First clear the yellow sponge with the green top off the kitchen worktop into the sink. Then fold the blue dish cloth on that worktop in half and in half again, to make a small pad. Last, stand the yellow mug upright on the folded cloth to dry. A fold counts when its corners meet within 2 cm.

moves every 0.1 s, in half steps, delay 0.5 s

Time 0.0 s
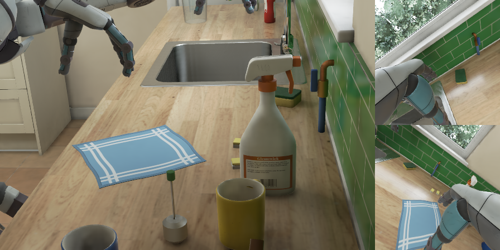C523 R445587538500600500599500488119t521486652i530630654m506630655e352589465 L520578633500600499401500513119t522514652i530370654m506370654e453576732

hold
L503504498500498500500t500497501i500503501m500504500
L505508494500494500500t500493501i500507501m500507500
L514516488501488502500t500490501i500510501m500510500
L523524481500482503500t500489500i500510500m500511500
L532534473501474504500t500493500i500506500m500504500
L536540467501468504500t500492501i500504500m500503500
L538542464501466504500t500498500i500500499m500502500
L541542464501466502500t500498500i500503500m500505500
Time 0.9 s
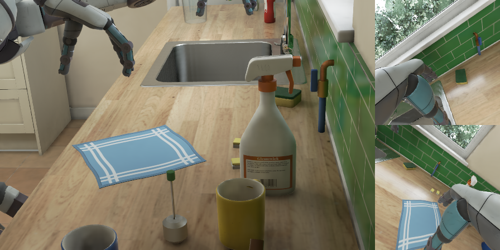C523 R445587539500600500599500488119t521486652i530630654m506630655e352589465 L522580632500600500400500508109t522507653i530378655m506377654e454576730

L541544464501466502500t500492500i500505500m500503500e514504436
L539544465500466503500t500481500i500512501m500506500e513502435
L539542465500466503500t499500500i500501500m500501500
L539542465500466503500t499507500i500497500
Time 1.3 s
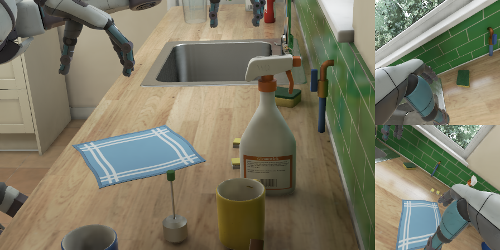C523 R445587539500600500599500488119t521486652i530630654m506630655e353589465 L529588625495600499401495486093t522497654i530385655m506383654e458578718

L539544465498466501500
L539546465498464501500e503490427
L537544466498466501500e500482427
L537536469498468501500e498496421
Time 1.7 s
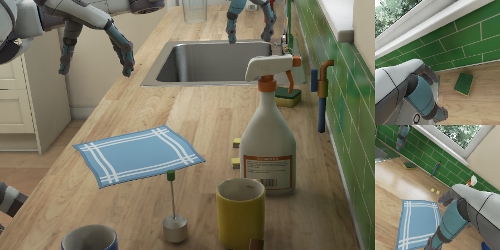C523 R445587539500600500599500488119t521486652i530630654m506630655e353589465 L537597619493600497407492464075t522486654i530393655m506388654e460578707

L534534471498472501500e496506422
L527530476497476500500e495504437
L520522483499482498500
L512512489499490498500
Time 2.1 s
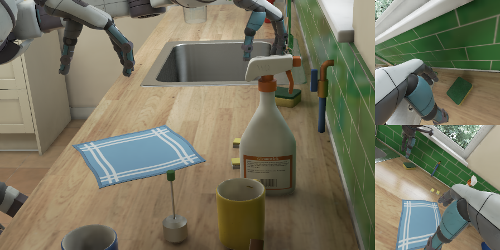C523 R445587539500600500599500488119t521486652i530630654m506630655e353589465 L546608610491599493422488438088t521496654i530388655m506387654e462578687

L505506494
L502502499500498500500
hold
hold
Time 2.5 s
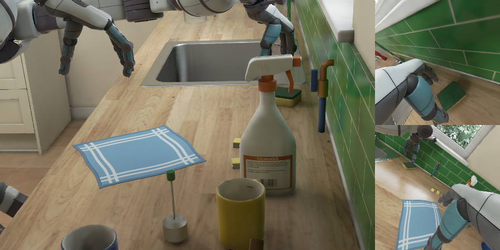C523 R445587538500600500599500488119t521486652i530630654m506630655e352589465 L552614605491599490435486425089t521496654i530388655m506387654e461579672

R500500500 Lt501502500i500499500
L500504500500502500500t501499500i500503500m500504500
L503512500500504500500t500495500m500505500
L504524499500506500500t500491500i500504500m500505500
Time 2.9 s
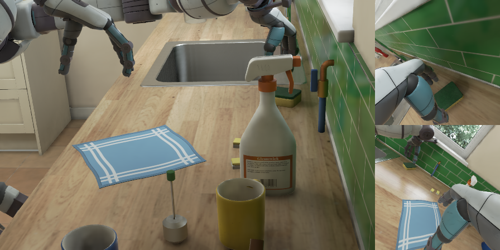C523 R445587538500600500599500488119t521486652i530630654m506630655e352589465 L553615604490599489437486424089t521496654i530388655m506387654e460579670

L504532499500508500500i500504500m500505500
L503540500500510500500t500498500i500504500m500504500
L504544499499512498500t500499500i500504500
L504548499500512500500t500500499i500501500
L504544499500512500500t500495500i500502500m500502500
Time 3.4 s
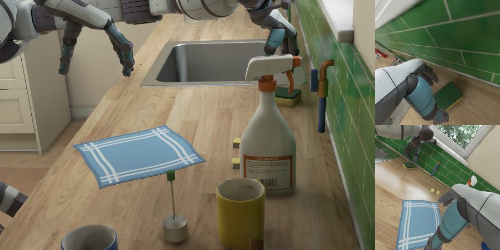C523 R445587538500600501599500488119t521486652i530630654m506630655e352589465 L553618604490599490434486426081t521493654i530390655m506392654e461581671

L504532499500508500500t500501500m500501500
L503520500500504500500t500498500
Lt500501500
L497502500499502498500
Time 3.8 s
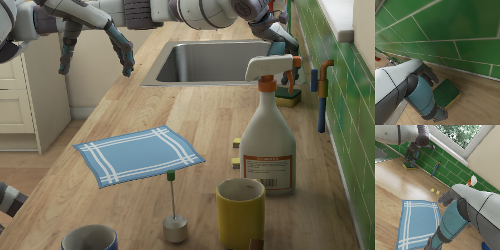C523 R445587539500600501599500488119t521486652i530630654m506630655e352589465 L554627604490599491428486432074t522489654i530395655m506395654e462586674

hold
hold
L502500499t500499500i500501500m500502500
Lt500496500i500504500m500505500
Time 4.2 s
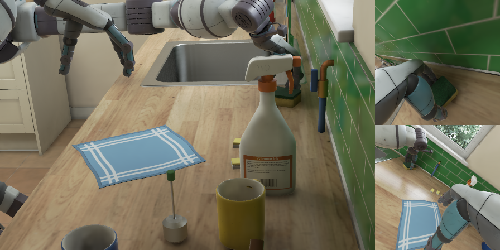C523 R445587538500600501599500488119t521486652i530630654m506630655e352589465 L555632604489599491426486435071t521487654i530396655m506396654e462589675

L500500500t500492500i500508500m500508500
Lt500490500i500510500m500510500
Lt500490500i500512500m500511500
Lt500490500i500512500m500510500
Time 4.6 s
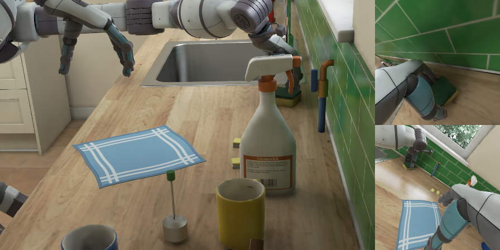C523 R445587538500600501599500488119t521486652i530630654m506630655e352589465 L555632604490599491425486435071t521488654i530396655m506397655e462590676

Lt500502500i500506500m500506500
Lt500499499i500503499m500501499
Lt501492499i500507499m500503499
Lt501483498i500510498m500505499
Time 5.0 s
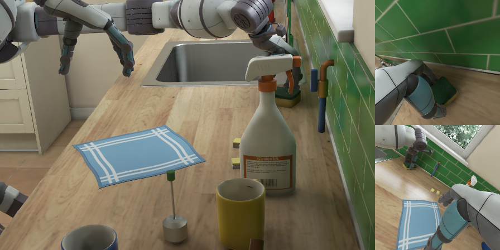C523 R445587538500600501599500488119t521486652i530630654m506630655e352589465 L555632604490599491425486435058t521482654i530403655m506405655e462590676

L500498500t501481498i500512498m500506499
L501494502i500510498m500506499
L502486503t501486497i500510498m500506498e502486499
L505474504t501487498m500506499e500476497
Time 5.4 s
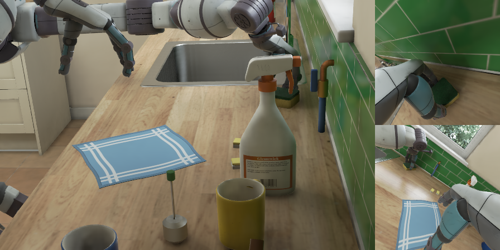C523 R445587538500600501599500488119t521486652i530630654m506630655e352589465 L555632604490599491425486435053t521483654i530409655m506411654e462590676

L506464505t501487498i500509499
L503462505m500505499
L505464507i500509499m500506499
L505474504t501491498i500507498
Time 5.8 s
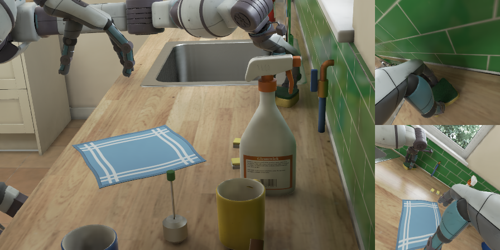C523 R445587538500600501599500488119t521486652i530630654m506630655e352589465 L555631604490599491425486435038t521473653i530415654m506415654e462588676

L504486502t501493499i500505499m500504499
L503494500t501495499
Lt501496500i499503500m500503500
L500498500t501496500i499503500m500502500
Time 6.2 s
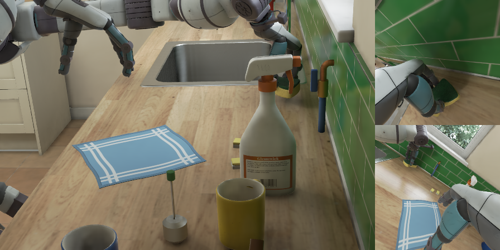C523 R445587538500600501599500488119t521486652i530630654m506630655e352589465 L556624605490599491425486435034t521471653i530417655m506417654e462585675

Lt501496500
Li500504499m500503499
hold
L498500504t501494499i500504499
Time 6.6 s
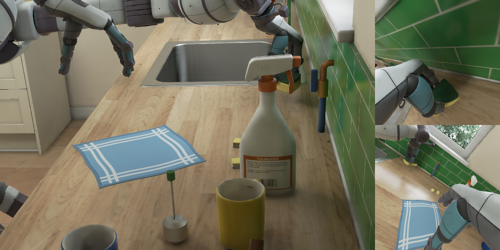C523 R445587538500600501599500488119t521486652i530630654m506630655e352589465 L557621605490599491425486435035t521473653i530417655m506418654e461583675

L494500512500502500500i500503499
L486500525500506503500
L471502545500510503500
L460502565497514502500
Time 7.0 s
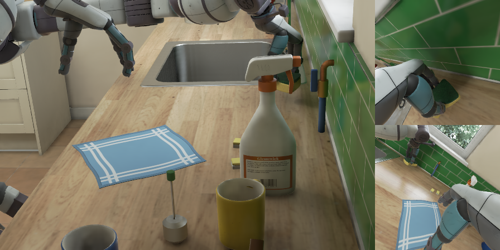C523 R445587538500600501599500488119t521486652i530630654m506630655e352589465 L556621605490599491425486435039t521477654i530416655m506417655e461583674

L452500581498520504500e497512627
L446498590499522506500
L441498590497522507500
L443500589497522507500
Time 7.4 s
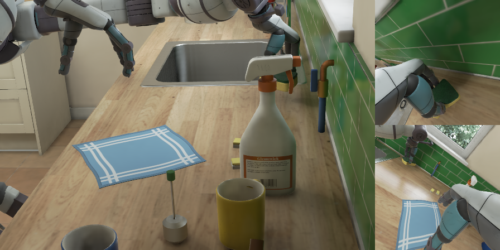C523 R445587538500600501599500488119t521486652i530630654m506630655e352589465 L554621609489599491423486438041t521477654i530415655m506417655e462583679

L444500591497522507500e466512619
R500500500 L444500591497522507500e463508611
L442498592499522506500e457510609
L442500592499522506500e452512605
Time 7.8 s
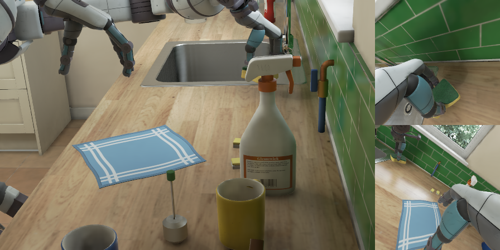C523 R445587538501600501599500488119t521486652i530630654m506630655e352589465 L541621629487599492414484451041t521477654i530415655m506417655e460588713

L444498591499522506500e450508596
L444500591499522508500e443508596
L444498591499522508500
L445498588499522506500
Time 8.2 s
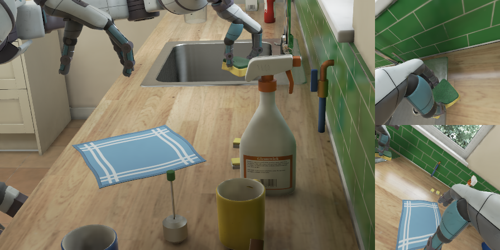C523 R445587539500600501599500488119t521486652i530630654m506630655e352589465 L530620646484598493408482464041t521477654i530415655m506417655e454590732

L447506584499522506500
L452516578499520506500
L462534564501516504500
L473554546501510504500e453514545
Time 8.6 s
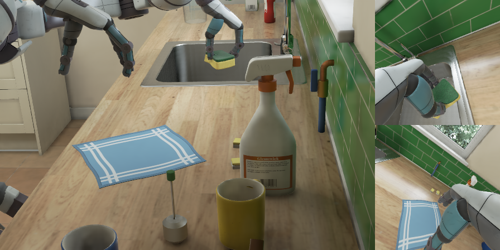C523 R445587538500600501599500488119t521486652i530630654m506630655e352589465 L516620669479598496404479482041t521477654i530415655m506417655e439592759

L484574526500506503500e464518533
L492590513
L496602505
L500604503
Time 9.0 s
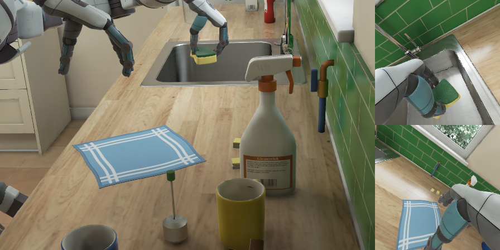C523 R445587538501600501599500488119t521486652i530630654m506630655e352589465 L506624685477597499403477496041t521477654i530415655m506417655e426596774

L500602500e489532505
L500596500500500500500e491526504
L498584501
L498572501
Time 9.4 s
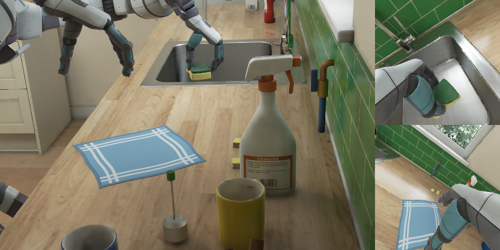C523 R445587538500600501599500488119t521486652i530630654m506630655e352589465 L503643689476597500403476499041t521477654i530415655m506417655e420601779

L500558500
L500544500
L500528500
L500516500
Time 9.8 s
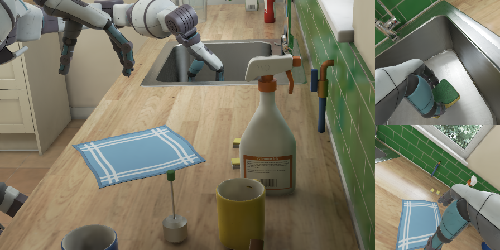C523 R445587538500600501599500488119t521486652i530630654m506630655e352589465 L503663689475597500403475499041t521477654i530415655m506417655e418608780

hold
hold
Lm500502499
Lt501495500i500501500m500499500
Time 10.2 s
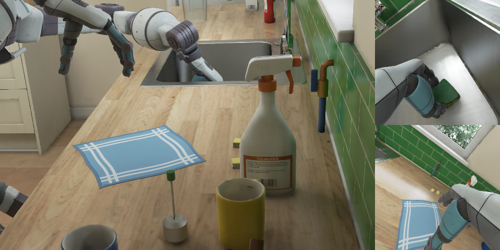C523 R445587538500600501599500488119t521486652i530630654m506630655e352589465 L503673689476597500403476499041t521477654i530415655m506417655e417612779

Lt501501500i500493500m500491500
Lt501507500i500485500m500484500
Lt500507499i500486499m500484499
Lt500505499i500489499m500488499
L500502500t500503499i500492499m500495499
Lm500499500
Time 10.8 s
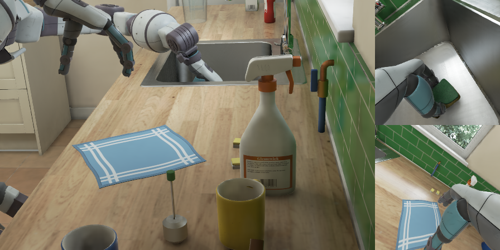C523 R445587538500600501599500488119t521486652i530630654m506630655e352589465 L503674689476597500403476499042t521478654i530415655m506417655e417612779

Rt500501500i500499500m500499500 Lt501499500m500501500
R501500502500502500500t500504501i500496501m500496500 L500496500t500502500i500494500m500497500
R501500502501506502500t500507501i500493501m500493500 L500484500i500493500
R502500499501514504500t500509501i500491501m500490500 L500460500i500497500e504482499
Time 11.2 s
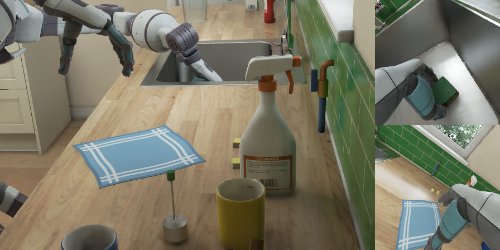C523 R445587538500600501599500488119t521486652i530630654m506630655e352589465 L503674689476597500403476499067t521486653i530399654m506398654e417612779

R500500497501522504500t500510500i500490500m500489500 L500436500i500502500e504472502
R500500500502528506500t500510500i500490500m500489500 L500416500e506468501
R500500500500532507500t500511500i500490500m500489500 L500406500e507468500
R503500500501534509500t500511500i500490500m500489500e541488510 L502400499e509466499
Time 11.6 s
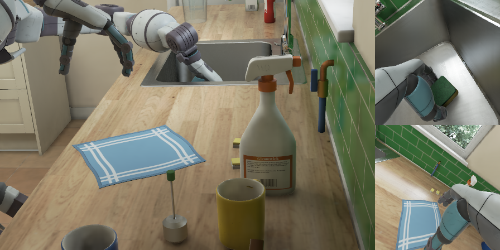C523 R445587539500600501599500486118t521489652i530627654m506628654e353589465 L503673689476597500403476499072t521487653i530393654m506396654e417612780

R503500500503536508500t500511500i500489500m500489500e533478509 L502400499e511466495
R502500499503536508500t500511500i500490500m500489500e525472507 L501400494500502500500e515470490
R500500497503534508500t500511500i500490500m500489500e517468507 L498406490e516470488
R499502496502530506500t500510500i500489500m500489500e506464505 L496420476500506500500e523472481
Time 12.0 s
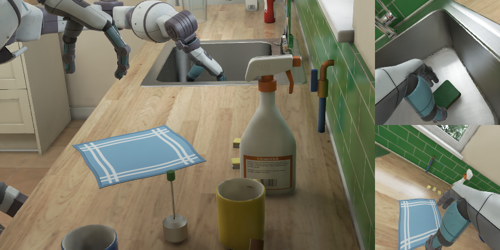C523 R445587538497600502596503472095t522500653i530615655m506616654e358589466 L503661689476597500403476499074t521489653i530393654m506395654e418607780

R501502494501528504500t500509500i500495500m500495500e494458502 L494436457500512500500t500498500i500502500e530478474
R500502493502524503500t500502500i500495500m500495500e488462501 L493454434500518497500t500495500i500505500m500504500e536486467
R499504491501520502500t500502500i500496500m500497500e488470501 L490468416500522497500t500492500i500509500m500507500e543490457
R498504490500518500500t500498500i500498500m500499500e487476499 L487482402499524496500t500490500i500510500m500510500e548496449
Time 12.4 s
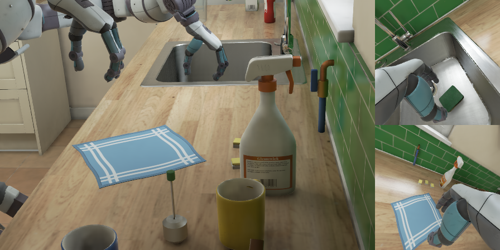C523 R445587538492600506585510448068t522513653i530602655m506602655e364585468 L503639689477597500403477499074t521489653i530394654m506395654e420600779

R499506488500518500500t500506499i500495499m500498499e487478499 L485488396498526494500t500489500i500511500m500511500e546498448
R499506488500518500500t500501500i500499500m500499500e488480501 L484492394498528494500t501500500i500500501m500499500e546500443
R498506490500516500500t500502500i500498500e488480501 L484492394498528494500t501496500i500502500m500501500e546500441
R498506490500516500500t500506499i500496499m500497500e488480501 L484492391497528495500t500501500i500501500m500502500e545500439
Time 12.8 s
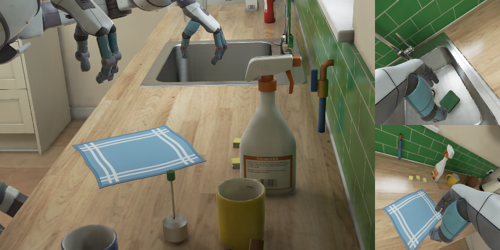C523 R445588537490599510570514430048t522524653i530592655m506592655e363575469 L502624678478598502403478510069t521486653i530397654m506397654e429595772

R498506490499516498500t500501500i500501500m500500501e491482501 L484492391498528497500t500497500i500505500e544500437
R498508490499514498500m500501500e491486501 L484492394497528495500t500497500i500504500m500505500e540500435
R498514490497514500500e493490500 L484494394497528495500t500498500i500501500m500501500e537502435
R496520491497512500500e494496499 L484498394497528495500t500501500i500501500e538504429
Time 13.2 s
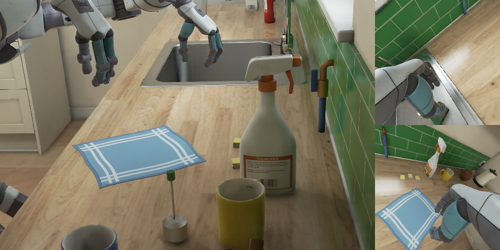C523 R445589535492599512559514421043t522526653i530588655m506589654e361570469 L499621655483598506406482529053t521478653i530405655m506404654e439595759

R497524492497510500500e493502497 L486500393495526496500t500499500i500501500m500501500e534504427
R495530493497508500500 L486502393495526496500t500496500i500503500e531506427
R494532492496506498500 L485504396495528496500t500501500i500501500m500500501e529506423
R493538493496504498500 L485506396495528496500t499500500m500500501e526510426
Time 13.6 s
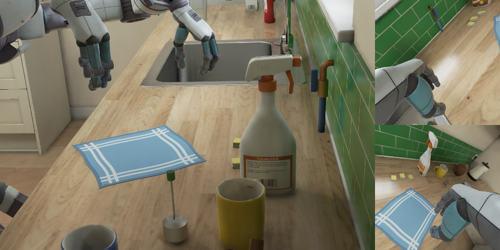C523 R444591532494599512550514414041t521527653i530588655m506589655e359567469 L495619631488599507414486549045t522475653i530410655m506409654e448594744

R493542493496504498500 L484506394494528495500t499500500i500499500m500501500e522510423
R494546495496502498500 L484508394494528495500t500499500e519510423
R492548496493500497500 L485508396495528496500e516510422
R491550494493502497500 L485512396493528497500e514514419
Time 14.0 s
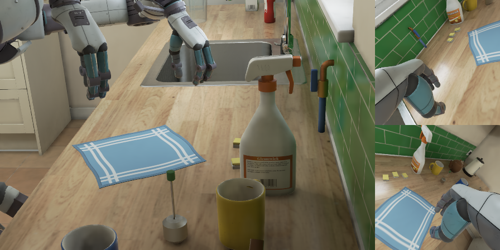C523 R444596531495599511544512411042t521527653i530589655m506590654e358568469 L493619611492599507424489564043t522474653i530411655m506410654e454595732

R491548494495502496500 L487512394493526497500e510514417
R492548496496500498500 L485512396493526497500e507514417
R492546496494500499500 L485510398493526497500e504512419
R494542495493500497500 L488510413493524497500
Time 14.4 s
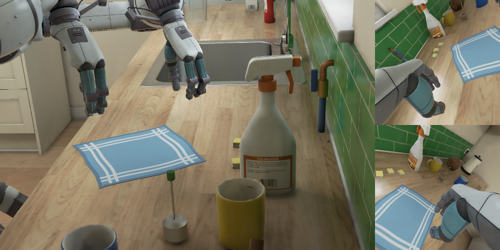C523 R442605529497600508542508409042t521527653i530589655m506590654e356571467 L490620587496600506439493579043t521474653i530411655m506410655e459596714

R495534496 L492506430495520496500
R496522498499500498500 L494504450496512498500
R497514500499502498500 L495502469497508500500
R498506501 L498502487
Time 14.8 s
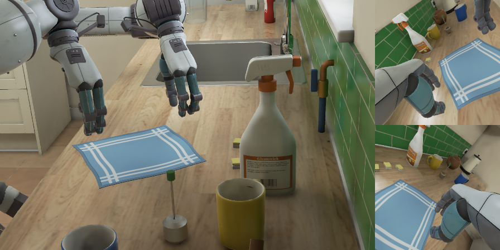C523 R440617528499600503541503409042t521527653i530589655m506590654e353576466 L486623561499600502459497591043t521474653i530411655m506410654e462599691

L499502496
R500500500
hold
hold
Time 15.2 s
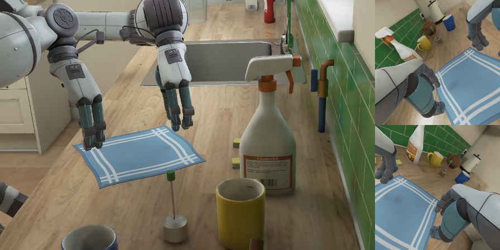C523 R440623527500600500541500409042t521527653i530589655m506590654e352578466 L484624548500600500471500596043t521474653i530411655m506410654e462600682

R500502500 L500502500
R501506502 L500506500
R501514502500498500500 L500512500
R503520500 L503518500
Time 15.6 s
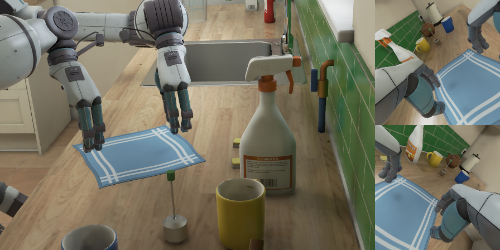C523 R439624527501600499540499408042t521527653i530589655m506590654e352579466 L484624546500600499472501596043t521474653i530411655m506410654e462601680

R504526499500498500500 L503526500497498500500
R507530503 L503530500
R505530504500498500500 L503530500499498498500e499512508
R504528502 L503528500e499510506
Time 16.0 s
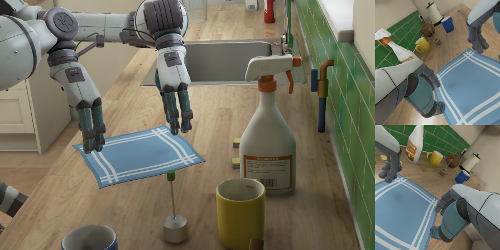C523 R440625527501600500541499409042t521527653i530589655m506590654e352579466 L484626546500600499472501596043t521474653i530411655m506410654e462602680

R503522500500498500500 L500522500e499510506
R503514500 L500514500
L501510502
R502508499 L503510500
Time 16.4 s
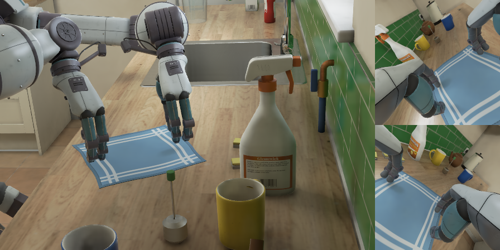C523 R441631527500600500542499409042t521527653i530589655m506590654e353580466 L485631546501600498471502596043t521474653i530411655m506410654e462605681

L503510500498498501500t501500501
hold
hold
Rm500499501
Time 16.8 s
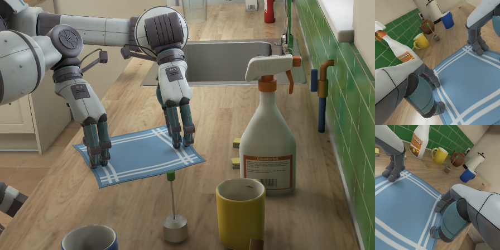C523 R441634527500600499543499410042t521527653i530589655m506590654e353581466 L484634546501600498471502596042t521473653i530411655m506410654e461606682

Rt500499501
Ri501501500 Lt501501500
R500512500t500501500i500498500m500498500 Lt501499500i500502500m500502500
R501512502t500504500i500495500m500495500 L501512502t501495500i500505500m500505500
R500512503t500505500m500494500
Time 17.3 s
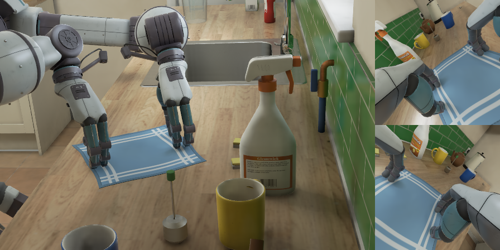C523 R441634527501600499543499410042t521527653i530589655m506589655e353582466 L484634546501600498470502595041t521472653i530411655m506410654e461606682

R498512504i500495500m500495500 L501512504i500505500m500505500
R498512504t501505500i500494500m500495500 L501512504t501495500i500505500m500505500
R500512503t500504500m500495500 L502512503t501496500i500505500m500505500
R500512503t500504500i500494500m500495500 L502512503t501496500i500505500m500505500
R498512504t500505500i500494500m500495500 L501512504t501496500i500505500m500505500
R498512504498500501500i500494500m500495500 L501512504t500496500i500505500m500505500
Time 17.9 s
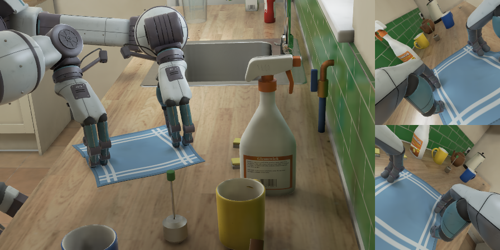C523 R441634528501600500543499410034t521530653i530585655m506584655e353582466 L484634546501600498470502595034t521470653i530415655m506415654e461606683

R498514504t500505500i500493500m500495500 L500510503t500496500i500505500m500505500
R500514503t500505500i500493500m500495500 L500510503t500497500i500505500m500505500
R500514503t500505500i500493500m500495500 L501510504t501496500i500505500m500505500
R498514504t501505500i500492499m500495500 L501510504i500505500m500505500
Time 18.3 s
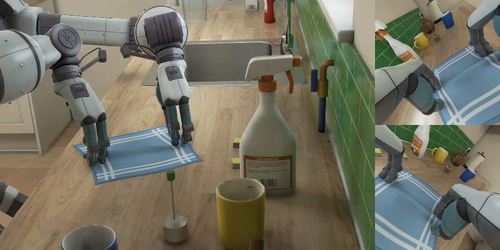C523 R440634529501600500543499410025t521534653i530580655m506578655e354581466 L484634547501600498470502595025t521466653i530421655m506420655e461606683

R498514504t501506500i500492499m500495500 L502510503t501497501i500506500m500505500
R498514504t501506500i500493499m500495500 L501510504t501497501i500506500m500505500
R498514504t500505500i500494500m500495500e503494500 L501510504t501496501i500506500m500505500e499508506
Rt500505500m500495500 L501510504t501496500i500506499m500505500e500502507
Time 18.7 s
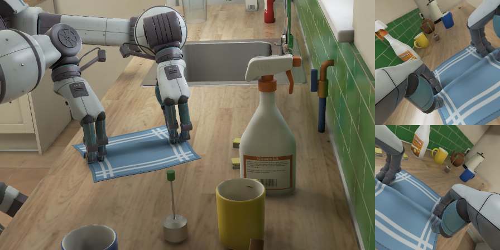C523 R440634530501600499543499410014t521539653i530574655m506572655e355581466 L483634549501600498470502595014t520461653i530427655m506426655e461607685

R500512500t500503500m500496500 L502510503t501495500m500506500
R498512501t501511496i499491496m500497498 Lt501497500i500503499
Rt503522492i499482493m500493496 Lt502489497i499510497m500503498
Rt504531487i498477490m501490494 Lt503478492i499518493m501507496
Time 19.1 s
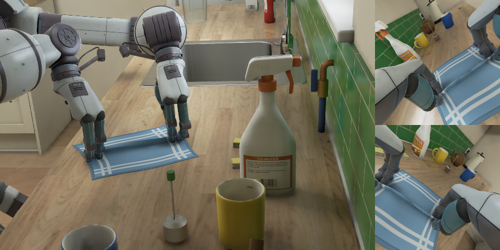C523 R439634532501600499543499410000t521546653i530565655m506565655e356580466 L483634550501600497470503595001t521455653i530434655m506433655e461607686

Ri498477490 Lt504469487i498524490m501510494
R502510499 L503510500
Li497523490
hold
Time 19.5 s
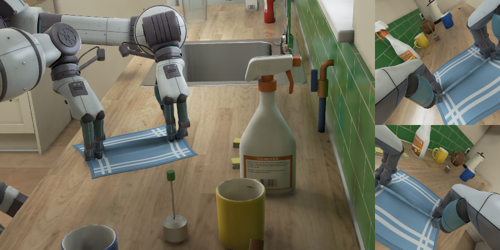C523 R439634532501600499543499410000t521547654i530565655m506562655e356580466 L483633550501600497470503595000t521453654i530435655m506438655e462607687

hold
hold
R500504497 L504502499
R500496497 L504494499
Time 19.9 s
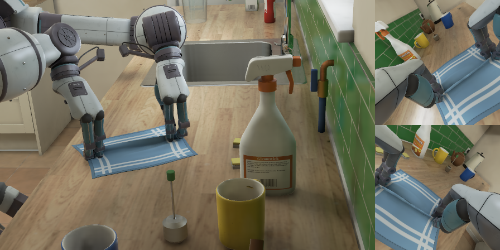C523 R439634532501600499543499410000t521549653i532563655m506562654e356580466 L483634551501600497470503595000t520452653i532438655m506439654e462607687

R500482497 L503480500
R500470500 L501468502
R498470501 L501468502
R498478501 L501478502
L503490500
R499498498
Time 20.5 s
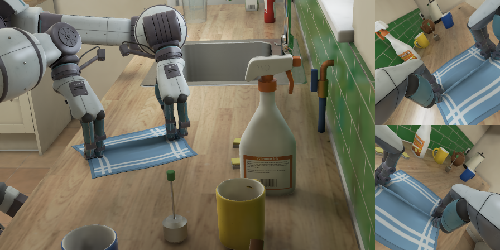C523 R439633532500600499543499410000t521549653i532563655m506562654e356580466 L483633550500600498470502595000t520452653i531438655m506439654e462607687

R499500498 L500500500
hold
hold
Lt505469487
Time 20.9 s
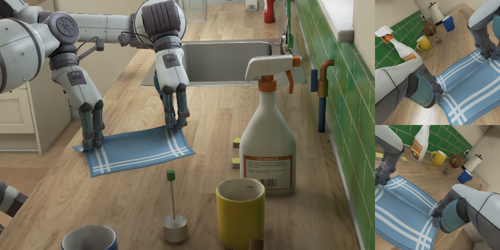C523 R439628532500600499543499410000t521549653i532563655m506562654e356578467 L483627550501600497470503595000t520452653i531438655m506439654e462604686

hold
hold
L501500502
hold
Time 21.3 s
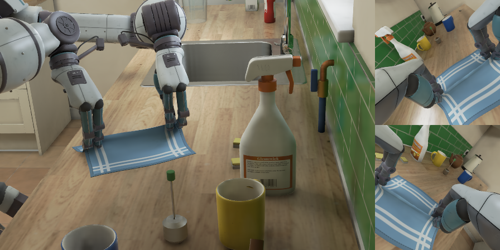C523 R439628532500600499543499410000t521549653i532563655m506562654e356578467 L483627550501600497470503595000t520452653i531438655m506439654e462604686

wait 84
R496494505503500500500 L499494506502500499500
R494484512 L496484512503500500500
R490470524507500503500 L490470524507500503500
R487458534510500503500 L485458535511500505500
R484446543512500506500e516468508 L481446543513500505500e502452516
R481438550515498507500e521462512 L476436546513500505500e502444513
R481436553515500507500e522464511 L476434549515500507500e500446514
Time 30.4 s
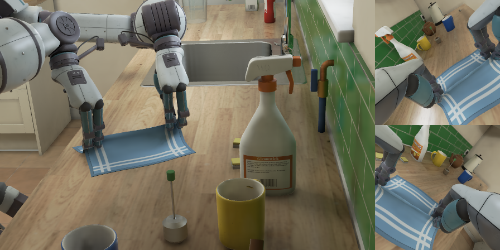C523 R439627533500600500543500410000t521549653i532563655m506562654e357578467 L483626551501600498470502595000t519452653i531439655m506438655e462602687

R481438550515500507500e521470512 L477436548515500507500e499450508
R489448537515500507500e513476508 L483448534516500508500e499454498
R495462521516500508500e502486503 L488462518517500507500
R505484494516500508500e483502493 L499482491517502507500
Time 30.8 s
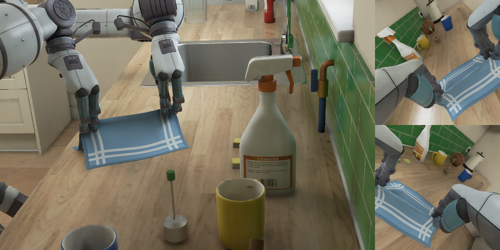C523 R436617541497600507543508410000t521549653i532563655m506562654e360572469 L479616559498600506470494595000t519452653i531439655m506438655e462593690

R513504469517500507500e465522485 L510500469516502506500
R521522446517500507500 L521520446516500506500
R527532434516500506500 L527532434516500506500
R528538429515500504500 L529538430516500506500
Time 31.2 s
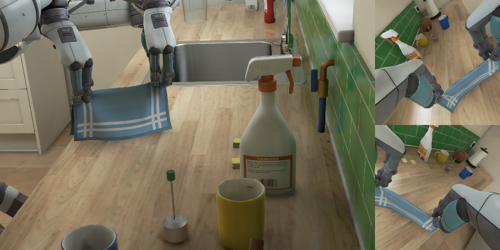C523 R432606550494598516542517411000t521549653i532563655m506562654e363567470 L475605568493599515470484594000t519452653i531439655m506438655e462586691

R528540429513500505500 L529538430513500505500e483492399
R526542433513500505500 L527540434512500504500e478474410
R525544438512500504500 L525542438512500504500e472458415
R523544442510502503500 L524542444511500502500e470470419
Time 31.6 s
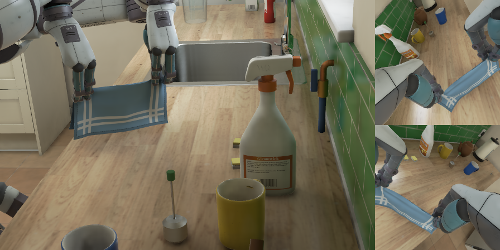C523 R435606544487595529541532415000t521549653i532563655m506562654e355573467 L477606561488595528472470591000t519452653i531439654m506438655e461581674

R522544445508502501500 L524542447507500500500e471492420
R521546451506500501500 L523546452504500499500
R521542456503500500500 L521540456502500499500
R515542462 L515542462
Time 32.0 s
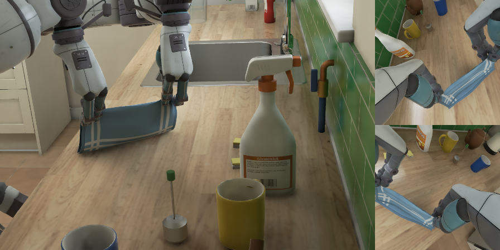C523 R440614531483591538540542418000t521549653i532564655m506562654e348578465 L482613549483591537474460588000t519452653i531439654m506438655e458578658

R513536466 L513536466
R507526475 L510526476
R504516485 L507516485
R504508495
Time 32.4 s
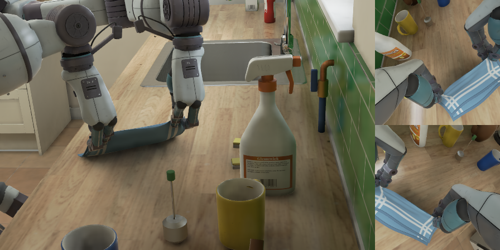C523 R446624519480587545538549422000t521549653i532564655m506562654e344583464 L488623536481588544475452584000t519452653i531439654m506438655e450577636

L502502499500500500500
R500500500
hold
L500500500
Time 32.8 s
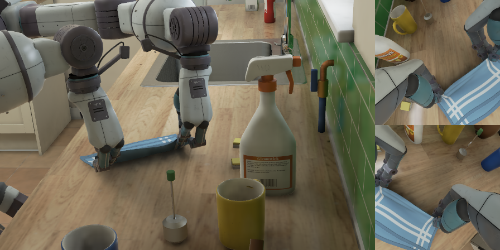C523 R448631512480587545538550422000t521549653i532564655m506562654e342584464 L490630530481588544475452584000t519452653i531439654m506438655e446580628

hold
hold
hold
hold
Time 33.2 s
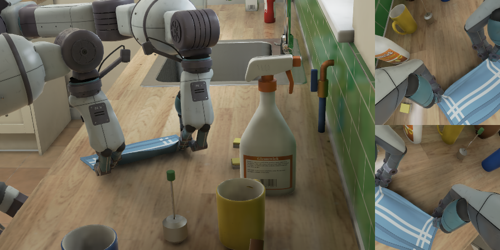C523 R449632512481587545538549421000t521549653i532564655m506562654e342585464 L491631529481588544475452584000t518452653i531439654m506437655e445580627

hold
hold
hold
hold
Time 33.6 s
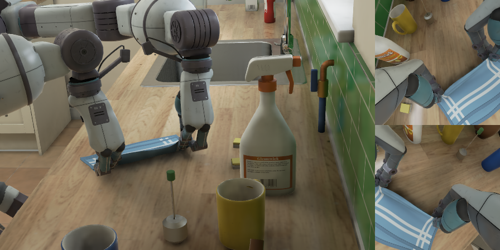C523 R449632512481587545538549421000t521549653i532564655m506562654e342585464 L491631529481588544475452584000t518452653i531439654m506437655e446580628

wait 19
Rt503525489i497482492m500493496 Lt507473489i498515493m501509495
Rt502510495i498498498m500504499 Lt505488495i499501498m500498497
Rt500493500i497511500m500513500 Lt504506500i499485501m500487500
Rt500486501i497517501m500513500 Lt504514500i500482501m500484499
Rt501482502i498517499m500517501 Lt504517501i499481500m500485500
Rt500490501i498510500m500509501 Lt501510501i500489500m500493500
Rt500497500i498503500 Li500496500
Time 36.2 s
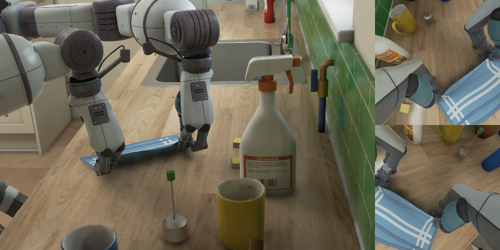C523 R449632512481587545538549421000t522549653i535562655m506562654e342585464 L491631529481588544475453584000t518452653i530440654m506436655e446580628

Lt500499500i500501500
R500496500t500498500i500501500m500502500 L500496500t500502500i500498500m500497500
R502488499t500494500i500505500m500506500 L500488497t500505500i500495500m500494500
R501476494 L501478494500498500500m500495500
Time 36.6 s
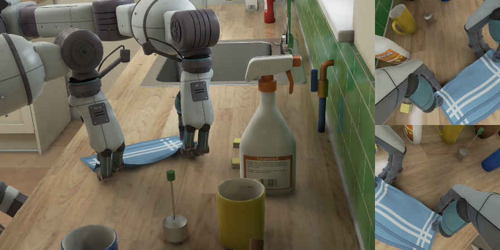C523 R449632512481587545538549421023t522536653i531580655m506579654e342585464 L491631529481588544475452584024t521464653i530420655m506419654e446580628

R502466489499498498500i500504500 L500466493499496498500t500504500
R501460484499496498500t500499500i500501500m499500500 L498462494499492498500
R501460480496492498500t500497500i500503500m500503500 L495466496496484498500t500504500i500496500m500496500
R500468476493488497500t500494500i500507500m500506500 L490478500493478497500t500506500i500493500m500494500e520486539
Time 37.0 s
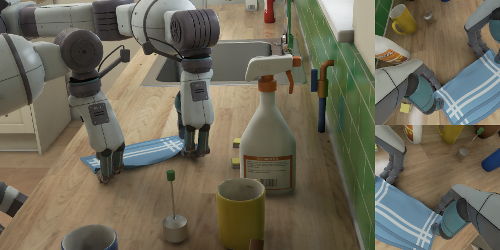C523 R449631512481587545538549421028t522534653i529582655m506582655e342584464 L491630529481588544475452584028t522466653i530418655m506417654e445580627

R499476474492486496500t500491500i500510500m500509500e490496500 L488490504492472496500t500506500i500494500e528486556
R495482472492484496500t500489500i500511500m500511500 L485498506491466494500m500497500
R494482470491484494500t500488500i500511500m500511500 L480498507491464494500
R493484469489484495500t500488500i500511500m500511500 L480500507491466494500
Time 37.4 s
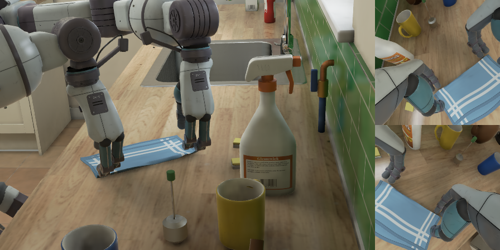C523 R449624509481588544540548422037t521529653i529586655m505587655e342583464 L490623528480588542471453583037t521471653i530413655m506413654e445576627

R494484467491484494500t500488500i500511500m500511500 L482498505491466494500
R495484469491482494500t500489500i500511500m500511500 L483500504491466491500
R494484470491482494500t500489500i500511500m500511500 L481500504493466490500e509476533
R494484470491484491500t500489500i500511500m500511500 L479498505494464492500
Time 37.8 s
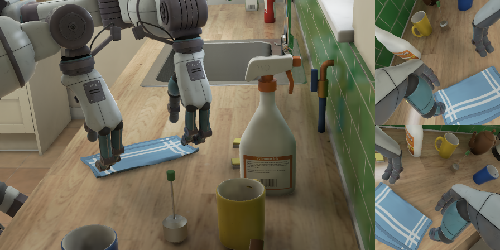C523 R449619503479590537549543424055t521521653i530596655m506596655e340583464 L488621528476591533453459578049t521476653i530407655m506407654e449574636

R493484469491484491500t500489500i500510500m500510500 L479496505494464492500
R493484469493484493500 L481500504496466491500
R495484469493484493500 L482498503496466491500
R494484467491484491500 L481498504496466491500
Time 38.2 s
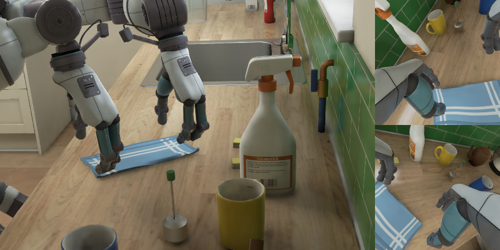C523 R447615495479594527562534429087t521504653i530612655m506612655e335584463 L483621529474595519430468564050t521477653i530407655m506407654e454571648

R493484469491484491500 L479500505498466490500e492472496
R493484469494484492500 L479498505499466488500
R494484467494484492500 L478498503500466490500
R494484467494484492500 L478496501500466490500
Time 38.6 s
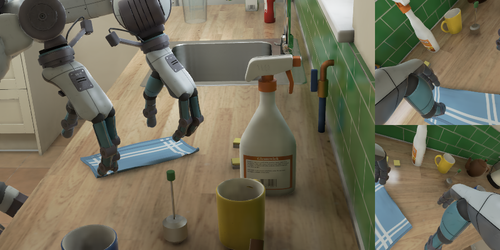C523 R446612489481596520571527435111t521492653i530624655m505623655e331585463 L479621529476597509415475546050t521477653i530407655m506407654e454567651

R494486470493484490500 L478500501502464489500
R492484471493484490500 L478498501502464489500e480476465
R491484467494484492500 L480498502503466490500
R493484469496484491500 L480498502505466489500
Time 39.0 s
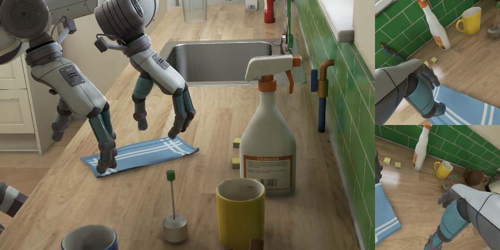C523 R445608482485598512580519443112t521492653i530624655m506623655e326588463 L475621530483598501404483522050t521477653i530407655m506407654e453562652

R493486469496484491500 L481500501505466489500
R494486470496486491500 L482500498504470492500
R496490476497488492500 L483500500505476494500
R497492485498492494500 L488500501504482495500e483490473
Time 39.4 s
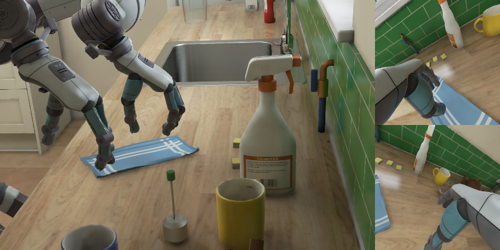C523 R444604474491599505588510454112t521492653i530624655m506623655e318589463 L470620530492600497401491492050t521477653i530407655m506407654e449557645

R498494490499496496500 L493500500502488496500
R499496496499498498500 L496500501502494499500
hold
R500500500
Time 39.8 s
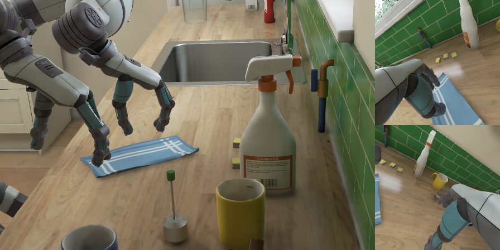C523 R442601467497600501593503464112t521492653i530624655m506623655e314591464 L466620530499600498405498469050t521477653i530407655m506407654e445555637

R500500500
hold
L496504498
L491514494500498500500
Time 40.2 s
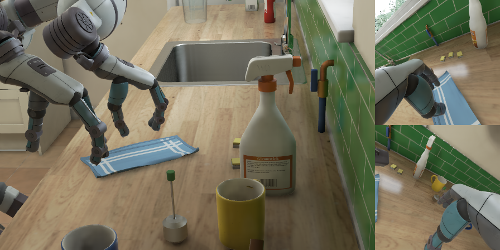C523 R442600465500600500594500467112t521492653i530624655m506623655e312592464 L465620531501600500408501461050t521477653i530407655m506407654e444554635

L489524491500496500500
L489534491500496500500
L491538494
L496536498e510540498
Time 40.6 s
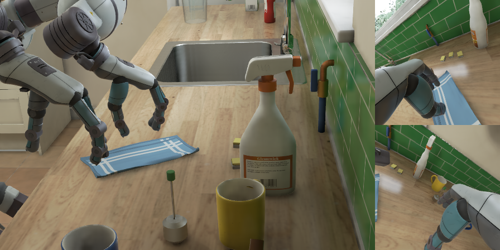C523 R442600465500600500594500467112t521492653i530624655m506623655e312591464 L465620531501600500408501461050t521477653i530407655m506407654e443554635

L498534501e513546498
L501532502e510536500
L501522502e506518501
L500514500
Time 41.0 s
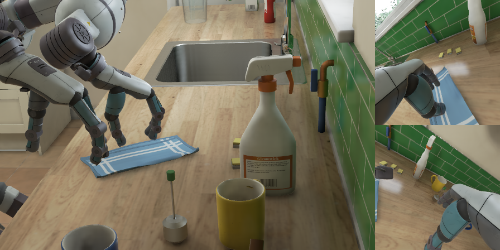C523 R442600465500600500594500467112t521492653i530624655m506623655e312591464 L462626529501600500409501459050t521477653i530407655m506407654e443557632

L500508500
hold
hold
L500504500501500502500
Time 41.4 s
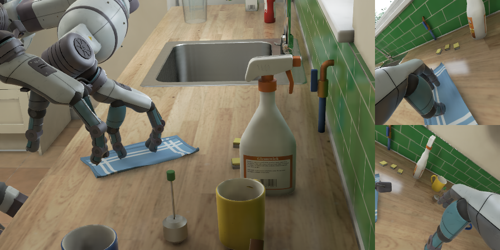C523 R442600465500600500594500467112t521492653i530624655m506623655e312592464 L462634529501600500409501459050t521477653i530407655m506407654e446566632

hold
hold
L500506500
L500510500t500498500i500502500m500502500
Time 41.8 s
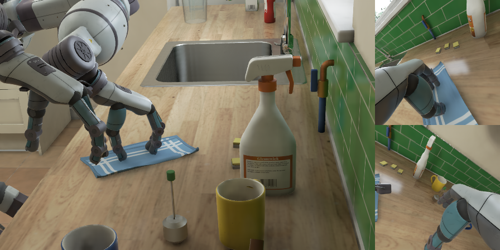C523 R442600465500600500594500467112t521492653i530624655m506623655e312591464 L462634529500600500409500459049t521477653i530407655m506407654e446567632

L497510500t500494500i500505500m500505500
L496510498500500500500
L495510496i500505500m500505500
L495510496t500496500i500505500m500505500
L493510497t500496500i500505500m500505500
L493510497i500505500m500505500
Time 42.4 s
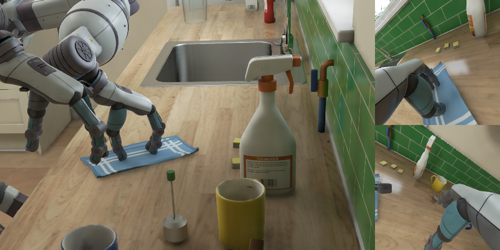C523 R442600465500600500594500467112t521492653i530624655m506623655e312591464 L462634529500600500409500459049t521477653i530407655m506407654e446567632

L495510496t500496500i500505500m500505500
L495510496i500505500m500505500
L493510497t500497500i500505500m500505500
L493510497t500496500i500505500m500505500
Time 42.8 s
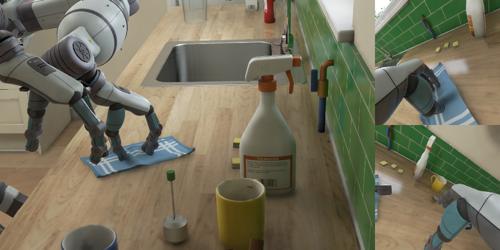C523 R442600465500600500594500467112t521492653i530624655m506623655e312591464 L461634529500600500409500459037t521471653i530413655m506415654e445567631

L494510495i500505500m500505500
L494510495t500497500i500505500m500505500
L492510496t500497500i500505500m500505500
L492510496t500497500i500505500m500505500
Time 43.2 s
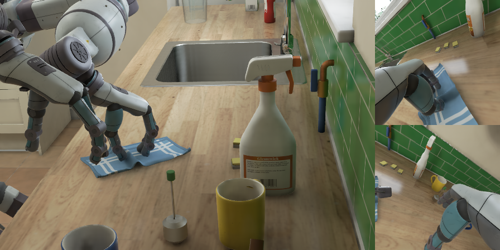C523 R442600465500600500594500467112t521492653i530624655m506623655e312591464 L460634528500600500409500459028t521467653i530418655m506420654e445567631

L492510496t500497500i500505500m500505500
L492510496t500497501i500505500m500505500
L492510496t500497501i500505500m500505500
L492510496t500497500i500505500m500505500
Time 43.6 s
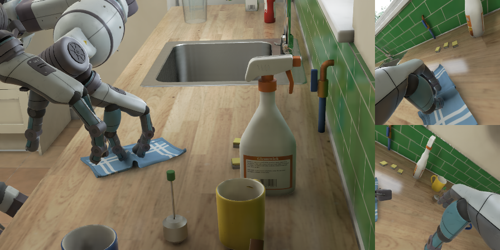C523 R442600465500600500594500467112t521492653i530624655m506623655e312591464 L459634528500600500409500459018t521463653i530424655m506426654e445567630

Lt499496500i500505500m500505500
L495510496t499496500i500506500m500505500
Li500500499
L498510497t500497499i500503499m500501499
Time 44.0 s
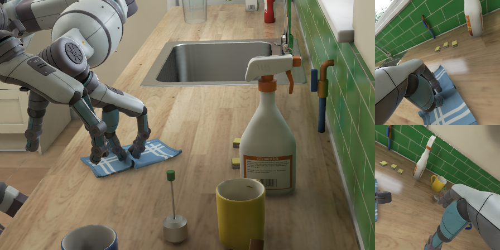C523 R442600465500600500594500467112t521492653i530624655m506623655e312591464 L458634527501600500409500459005t522457653i529431655m506433654e444567629

L499510498t501486495i500511496m500505497
Lt502476491i499519493m501508495
Lt504469487i499523490m501511494
Lm501510495
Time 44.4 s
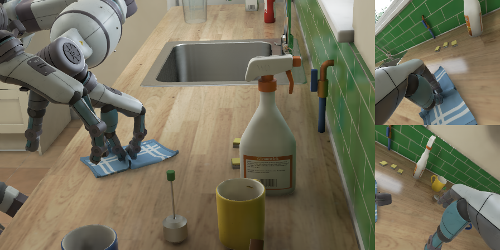C523 R442600465500600500594500467112t521492653i530624655m506623655e312591464 L457634527501600500409500459000t522456654i529434656m506437655e444567629

hold
hold
R502502499 L499504498
L499498498
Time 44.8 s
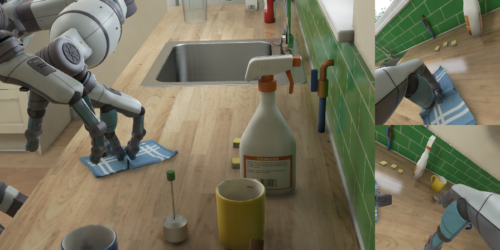C523 R442600465500600500594500467112t521492653i530624655m506623655e312591464 L457634527500600500409500459000t521455653i529435655m506438654e444567629

L500488500e496486498
L500476500
L500466500
L500464500
L500474500
L500484500
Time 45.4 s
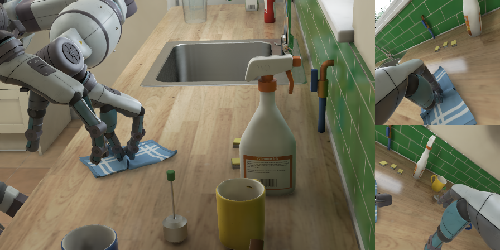C523 R442600465500600500594500467112t521492653i530624655m506623655e312591464 L457634527500600500409500459000t521455653i529435655m506439654e444567629

hold
hold
hold
L500496500498500504500
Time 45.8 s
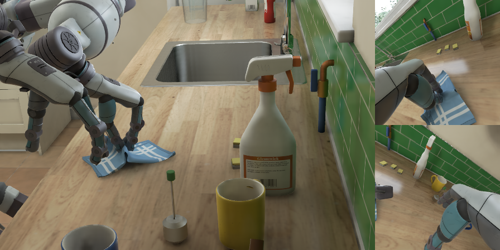C523 R442600465500600500594500467112t521492653i530624655m506623655e312592464 L457627527500600500409500459000t521454653i529435655m506439654e443563629

L500490500496500508500
L503482500495500513500e507496517
L503474500492500520500e505480521
L504464502488500528500e508474529
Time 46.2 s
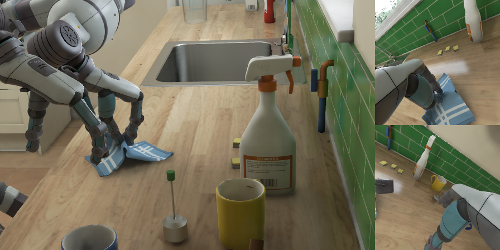C523 R442600465500600500594500467112t521492653i530624655m506623655e312592464 L457625527500600500409500459000t521454653i529435655m506439654e443562630

L505458504485500530500e511474536
L505458504484500533500e510478532
L504458502484498533500e512492528
L503460500484500533500e511492526
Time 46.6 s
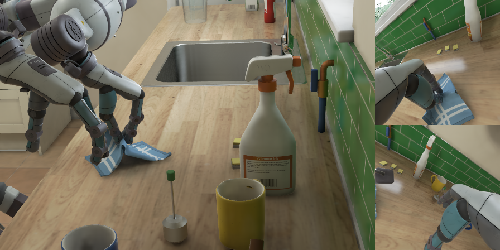C523 R442600465500600500594500467112t521492653i530624655m506623655e312592464 L457623527494600497409494459000t521455653i529435655m506439654e444562631

L506462501486500532500e508490526
L508468504486500532500e512502524
L512476506486500529500e513508522
L521494509488500525500e512506524
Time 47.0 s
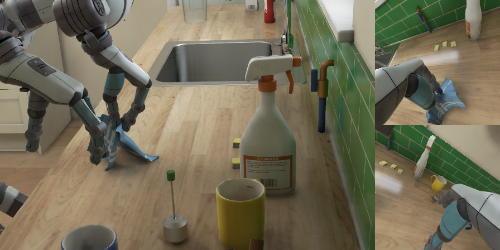C523 R442600465500600500594500467112t521492653i530624655m506623655e312592464 L456615527473595488413470461000t521455653i529436655m506440654e446557638

L528510512492500520500e512514521
L536524516493500515500e517526520
L543536519495500511500
L549538521
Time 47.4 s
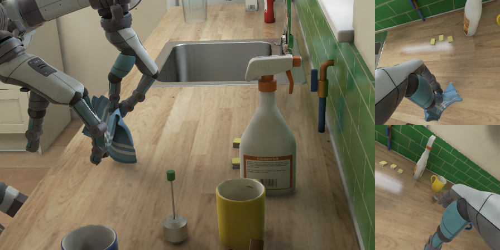C523 R442600465500600500594500467112t521492653i530624655m506623655e312592464 L456606526451585478423447465000t521455653i529436655m506440654e448556643

L551538523498500504500
L548534523498500501500
L547536521500500497500
L543534519503500493500
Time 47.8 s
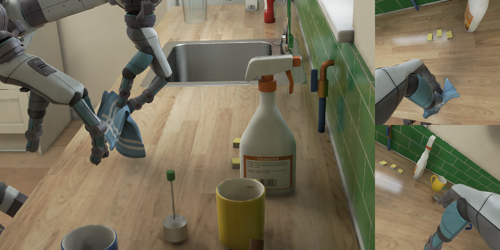C523 R442600465500600500594500467112t521492653i530624655m506623655e312592464 L463608529438574472433432470000t521455653i529436655m506440654e452561649

L541536520503498490500
L537536518505498489500
L536536516506500488500
L535536515505500487500
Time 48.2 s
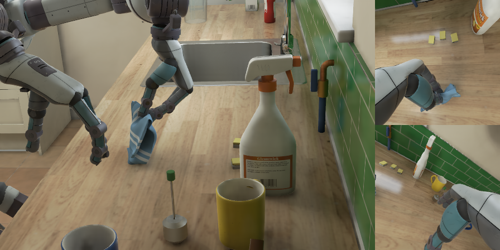C523 R442600465500600500594500467112t521492653i530624655m506623655e312592464 L472615534436572472435430470000t521455653i529436655m506440654e454566651

L529532514505500487500
L522524511505500489500
L515516507
L507508503500500497500
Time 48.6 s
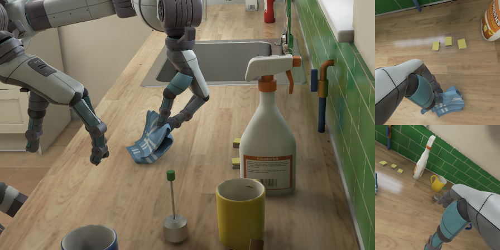C523 R442600465500600500594500467112t521492653i530624655m506623655e312592464 L481623538441576473431435468000t521455653i529436655m506440654e455569653

hold
hold
hold
L497500500500498500500
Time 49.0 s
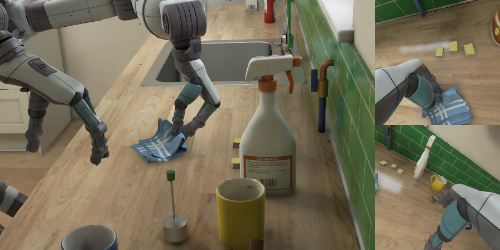C523 R442600465500600500594500467112t521492653i530624655m506623655e312592464 L489631541448582476425443466000t521455653i529436655m506440654e456571654

L497500500500496500500
L494500499500494500500
L490500497500492500500
L488500496500490500500
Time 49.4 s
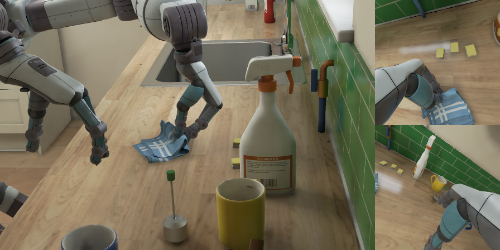C523 R442600465500600500594500467112t521492653i530624655m506623655e312592464 L489631541449582476425443466000t521455653i529436655m506440654e456571654

L488498496500490500500
L490498497500490500500
L490500497500490500500
L493500497501494502500
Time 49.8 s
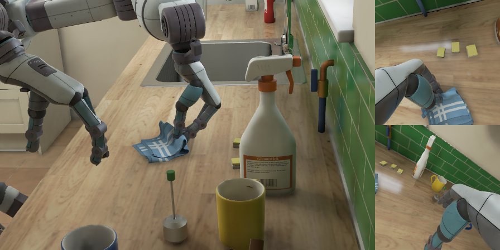C523 R442600465500600500594500467112t521492653i530624655m506623655e312592464 L488631541450583474426444463000t521455653i529436655m506440654e456571654

L496500498501496502500
L497500500500498500500
hold
hold
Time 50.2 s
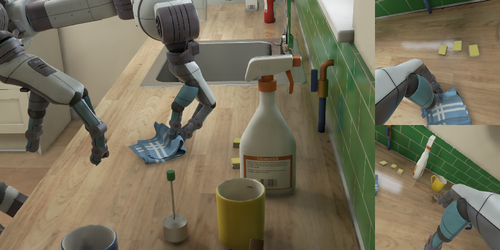C523 R442600465500600500594500467112t521492653i530624655m506623655e312592464 L486631540452583471429444458000t521455653i529436655m506440654e456570655

hold
hold
L496494498502500499500
L492486496504502495500
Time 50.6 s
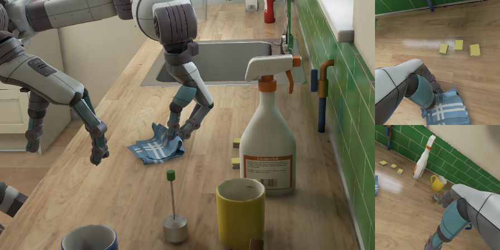C523 R442600465500600500594500467112t521492653i530624655m506623655e312592464 L485631540452583470430444456000t521455653i529436655m506440654e456570655

L483472490506504488500
L474460487510506483500
L466450483512508479500
L462446480514508475500e470436467
L461446479516506474500e467442460
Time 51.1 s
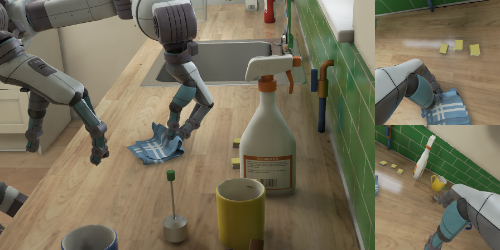C523 R442600465500600500594500467112t521492653i530624655m506623655e312592464 L485630540453583470430444456000t521455653i529436655m506440654e455569654

L461448479515506472500e474466462
L461452479516506471500e470468457
L462456480516504471500
L462460480515502472500
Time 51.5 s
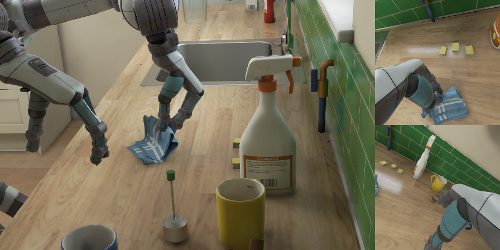C523 R442600465500600500594500467112t521492653i530624655m506623655e312592464 L479621537464591479421458456000t521455653i529436655m506440654e451558648

L467466484513502476500
L478476489509502481500
L488486494505502489500
hold
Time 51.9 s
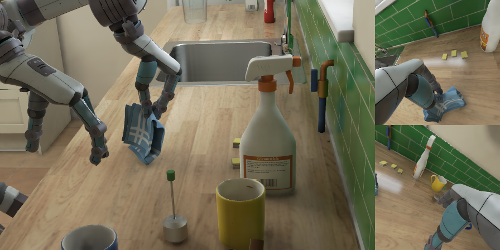C523 R442600465500600500594500467112t521492653i530624655m506623655e312592464 L471611533483598491412481456000t521454653i529436655m506440654e444549639

hold
L500500500
hold
hold
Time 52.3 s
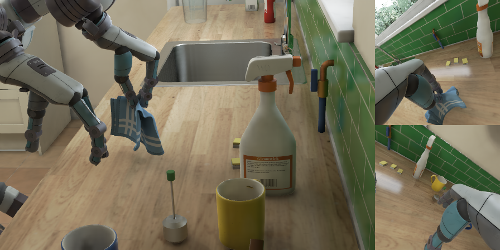C523 R442600465500600500594500467112t521492653i530624655m506623655e312592464 L466604530499600499410499456000t521454653i529436655m506440654e438543634

hold
hold
hold
hold
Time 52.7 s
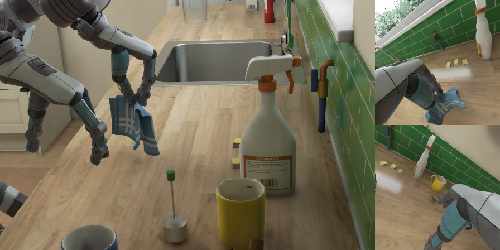C523 R442600465500600500594500467112t521492653i530624655m506623655e312592464 L466604530500600500410500456000t521454653i529436655m506440654e438543633

hold
hold
hold
hold
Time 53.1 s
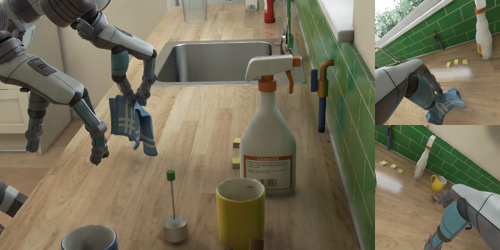C523 R442600465500600500594500467112t521492653i530624655m506623655e312592464 L466604530500600500410500456000t521454653i529436655m506440654e438543633

hold
hold
hold
hold
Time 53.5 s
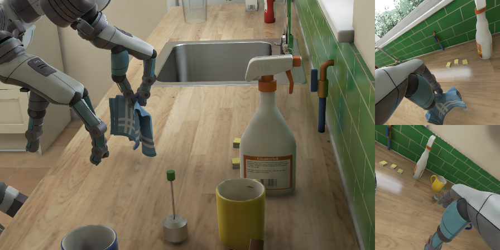C523 R442600465500600500594500467112t521492653i530624655m506623655e312592464 L466604530500600500410500456000t521454653i529436655m506440654e438543633

L501504502502500496500
L504506502504500492500e501510494
L507512503507500485500e504520488
L512520504509500481500e501518487
L520524508509500481500e506524491
L529526514508500487500e516534501
L537528518e519530509
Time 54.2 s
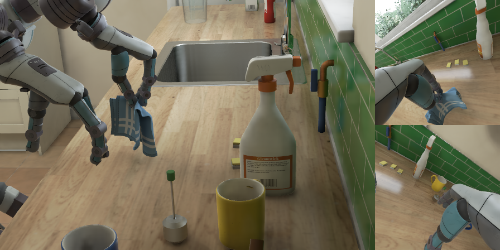C523 R442600465500600500594500467112t521492653i530624655m506623655e312592464 L466604531503600501410503456000t521454653i529436655m506440654e438544633

L542528522500500497500
L542526522
L541524520e523530523
L540526518e527544525
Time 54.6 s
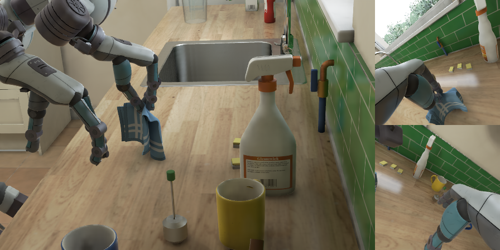C523 R442600465500600500594500467112t521492653i530624655m506623655e312592464 L471609533515599507411517457000t522454653i529435655m506440654e440549631

L540526518
L530520515
L517510510
L505504504
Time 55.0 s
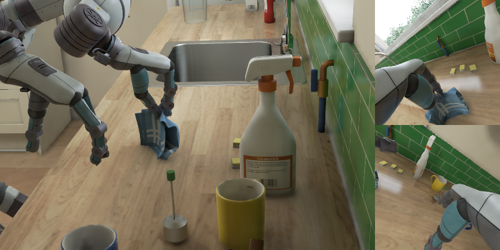C523 R442600465500600500594500467112t521492653i530624655m506623655e312592464 L479614536516598508412518457000t522454653i529435655m506440654e443553635

hold
hold
L497496500499500498500
L489492498498500497500
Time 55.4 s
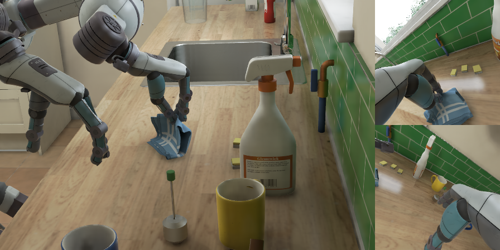C523 R442600465500600500594500467112t521492653i530624655m506623655e312592464 L487619540516598508412518457000t522454653i529435655m506440654e447560639

L478484496495502496500
L469480495493502493500
L462474495490502490500
L455472492490504490500
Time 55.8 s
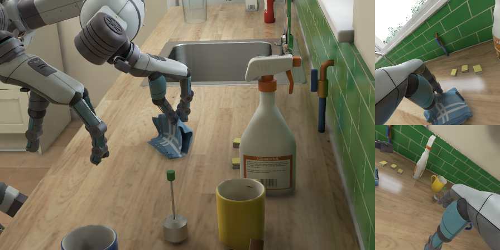C523 R442600465500600500594500467112t521492653i530624655m506623655e312592464 L487619540516598507412518457000t522454653i529435655m506440654e447560639

L453470492490504490500e493474505
L455470492489502488500
L461474493490502490500
L469482495494502492500
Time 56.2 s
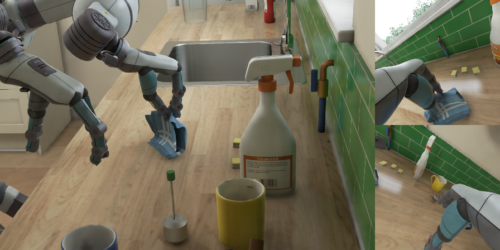C523 R442600465500600500594500467112t521492653i530624655m506623655e312592464 L482616539521598503412520457000t522454653i529435655m506440654e448558640

L489494498497502495500
L506506501
L521516505
L531520505
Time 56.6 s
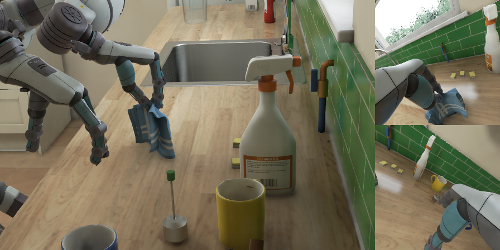C523 R442600465500600500594500467112t521492653i530624655m506623655e312592464 L471608537530595493413525457000t522454653i529435655m506440654e446553642

L537524508501500502500e507508510
L539524510503498500500
L539522510503498500500
L539524510504500502500
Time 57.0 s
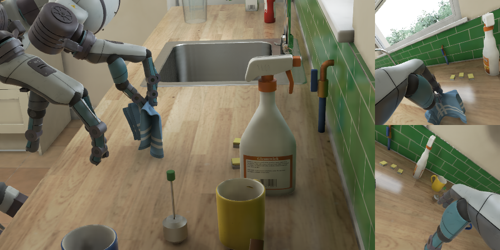C523 R442600465500600500594500467112t521492653i530624655m506623655e312592464 L471609537532594492413526458000t522454653i529435655m506440654e447553643

L539524510e513528508
L535520507503500500500e517544510
L525516507
L515510504
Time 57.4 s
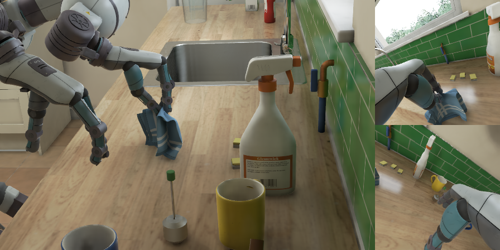C523 R442600465500600500594500467112t521492653i530624655m506623655e312592464 L479613539532595493413526457000t522454653i529435655m506440654e448555644

L506502501
L500500500
L500500500
hold
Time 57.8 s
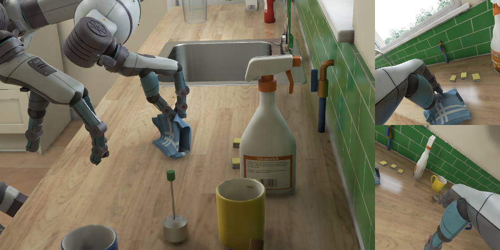C523 R442600465500600500594500467112t521492653i530624655m506623655e312591464 L486618541530595496413526458000t522454653i529435655m506440654e451561646

hold
L503504500500498503500
L507508503499498508500
L515514507500500517500
L521522509500500524500
L524526510498498528500
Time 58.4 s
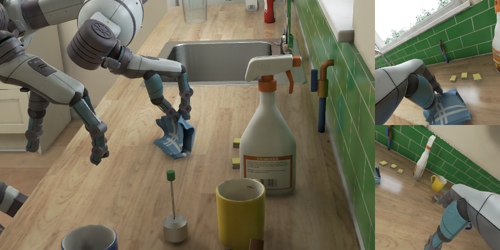C523 R442600465500600500594500467112t521492653i530624655m506623655e312591464 L488619541531595495413526458000t522454653i529435655m506440654e451563646

L524526510496498532500
L523522508493500535500e512528516
L520516508490500534500e511528519
L516512508490500534500e509526520
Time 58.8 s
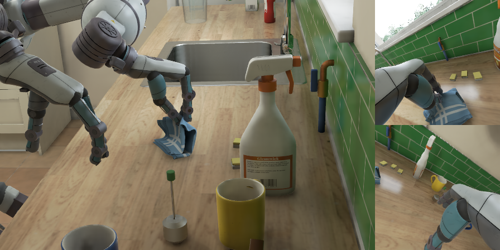C523 R442600465500600500594500467112t521492653i530624655m506623655e312591464 L490621542522597496411518457000t522454653i529435655m506440654e453567648

L515512507487502534500e509514516
L516514506487502534500e505504518
L516512506487500534500e505512511
L515512507489500532500e504522509
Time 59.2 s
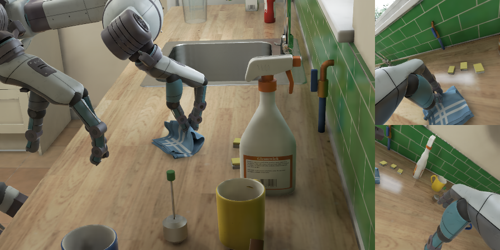C523 R442600465500600500594500467112t521492653i530624655m506623655e312592464 L493626543501600493410497456000t522454653i529435655m506440654e455572650

L512512506489502530500e503516505
L511508505491502521500e502504503
L507504503495500513500e500498503
L503500500497500507500
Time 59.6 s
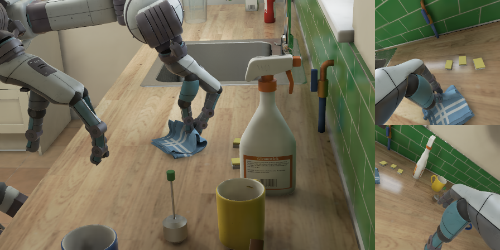C523 R442600465500600500594500467112t521492653i530624655m506623655e312592464 L496629545472595484415468459000t522454653i529436655m506440654e457576654

hold
hold
hold
Lt503473489i499518492m501506496
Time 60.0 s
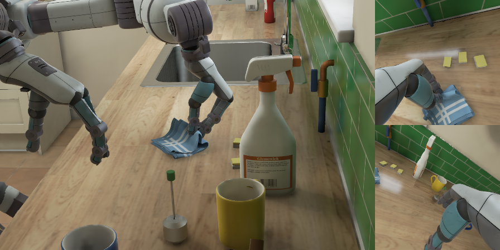C523 R442600465500600500594500467112t521492653i530624655m506623655e312592464 L498631546454586477423449463000t522454653i529436655m506440654e457578655

Lt501487495i500504497m500495499
Lt500504499i501487500m500487500
Lt500511500i502485500m500482501
Lt500514501i501485499m500482501
Lt500509501i501493500m500490501
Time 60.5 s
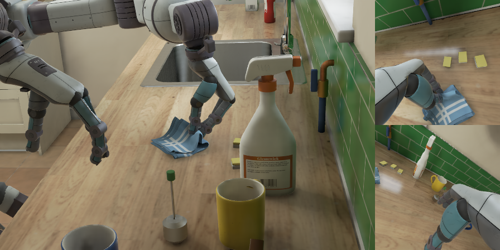C523 R442600465500600500594500467112t521492653i530624655m506623655e312592464 L498631546453585477424447463000t522454653i529436655m506440654e457578655

Li500498500m500497501
Lm500501500
R504498499 L501498502t500503500i500497500m500498500
R510496498 L505492504t500504500i500496500m500496500
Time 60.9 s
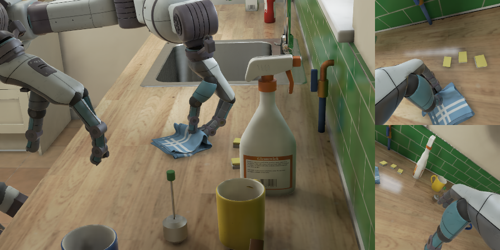C523 R442600465500600500594500467112t521492653i530624655m506623655e312592464 L498631546453585477424447463020t521462653i530421655m506422654e457578655

R524490496500502500500 L516480508
R540486491500506500500 L525466514
R555482488500508500500 L523458523500506497500
R566480486499508498500 L516454533504512495500
R569480483499508498500 L504456541504520492500
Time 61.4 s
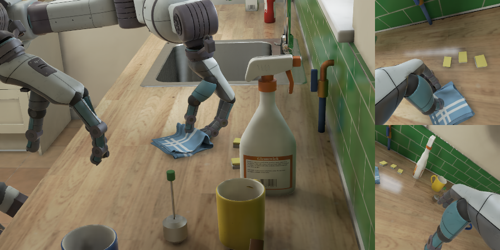C523 R443600465500600500594500467112t521492653i530624655m506623655e313591464 L498631546453585477423447463029t521467653i530417655m506418655e457578655

R569482483499508498500 L491462546504526488500e509464557
R569486483497508500500 L481466553504530485500
R568486482497508500500e563470507 L478464555505532487500
R569486480499508498500e563472507 L478466555504532488500
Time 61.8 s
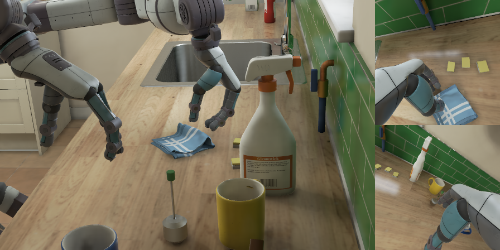C523 R451597463499600501593501464112t521492653i530624655m506623655e321588463 L502624549453585478422448464034t521469653i530415655m506415655e457575656

R568486479499508498500e563476509 L476468553502532486500
R568494482497508500500 L475472554501534487500
R565496481497508500500 L476472556501534487500
R562502483499508498500 L476476556498532487500
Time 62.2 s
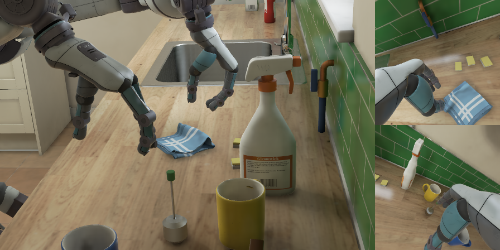C523 R466593459500600501591501458112t521492653i530624655m506623655e336584463 L501616559458590489413457478034t521469653i530415655m506415655e458568667

R559508483499506498500 L476478556498532487500
R557514484499506498500 L476482556498532487500e492492582
R557520484499506498500 L476484556495532486500
R556526485497506500500 L476488556494532487500
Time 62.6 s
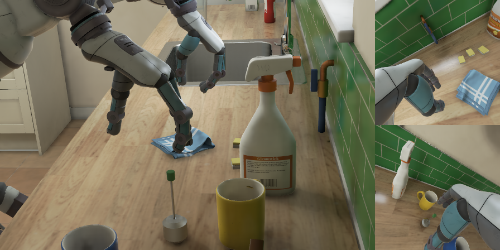C523 R483591455499600501588501452112t521492653i530624655m506623655e354577466 L495608573469595501405469503034t521469653i530415655m506415655e459562688

R553528485497506500500 L477490558495532489500
R551530486499506498500 L477490558495532489500
R551530486499506498500 L478490555492530489500
R545524488498506497500 L479492549493528490500e478518579
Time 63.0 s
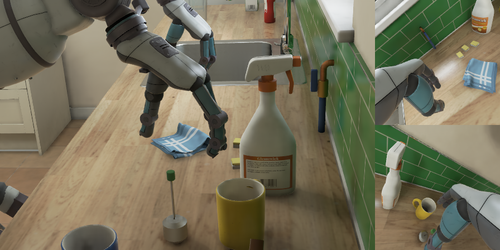C523 R496593451499600501585501448112t521492653i530624655m506623655e366575470 L491604586482598506406481527034t521469653i530415655m506415655e457561707

R536520489499506498500 L483494541495524493500e479512564
R526516492499504498500 L487494531495516496500
R517512493 L493498517496510498500
R509506496 L497500510497506500500
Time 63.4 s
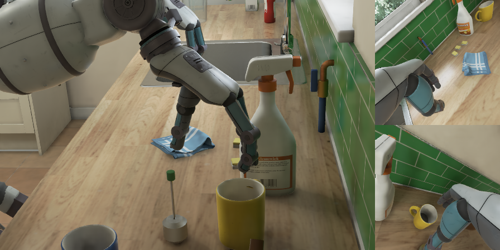C523 R507599448499600501583501444112t521492653i530624655m506623655e377575474 L486601598494600504414492550034t521469653i530415655m506415655e453565726

hold
hold
hold
R500506500t500502500i500499500m500497500
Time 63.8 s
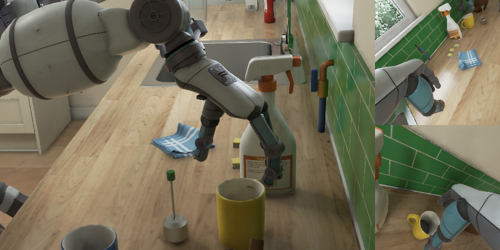C523 R515603446500600501581501441112t521492653i530624655m506623655e383576476 L483600606500600500422500563034t521469653i530415655m506415655e450568737

R500512500t500504500i500498500m500496500 L500500500
R499522498m500496500
R499532498t500503500i500498499m500497500e492502496
R498544501t500503500i500498499e493510493
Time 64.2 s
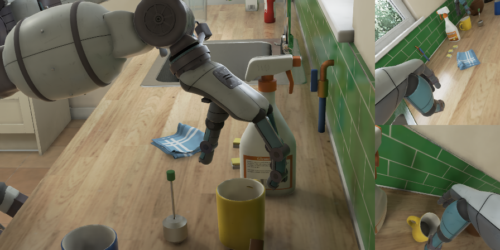C523 R516603446500600500581500441112t521492653i530624655m506623655e383576477 L482600607500600500424500564034t521469653i530415655m506415655e449569738

R498548501i500497500e490518492
R498552501t500501500i500500501m500499500
R500546500t500506501i500496501m500497500
R500532500t500499500i500501500m500501500
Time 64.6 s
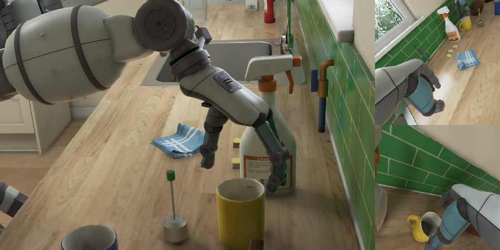C523 R516606446500600500581500441105t521495654i530622655m506620655e382577476 L482600607500600500424500564034t521469653i530415655m506415655e449569738

R498520501t500503500i500499500m500499500
R498508501t500507500i500496500m500498500
Rt500512501i500492501m500495500
Rt500496499i500503499m500501500
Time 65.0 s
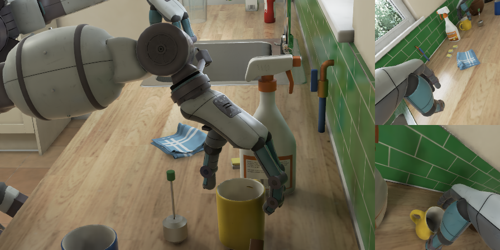C523 R515616446500600500581500441100t521498654i530620655m506618655e380580475 L482600607500600500423500564034t521469653i530415655m506415655e449568738

Rt500492499i500505499
R500500500t500495499i500504499m500498500
Rt500504500i500496500m500493500
Rt500509500i500492500m500489500
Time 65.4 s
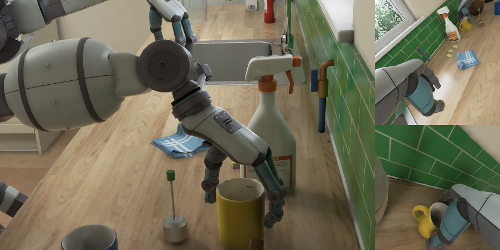C523 R515621446500600500581500441091t521504654i530616656m506616655e379582474 L482600607500600500423500564034t521469653i530415655m506415655e449568738

Rt500511500i500490500m500489500
Rt500510500i500490500m500489500
Rt500510500i500490500m500489500
Rt500497500i500489500m500500499
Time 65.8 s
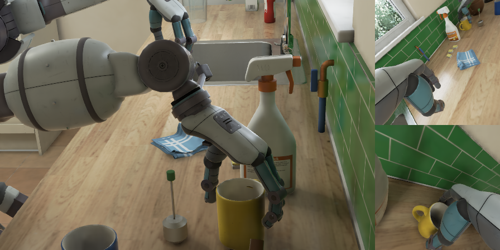C523 R515621446500600500581500441095t521501653i530618655m506615655e379582474 L482600607500600500423500564034t521469653i530415655m506415655e449568738

Rt500501500i500500499m500498499
Rt500512500i500496500m500496499
Rt501524498i500492499m500493499
Rt501525498i500488500m500492499
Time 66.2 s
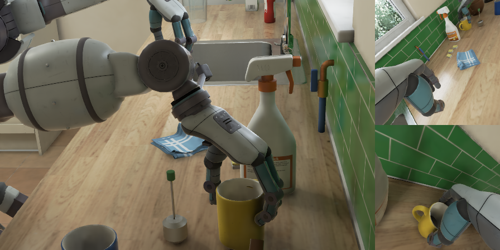C523 R515621446500600500581500441073t521511654i530606655m506603655e379582474 L482600607500600500423500564034t521469653i530415655m506415655e449568738

R502492499t501524497i500486499m501490498
R500482500t501524497i500485499m501489498
R500466500
R498456501
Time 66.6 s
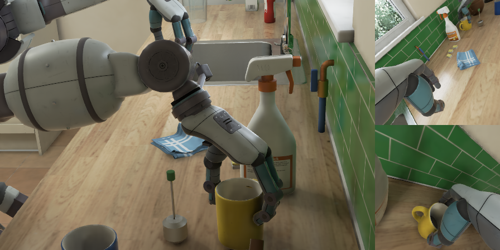C523 R515621446500600500581500441071t521511654i530604655m505602654e379582474 L482600607500600500423500564034t521469653i530415655m506415655e449568738

R498456501 L498498501
R500468500
R500484500
hold
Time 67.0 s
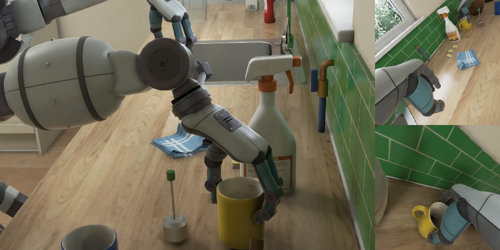C523 R515620446500600500581500441069t522513654i530604655m506602654e380581474 L483600607500600500423500564034t521469653i530415655m506415655e449568738

R500498500
hold
R501496502
hold
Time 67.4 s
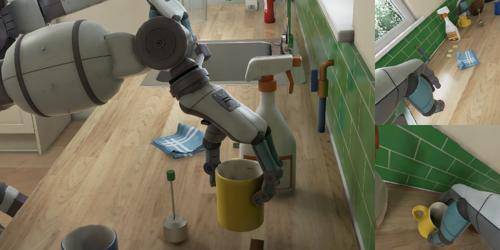C523 R515611446500600500581500441069t522513654i530604655m506602654e381578475 L482600607500600500423500564034t521469653i530415655m506415655e449568738

hold
R501496502
hold
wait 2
R493494507
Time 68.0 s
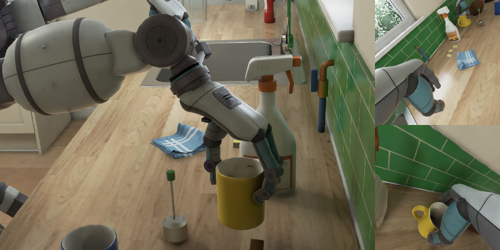C523 R515611446500600500581500441069t522513654i530604655m506602654e381578475 L483600607500600500423500564034t521469653i530415655m506415655e449568738

R485490518500496500500
R473484531500492500500
R462478544500490500500
R453472558500486500500
R450470567500484500500e450494481
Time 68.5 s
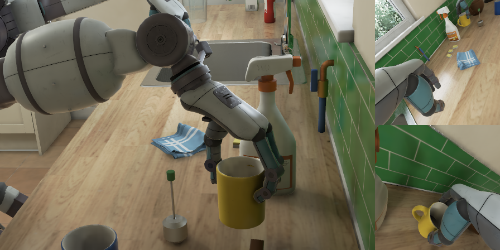C523 R515611446500600500581500441069t522513654i530604655m506602654e381578475 L483600607500600500423500564034t521469653i530415655m506415655e449568738

R451474576501486502500e455494485
R454480584503488500500e462500488
R460490592503488500500e469502490
R464494599502490503500e479496495
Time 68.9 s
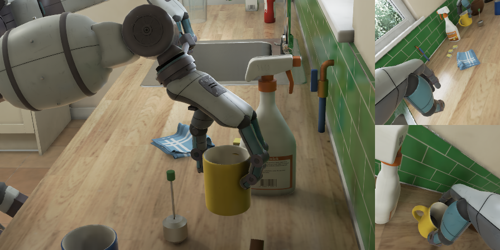C523 R507607456500600499585499448069t522513653i530604655m506602654e372579471 L483600607500600500423500564034t521469653i530415655m506415655e449568738

R472498606502490503500
R476500608501490502500
R480502607501490502500
R484504606503490500500
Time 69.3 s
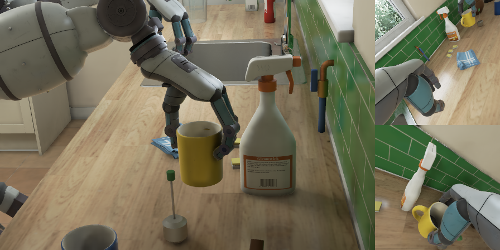C523 R498603474501600499590499457069t522513653i530604655m506602654e362579468 L482600607500600500423500564034t521469653i530415655m506415655e449569738

R488504608503490500500e519492506
R489506610502490503500e526486509
R490508607501490502500
R490512600501492502500
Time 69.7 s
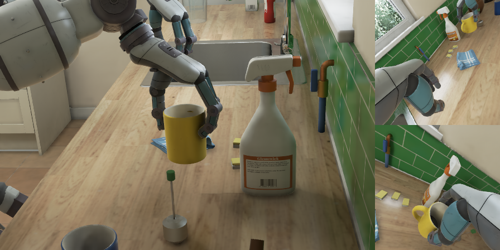C523 R492603497501600499593499463069t522513653i530604655m506602654e361578468 L482600607500600500423500564034t521469653i530415655m506415655e449569738

R488520587503494500500
R486528574501494502500
R486534556
R491534543e508502501
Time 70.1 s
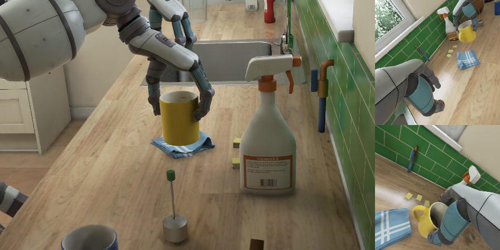C523 R489605520500600499595499470069t522513653i530604655m506602654e366577470 L482600607500600500424500564034t521469653i530415655m506415655e449568738

R498530526e507498503
R506524513
R510520508
R512514506502500499500
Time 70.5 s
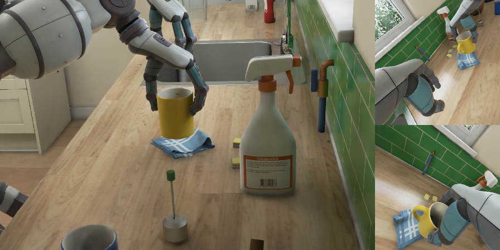C523 R487610535500600499597500474069t522513653i530604655m506602654e371577471 L483600607500600500423500564034t521469653i530415655m506415655e449568738

R508512504
R504506502
R501502502
hold
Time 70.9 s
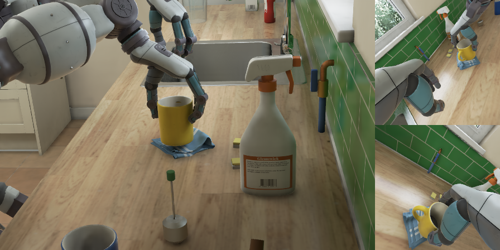C523 R487617541499600500597500474069t522513653i530604655m506602654e374578472 L483600607500600500423500564034t521469653i530415655m506415655e449569738

hold
Rt502524497i499485499
hold
hold
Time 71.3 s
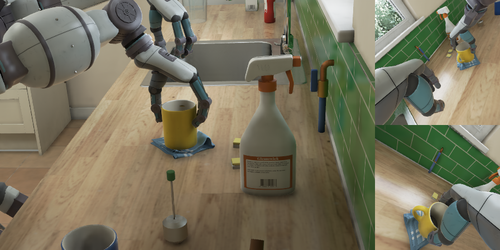C523 R488619541500600500597500474069t522513653i530604655m506602654e375579472 L483600607500600500423500564034t521469653i530415655m506415655e449569738

hold
R499498498
hold
hold
hold
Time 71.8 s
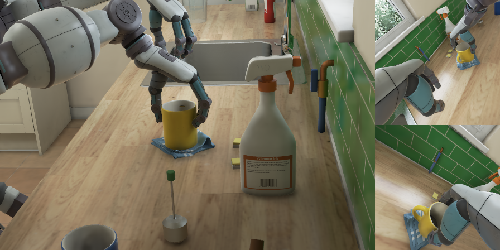C523 R488620541500600500597500474069t522513653i530604655m506601654e375579472 L482600607500600500423500564034t521469653i530415655m506415655e449569738

R498500501t500512499i500492499m500494499
Rt501500500i500499500m500499500
Rt500499500i500501500m500501500
hold
Ri500501500m500502500
Rt499500500i500501500
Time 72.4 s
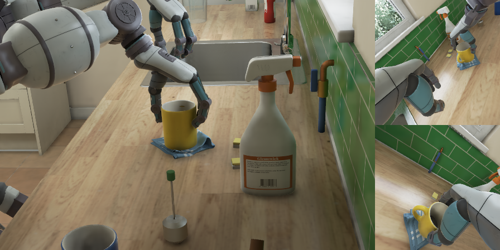C523 R488620541500600500597500474069t522513653i530604655m506601654e374579472 L482600607500600500423500564034t521469653i530415655m506415655e449569738

Rt500496500i500505500m500506500
Rt500492500i500509500m500508500
Rt500494500i500506500
Rt499497500i500502500
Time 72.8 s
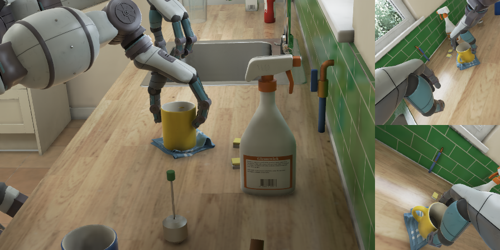C523 R488620541500600500597500474073t523510653i530605655m506603654e374579472 L482600607500600500423500564034t521469653i530415655m506415655e449569738

R500496500t499498500i500501500m500503500
R500486500t499495500i500504500m500506500
R500470500t500492500i500508500m500509500
R499452498
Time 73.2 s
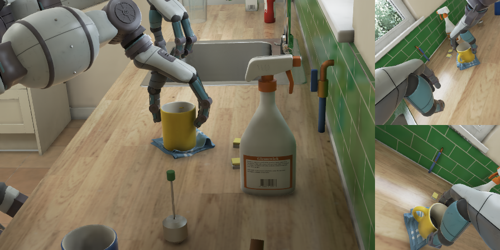C523 R488620541500600500597500474082t522507654i530610655m506608655e374579472 L482600607500600500423500564034t521469653i530415655m506415655e449569738

R491438491
R481430479
R469434466
R458444454e452490485
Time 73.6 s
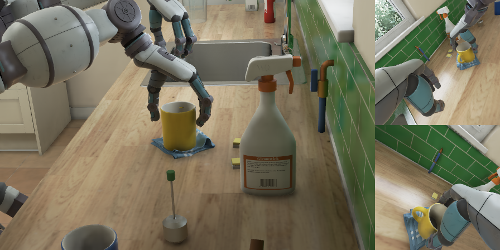C523 R488617541500600500597500474095t521500654i530616655m505615655e375578473 L482600607500600500423500564034t521469653i530415655m506415655e449569738

R454454449e444490483
R457466452e447500484
R465478464
R478486476
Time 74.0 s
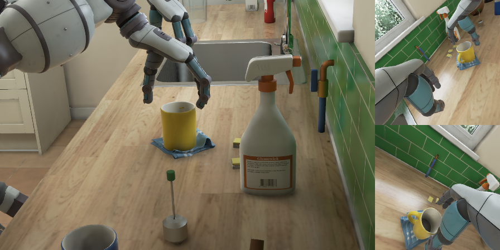C523 R485604538500600500597500474105t521495653i530621655m505620654e371575471 L483600607500600500423500564034t521469653i530415655m506415655e449569738

R491494487
hold
R500500500
hold
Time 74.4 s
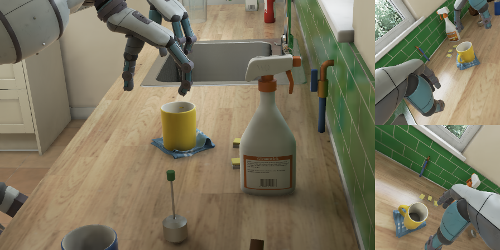C523 R476595528501600500596500474105t521495653i530621655m505621654e360575468 L482600607500600500423500564034t521469653i530415655m506415655e449569738

hold
L500500500
hold
hold
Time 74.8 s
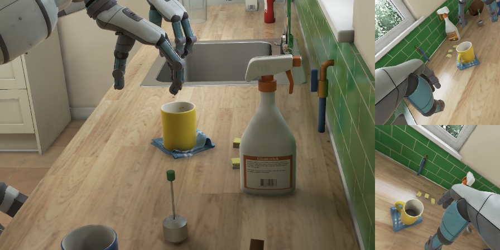C523 R474593525500600500596500474105t521495653i530621655m505621654e358575468 L482600607500600500424500564034t521469653i530415655m506415655e449569738

hold
hold
hold
hold
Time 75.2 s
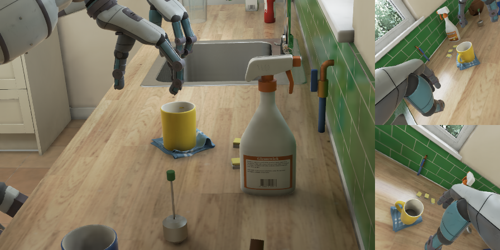C523 R474593525500600500596500474105t521495653i530621655m505621654e358575468 L482600607500600500423500564034t521469653i530415655m506415655e449569738

hold
hold
hold
hold
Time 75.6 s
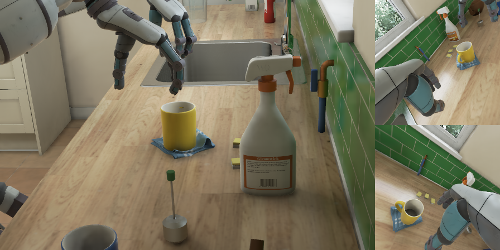C523 R474593525500600500596500474105t521495653i530621655m505621654e358575468 L482600607500600500423500564034t521469653i530415655m506415655e449569738

done
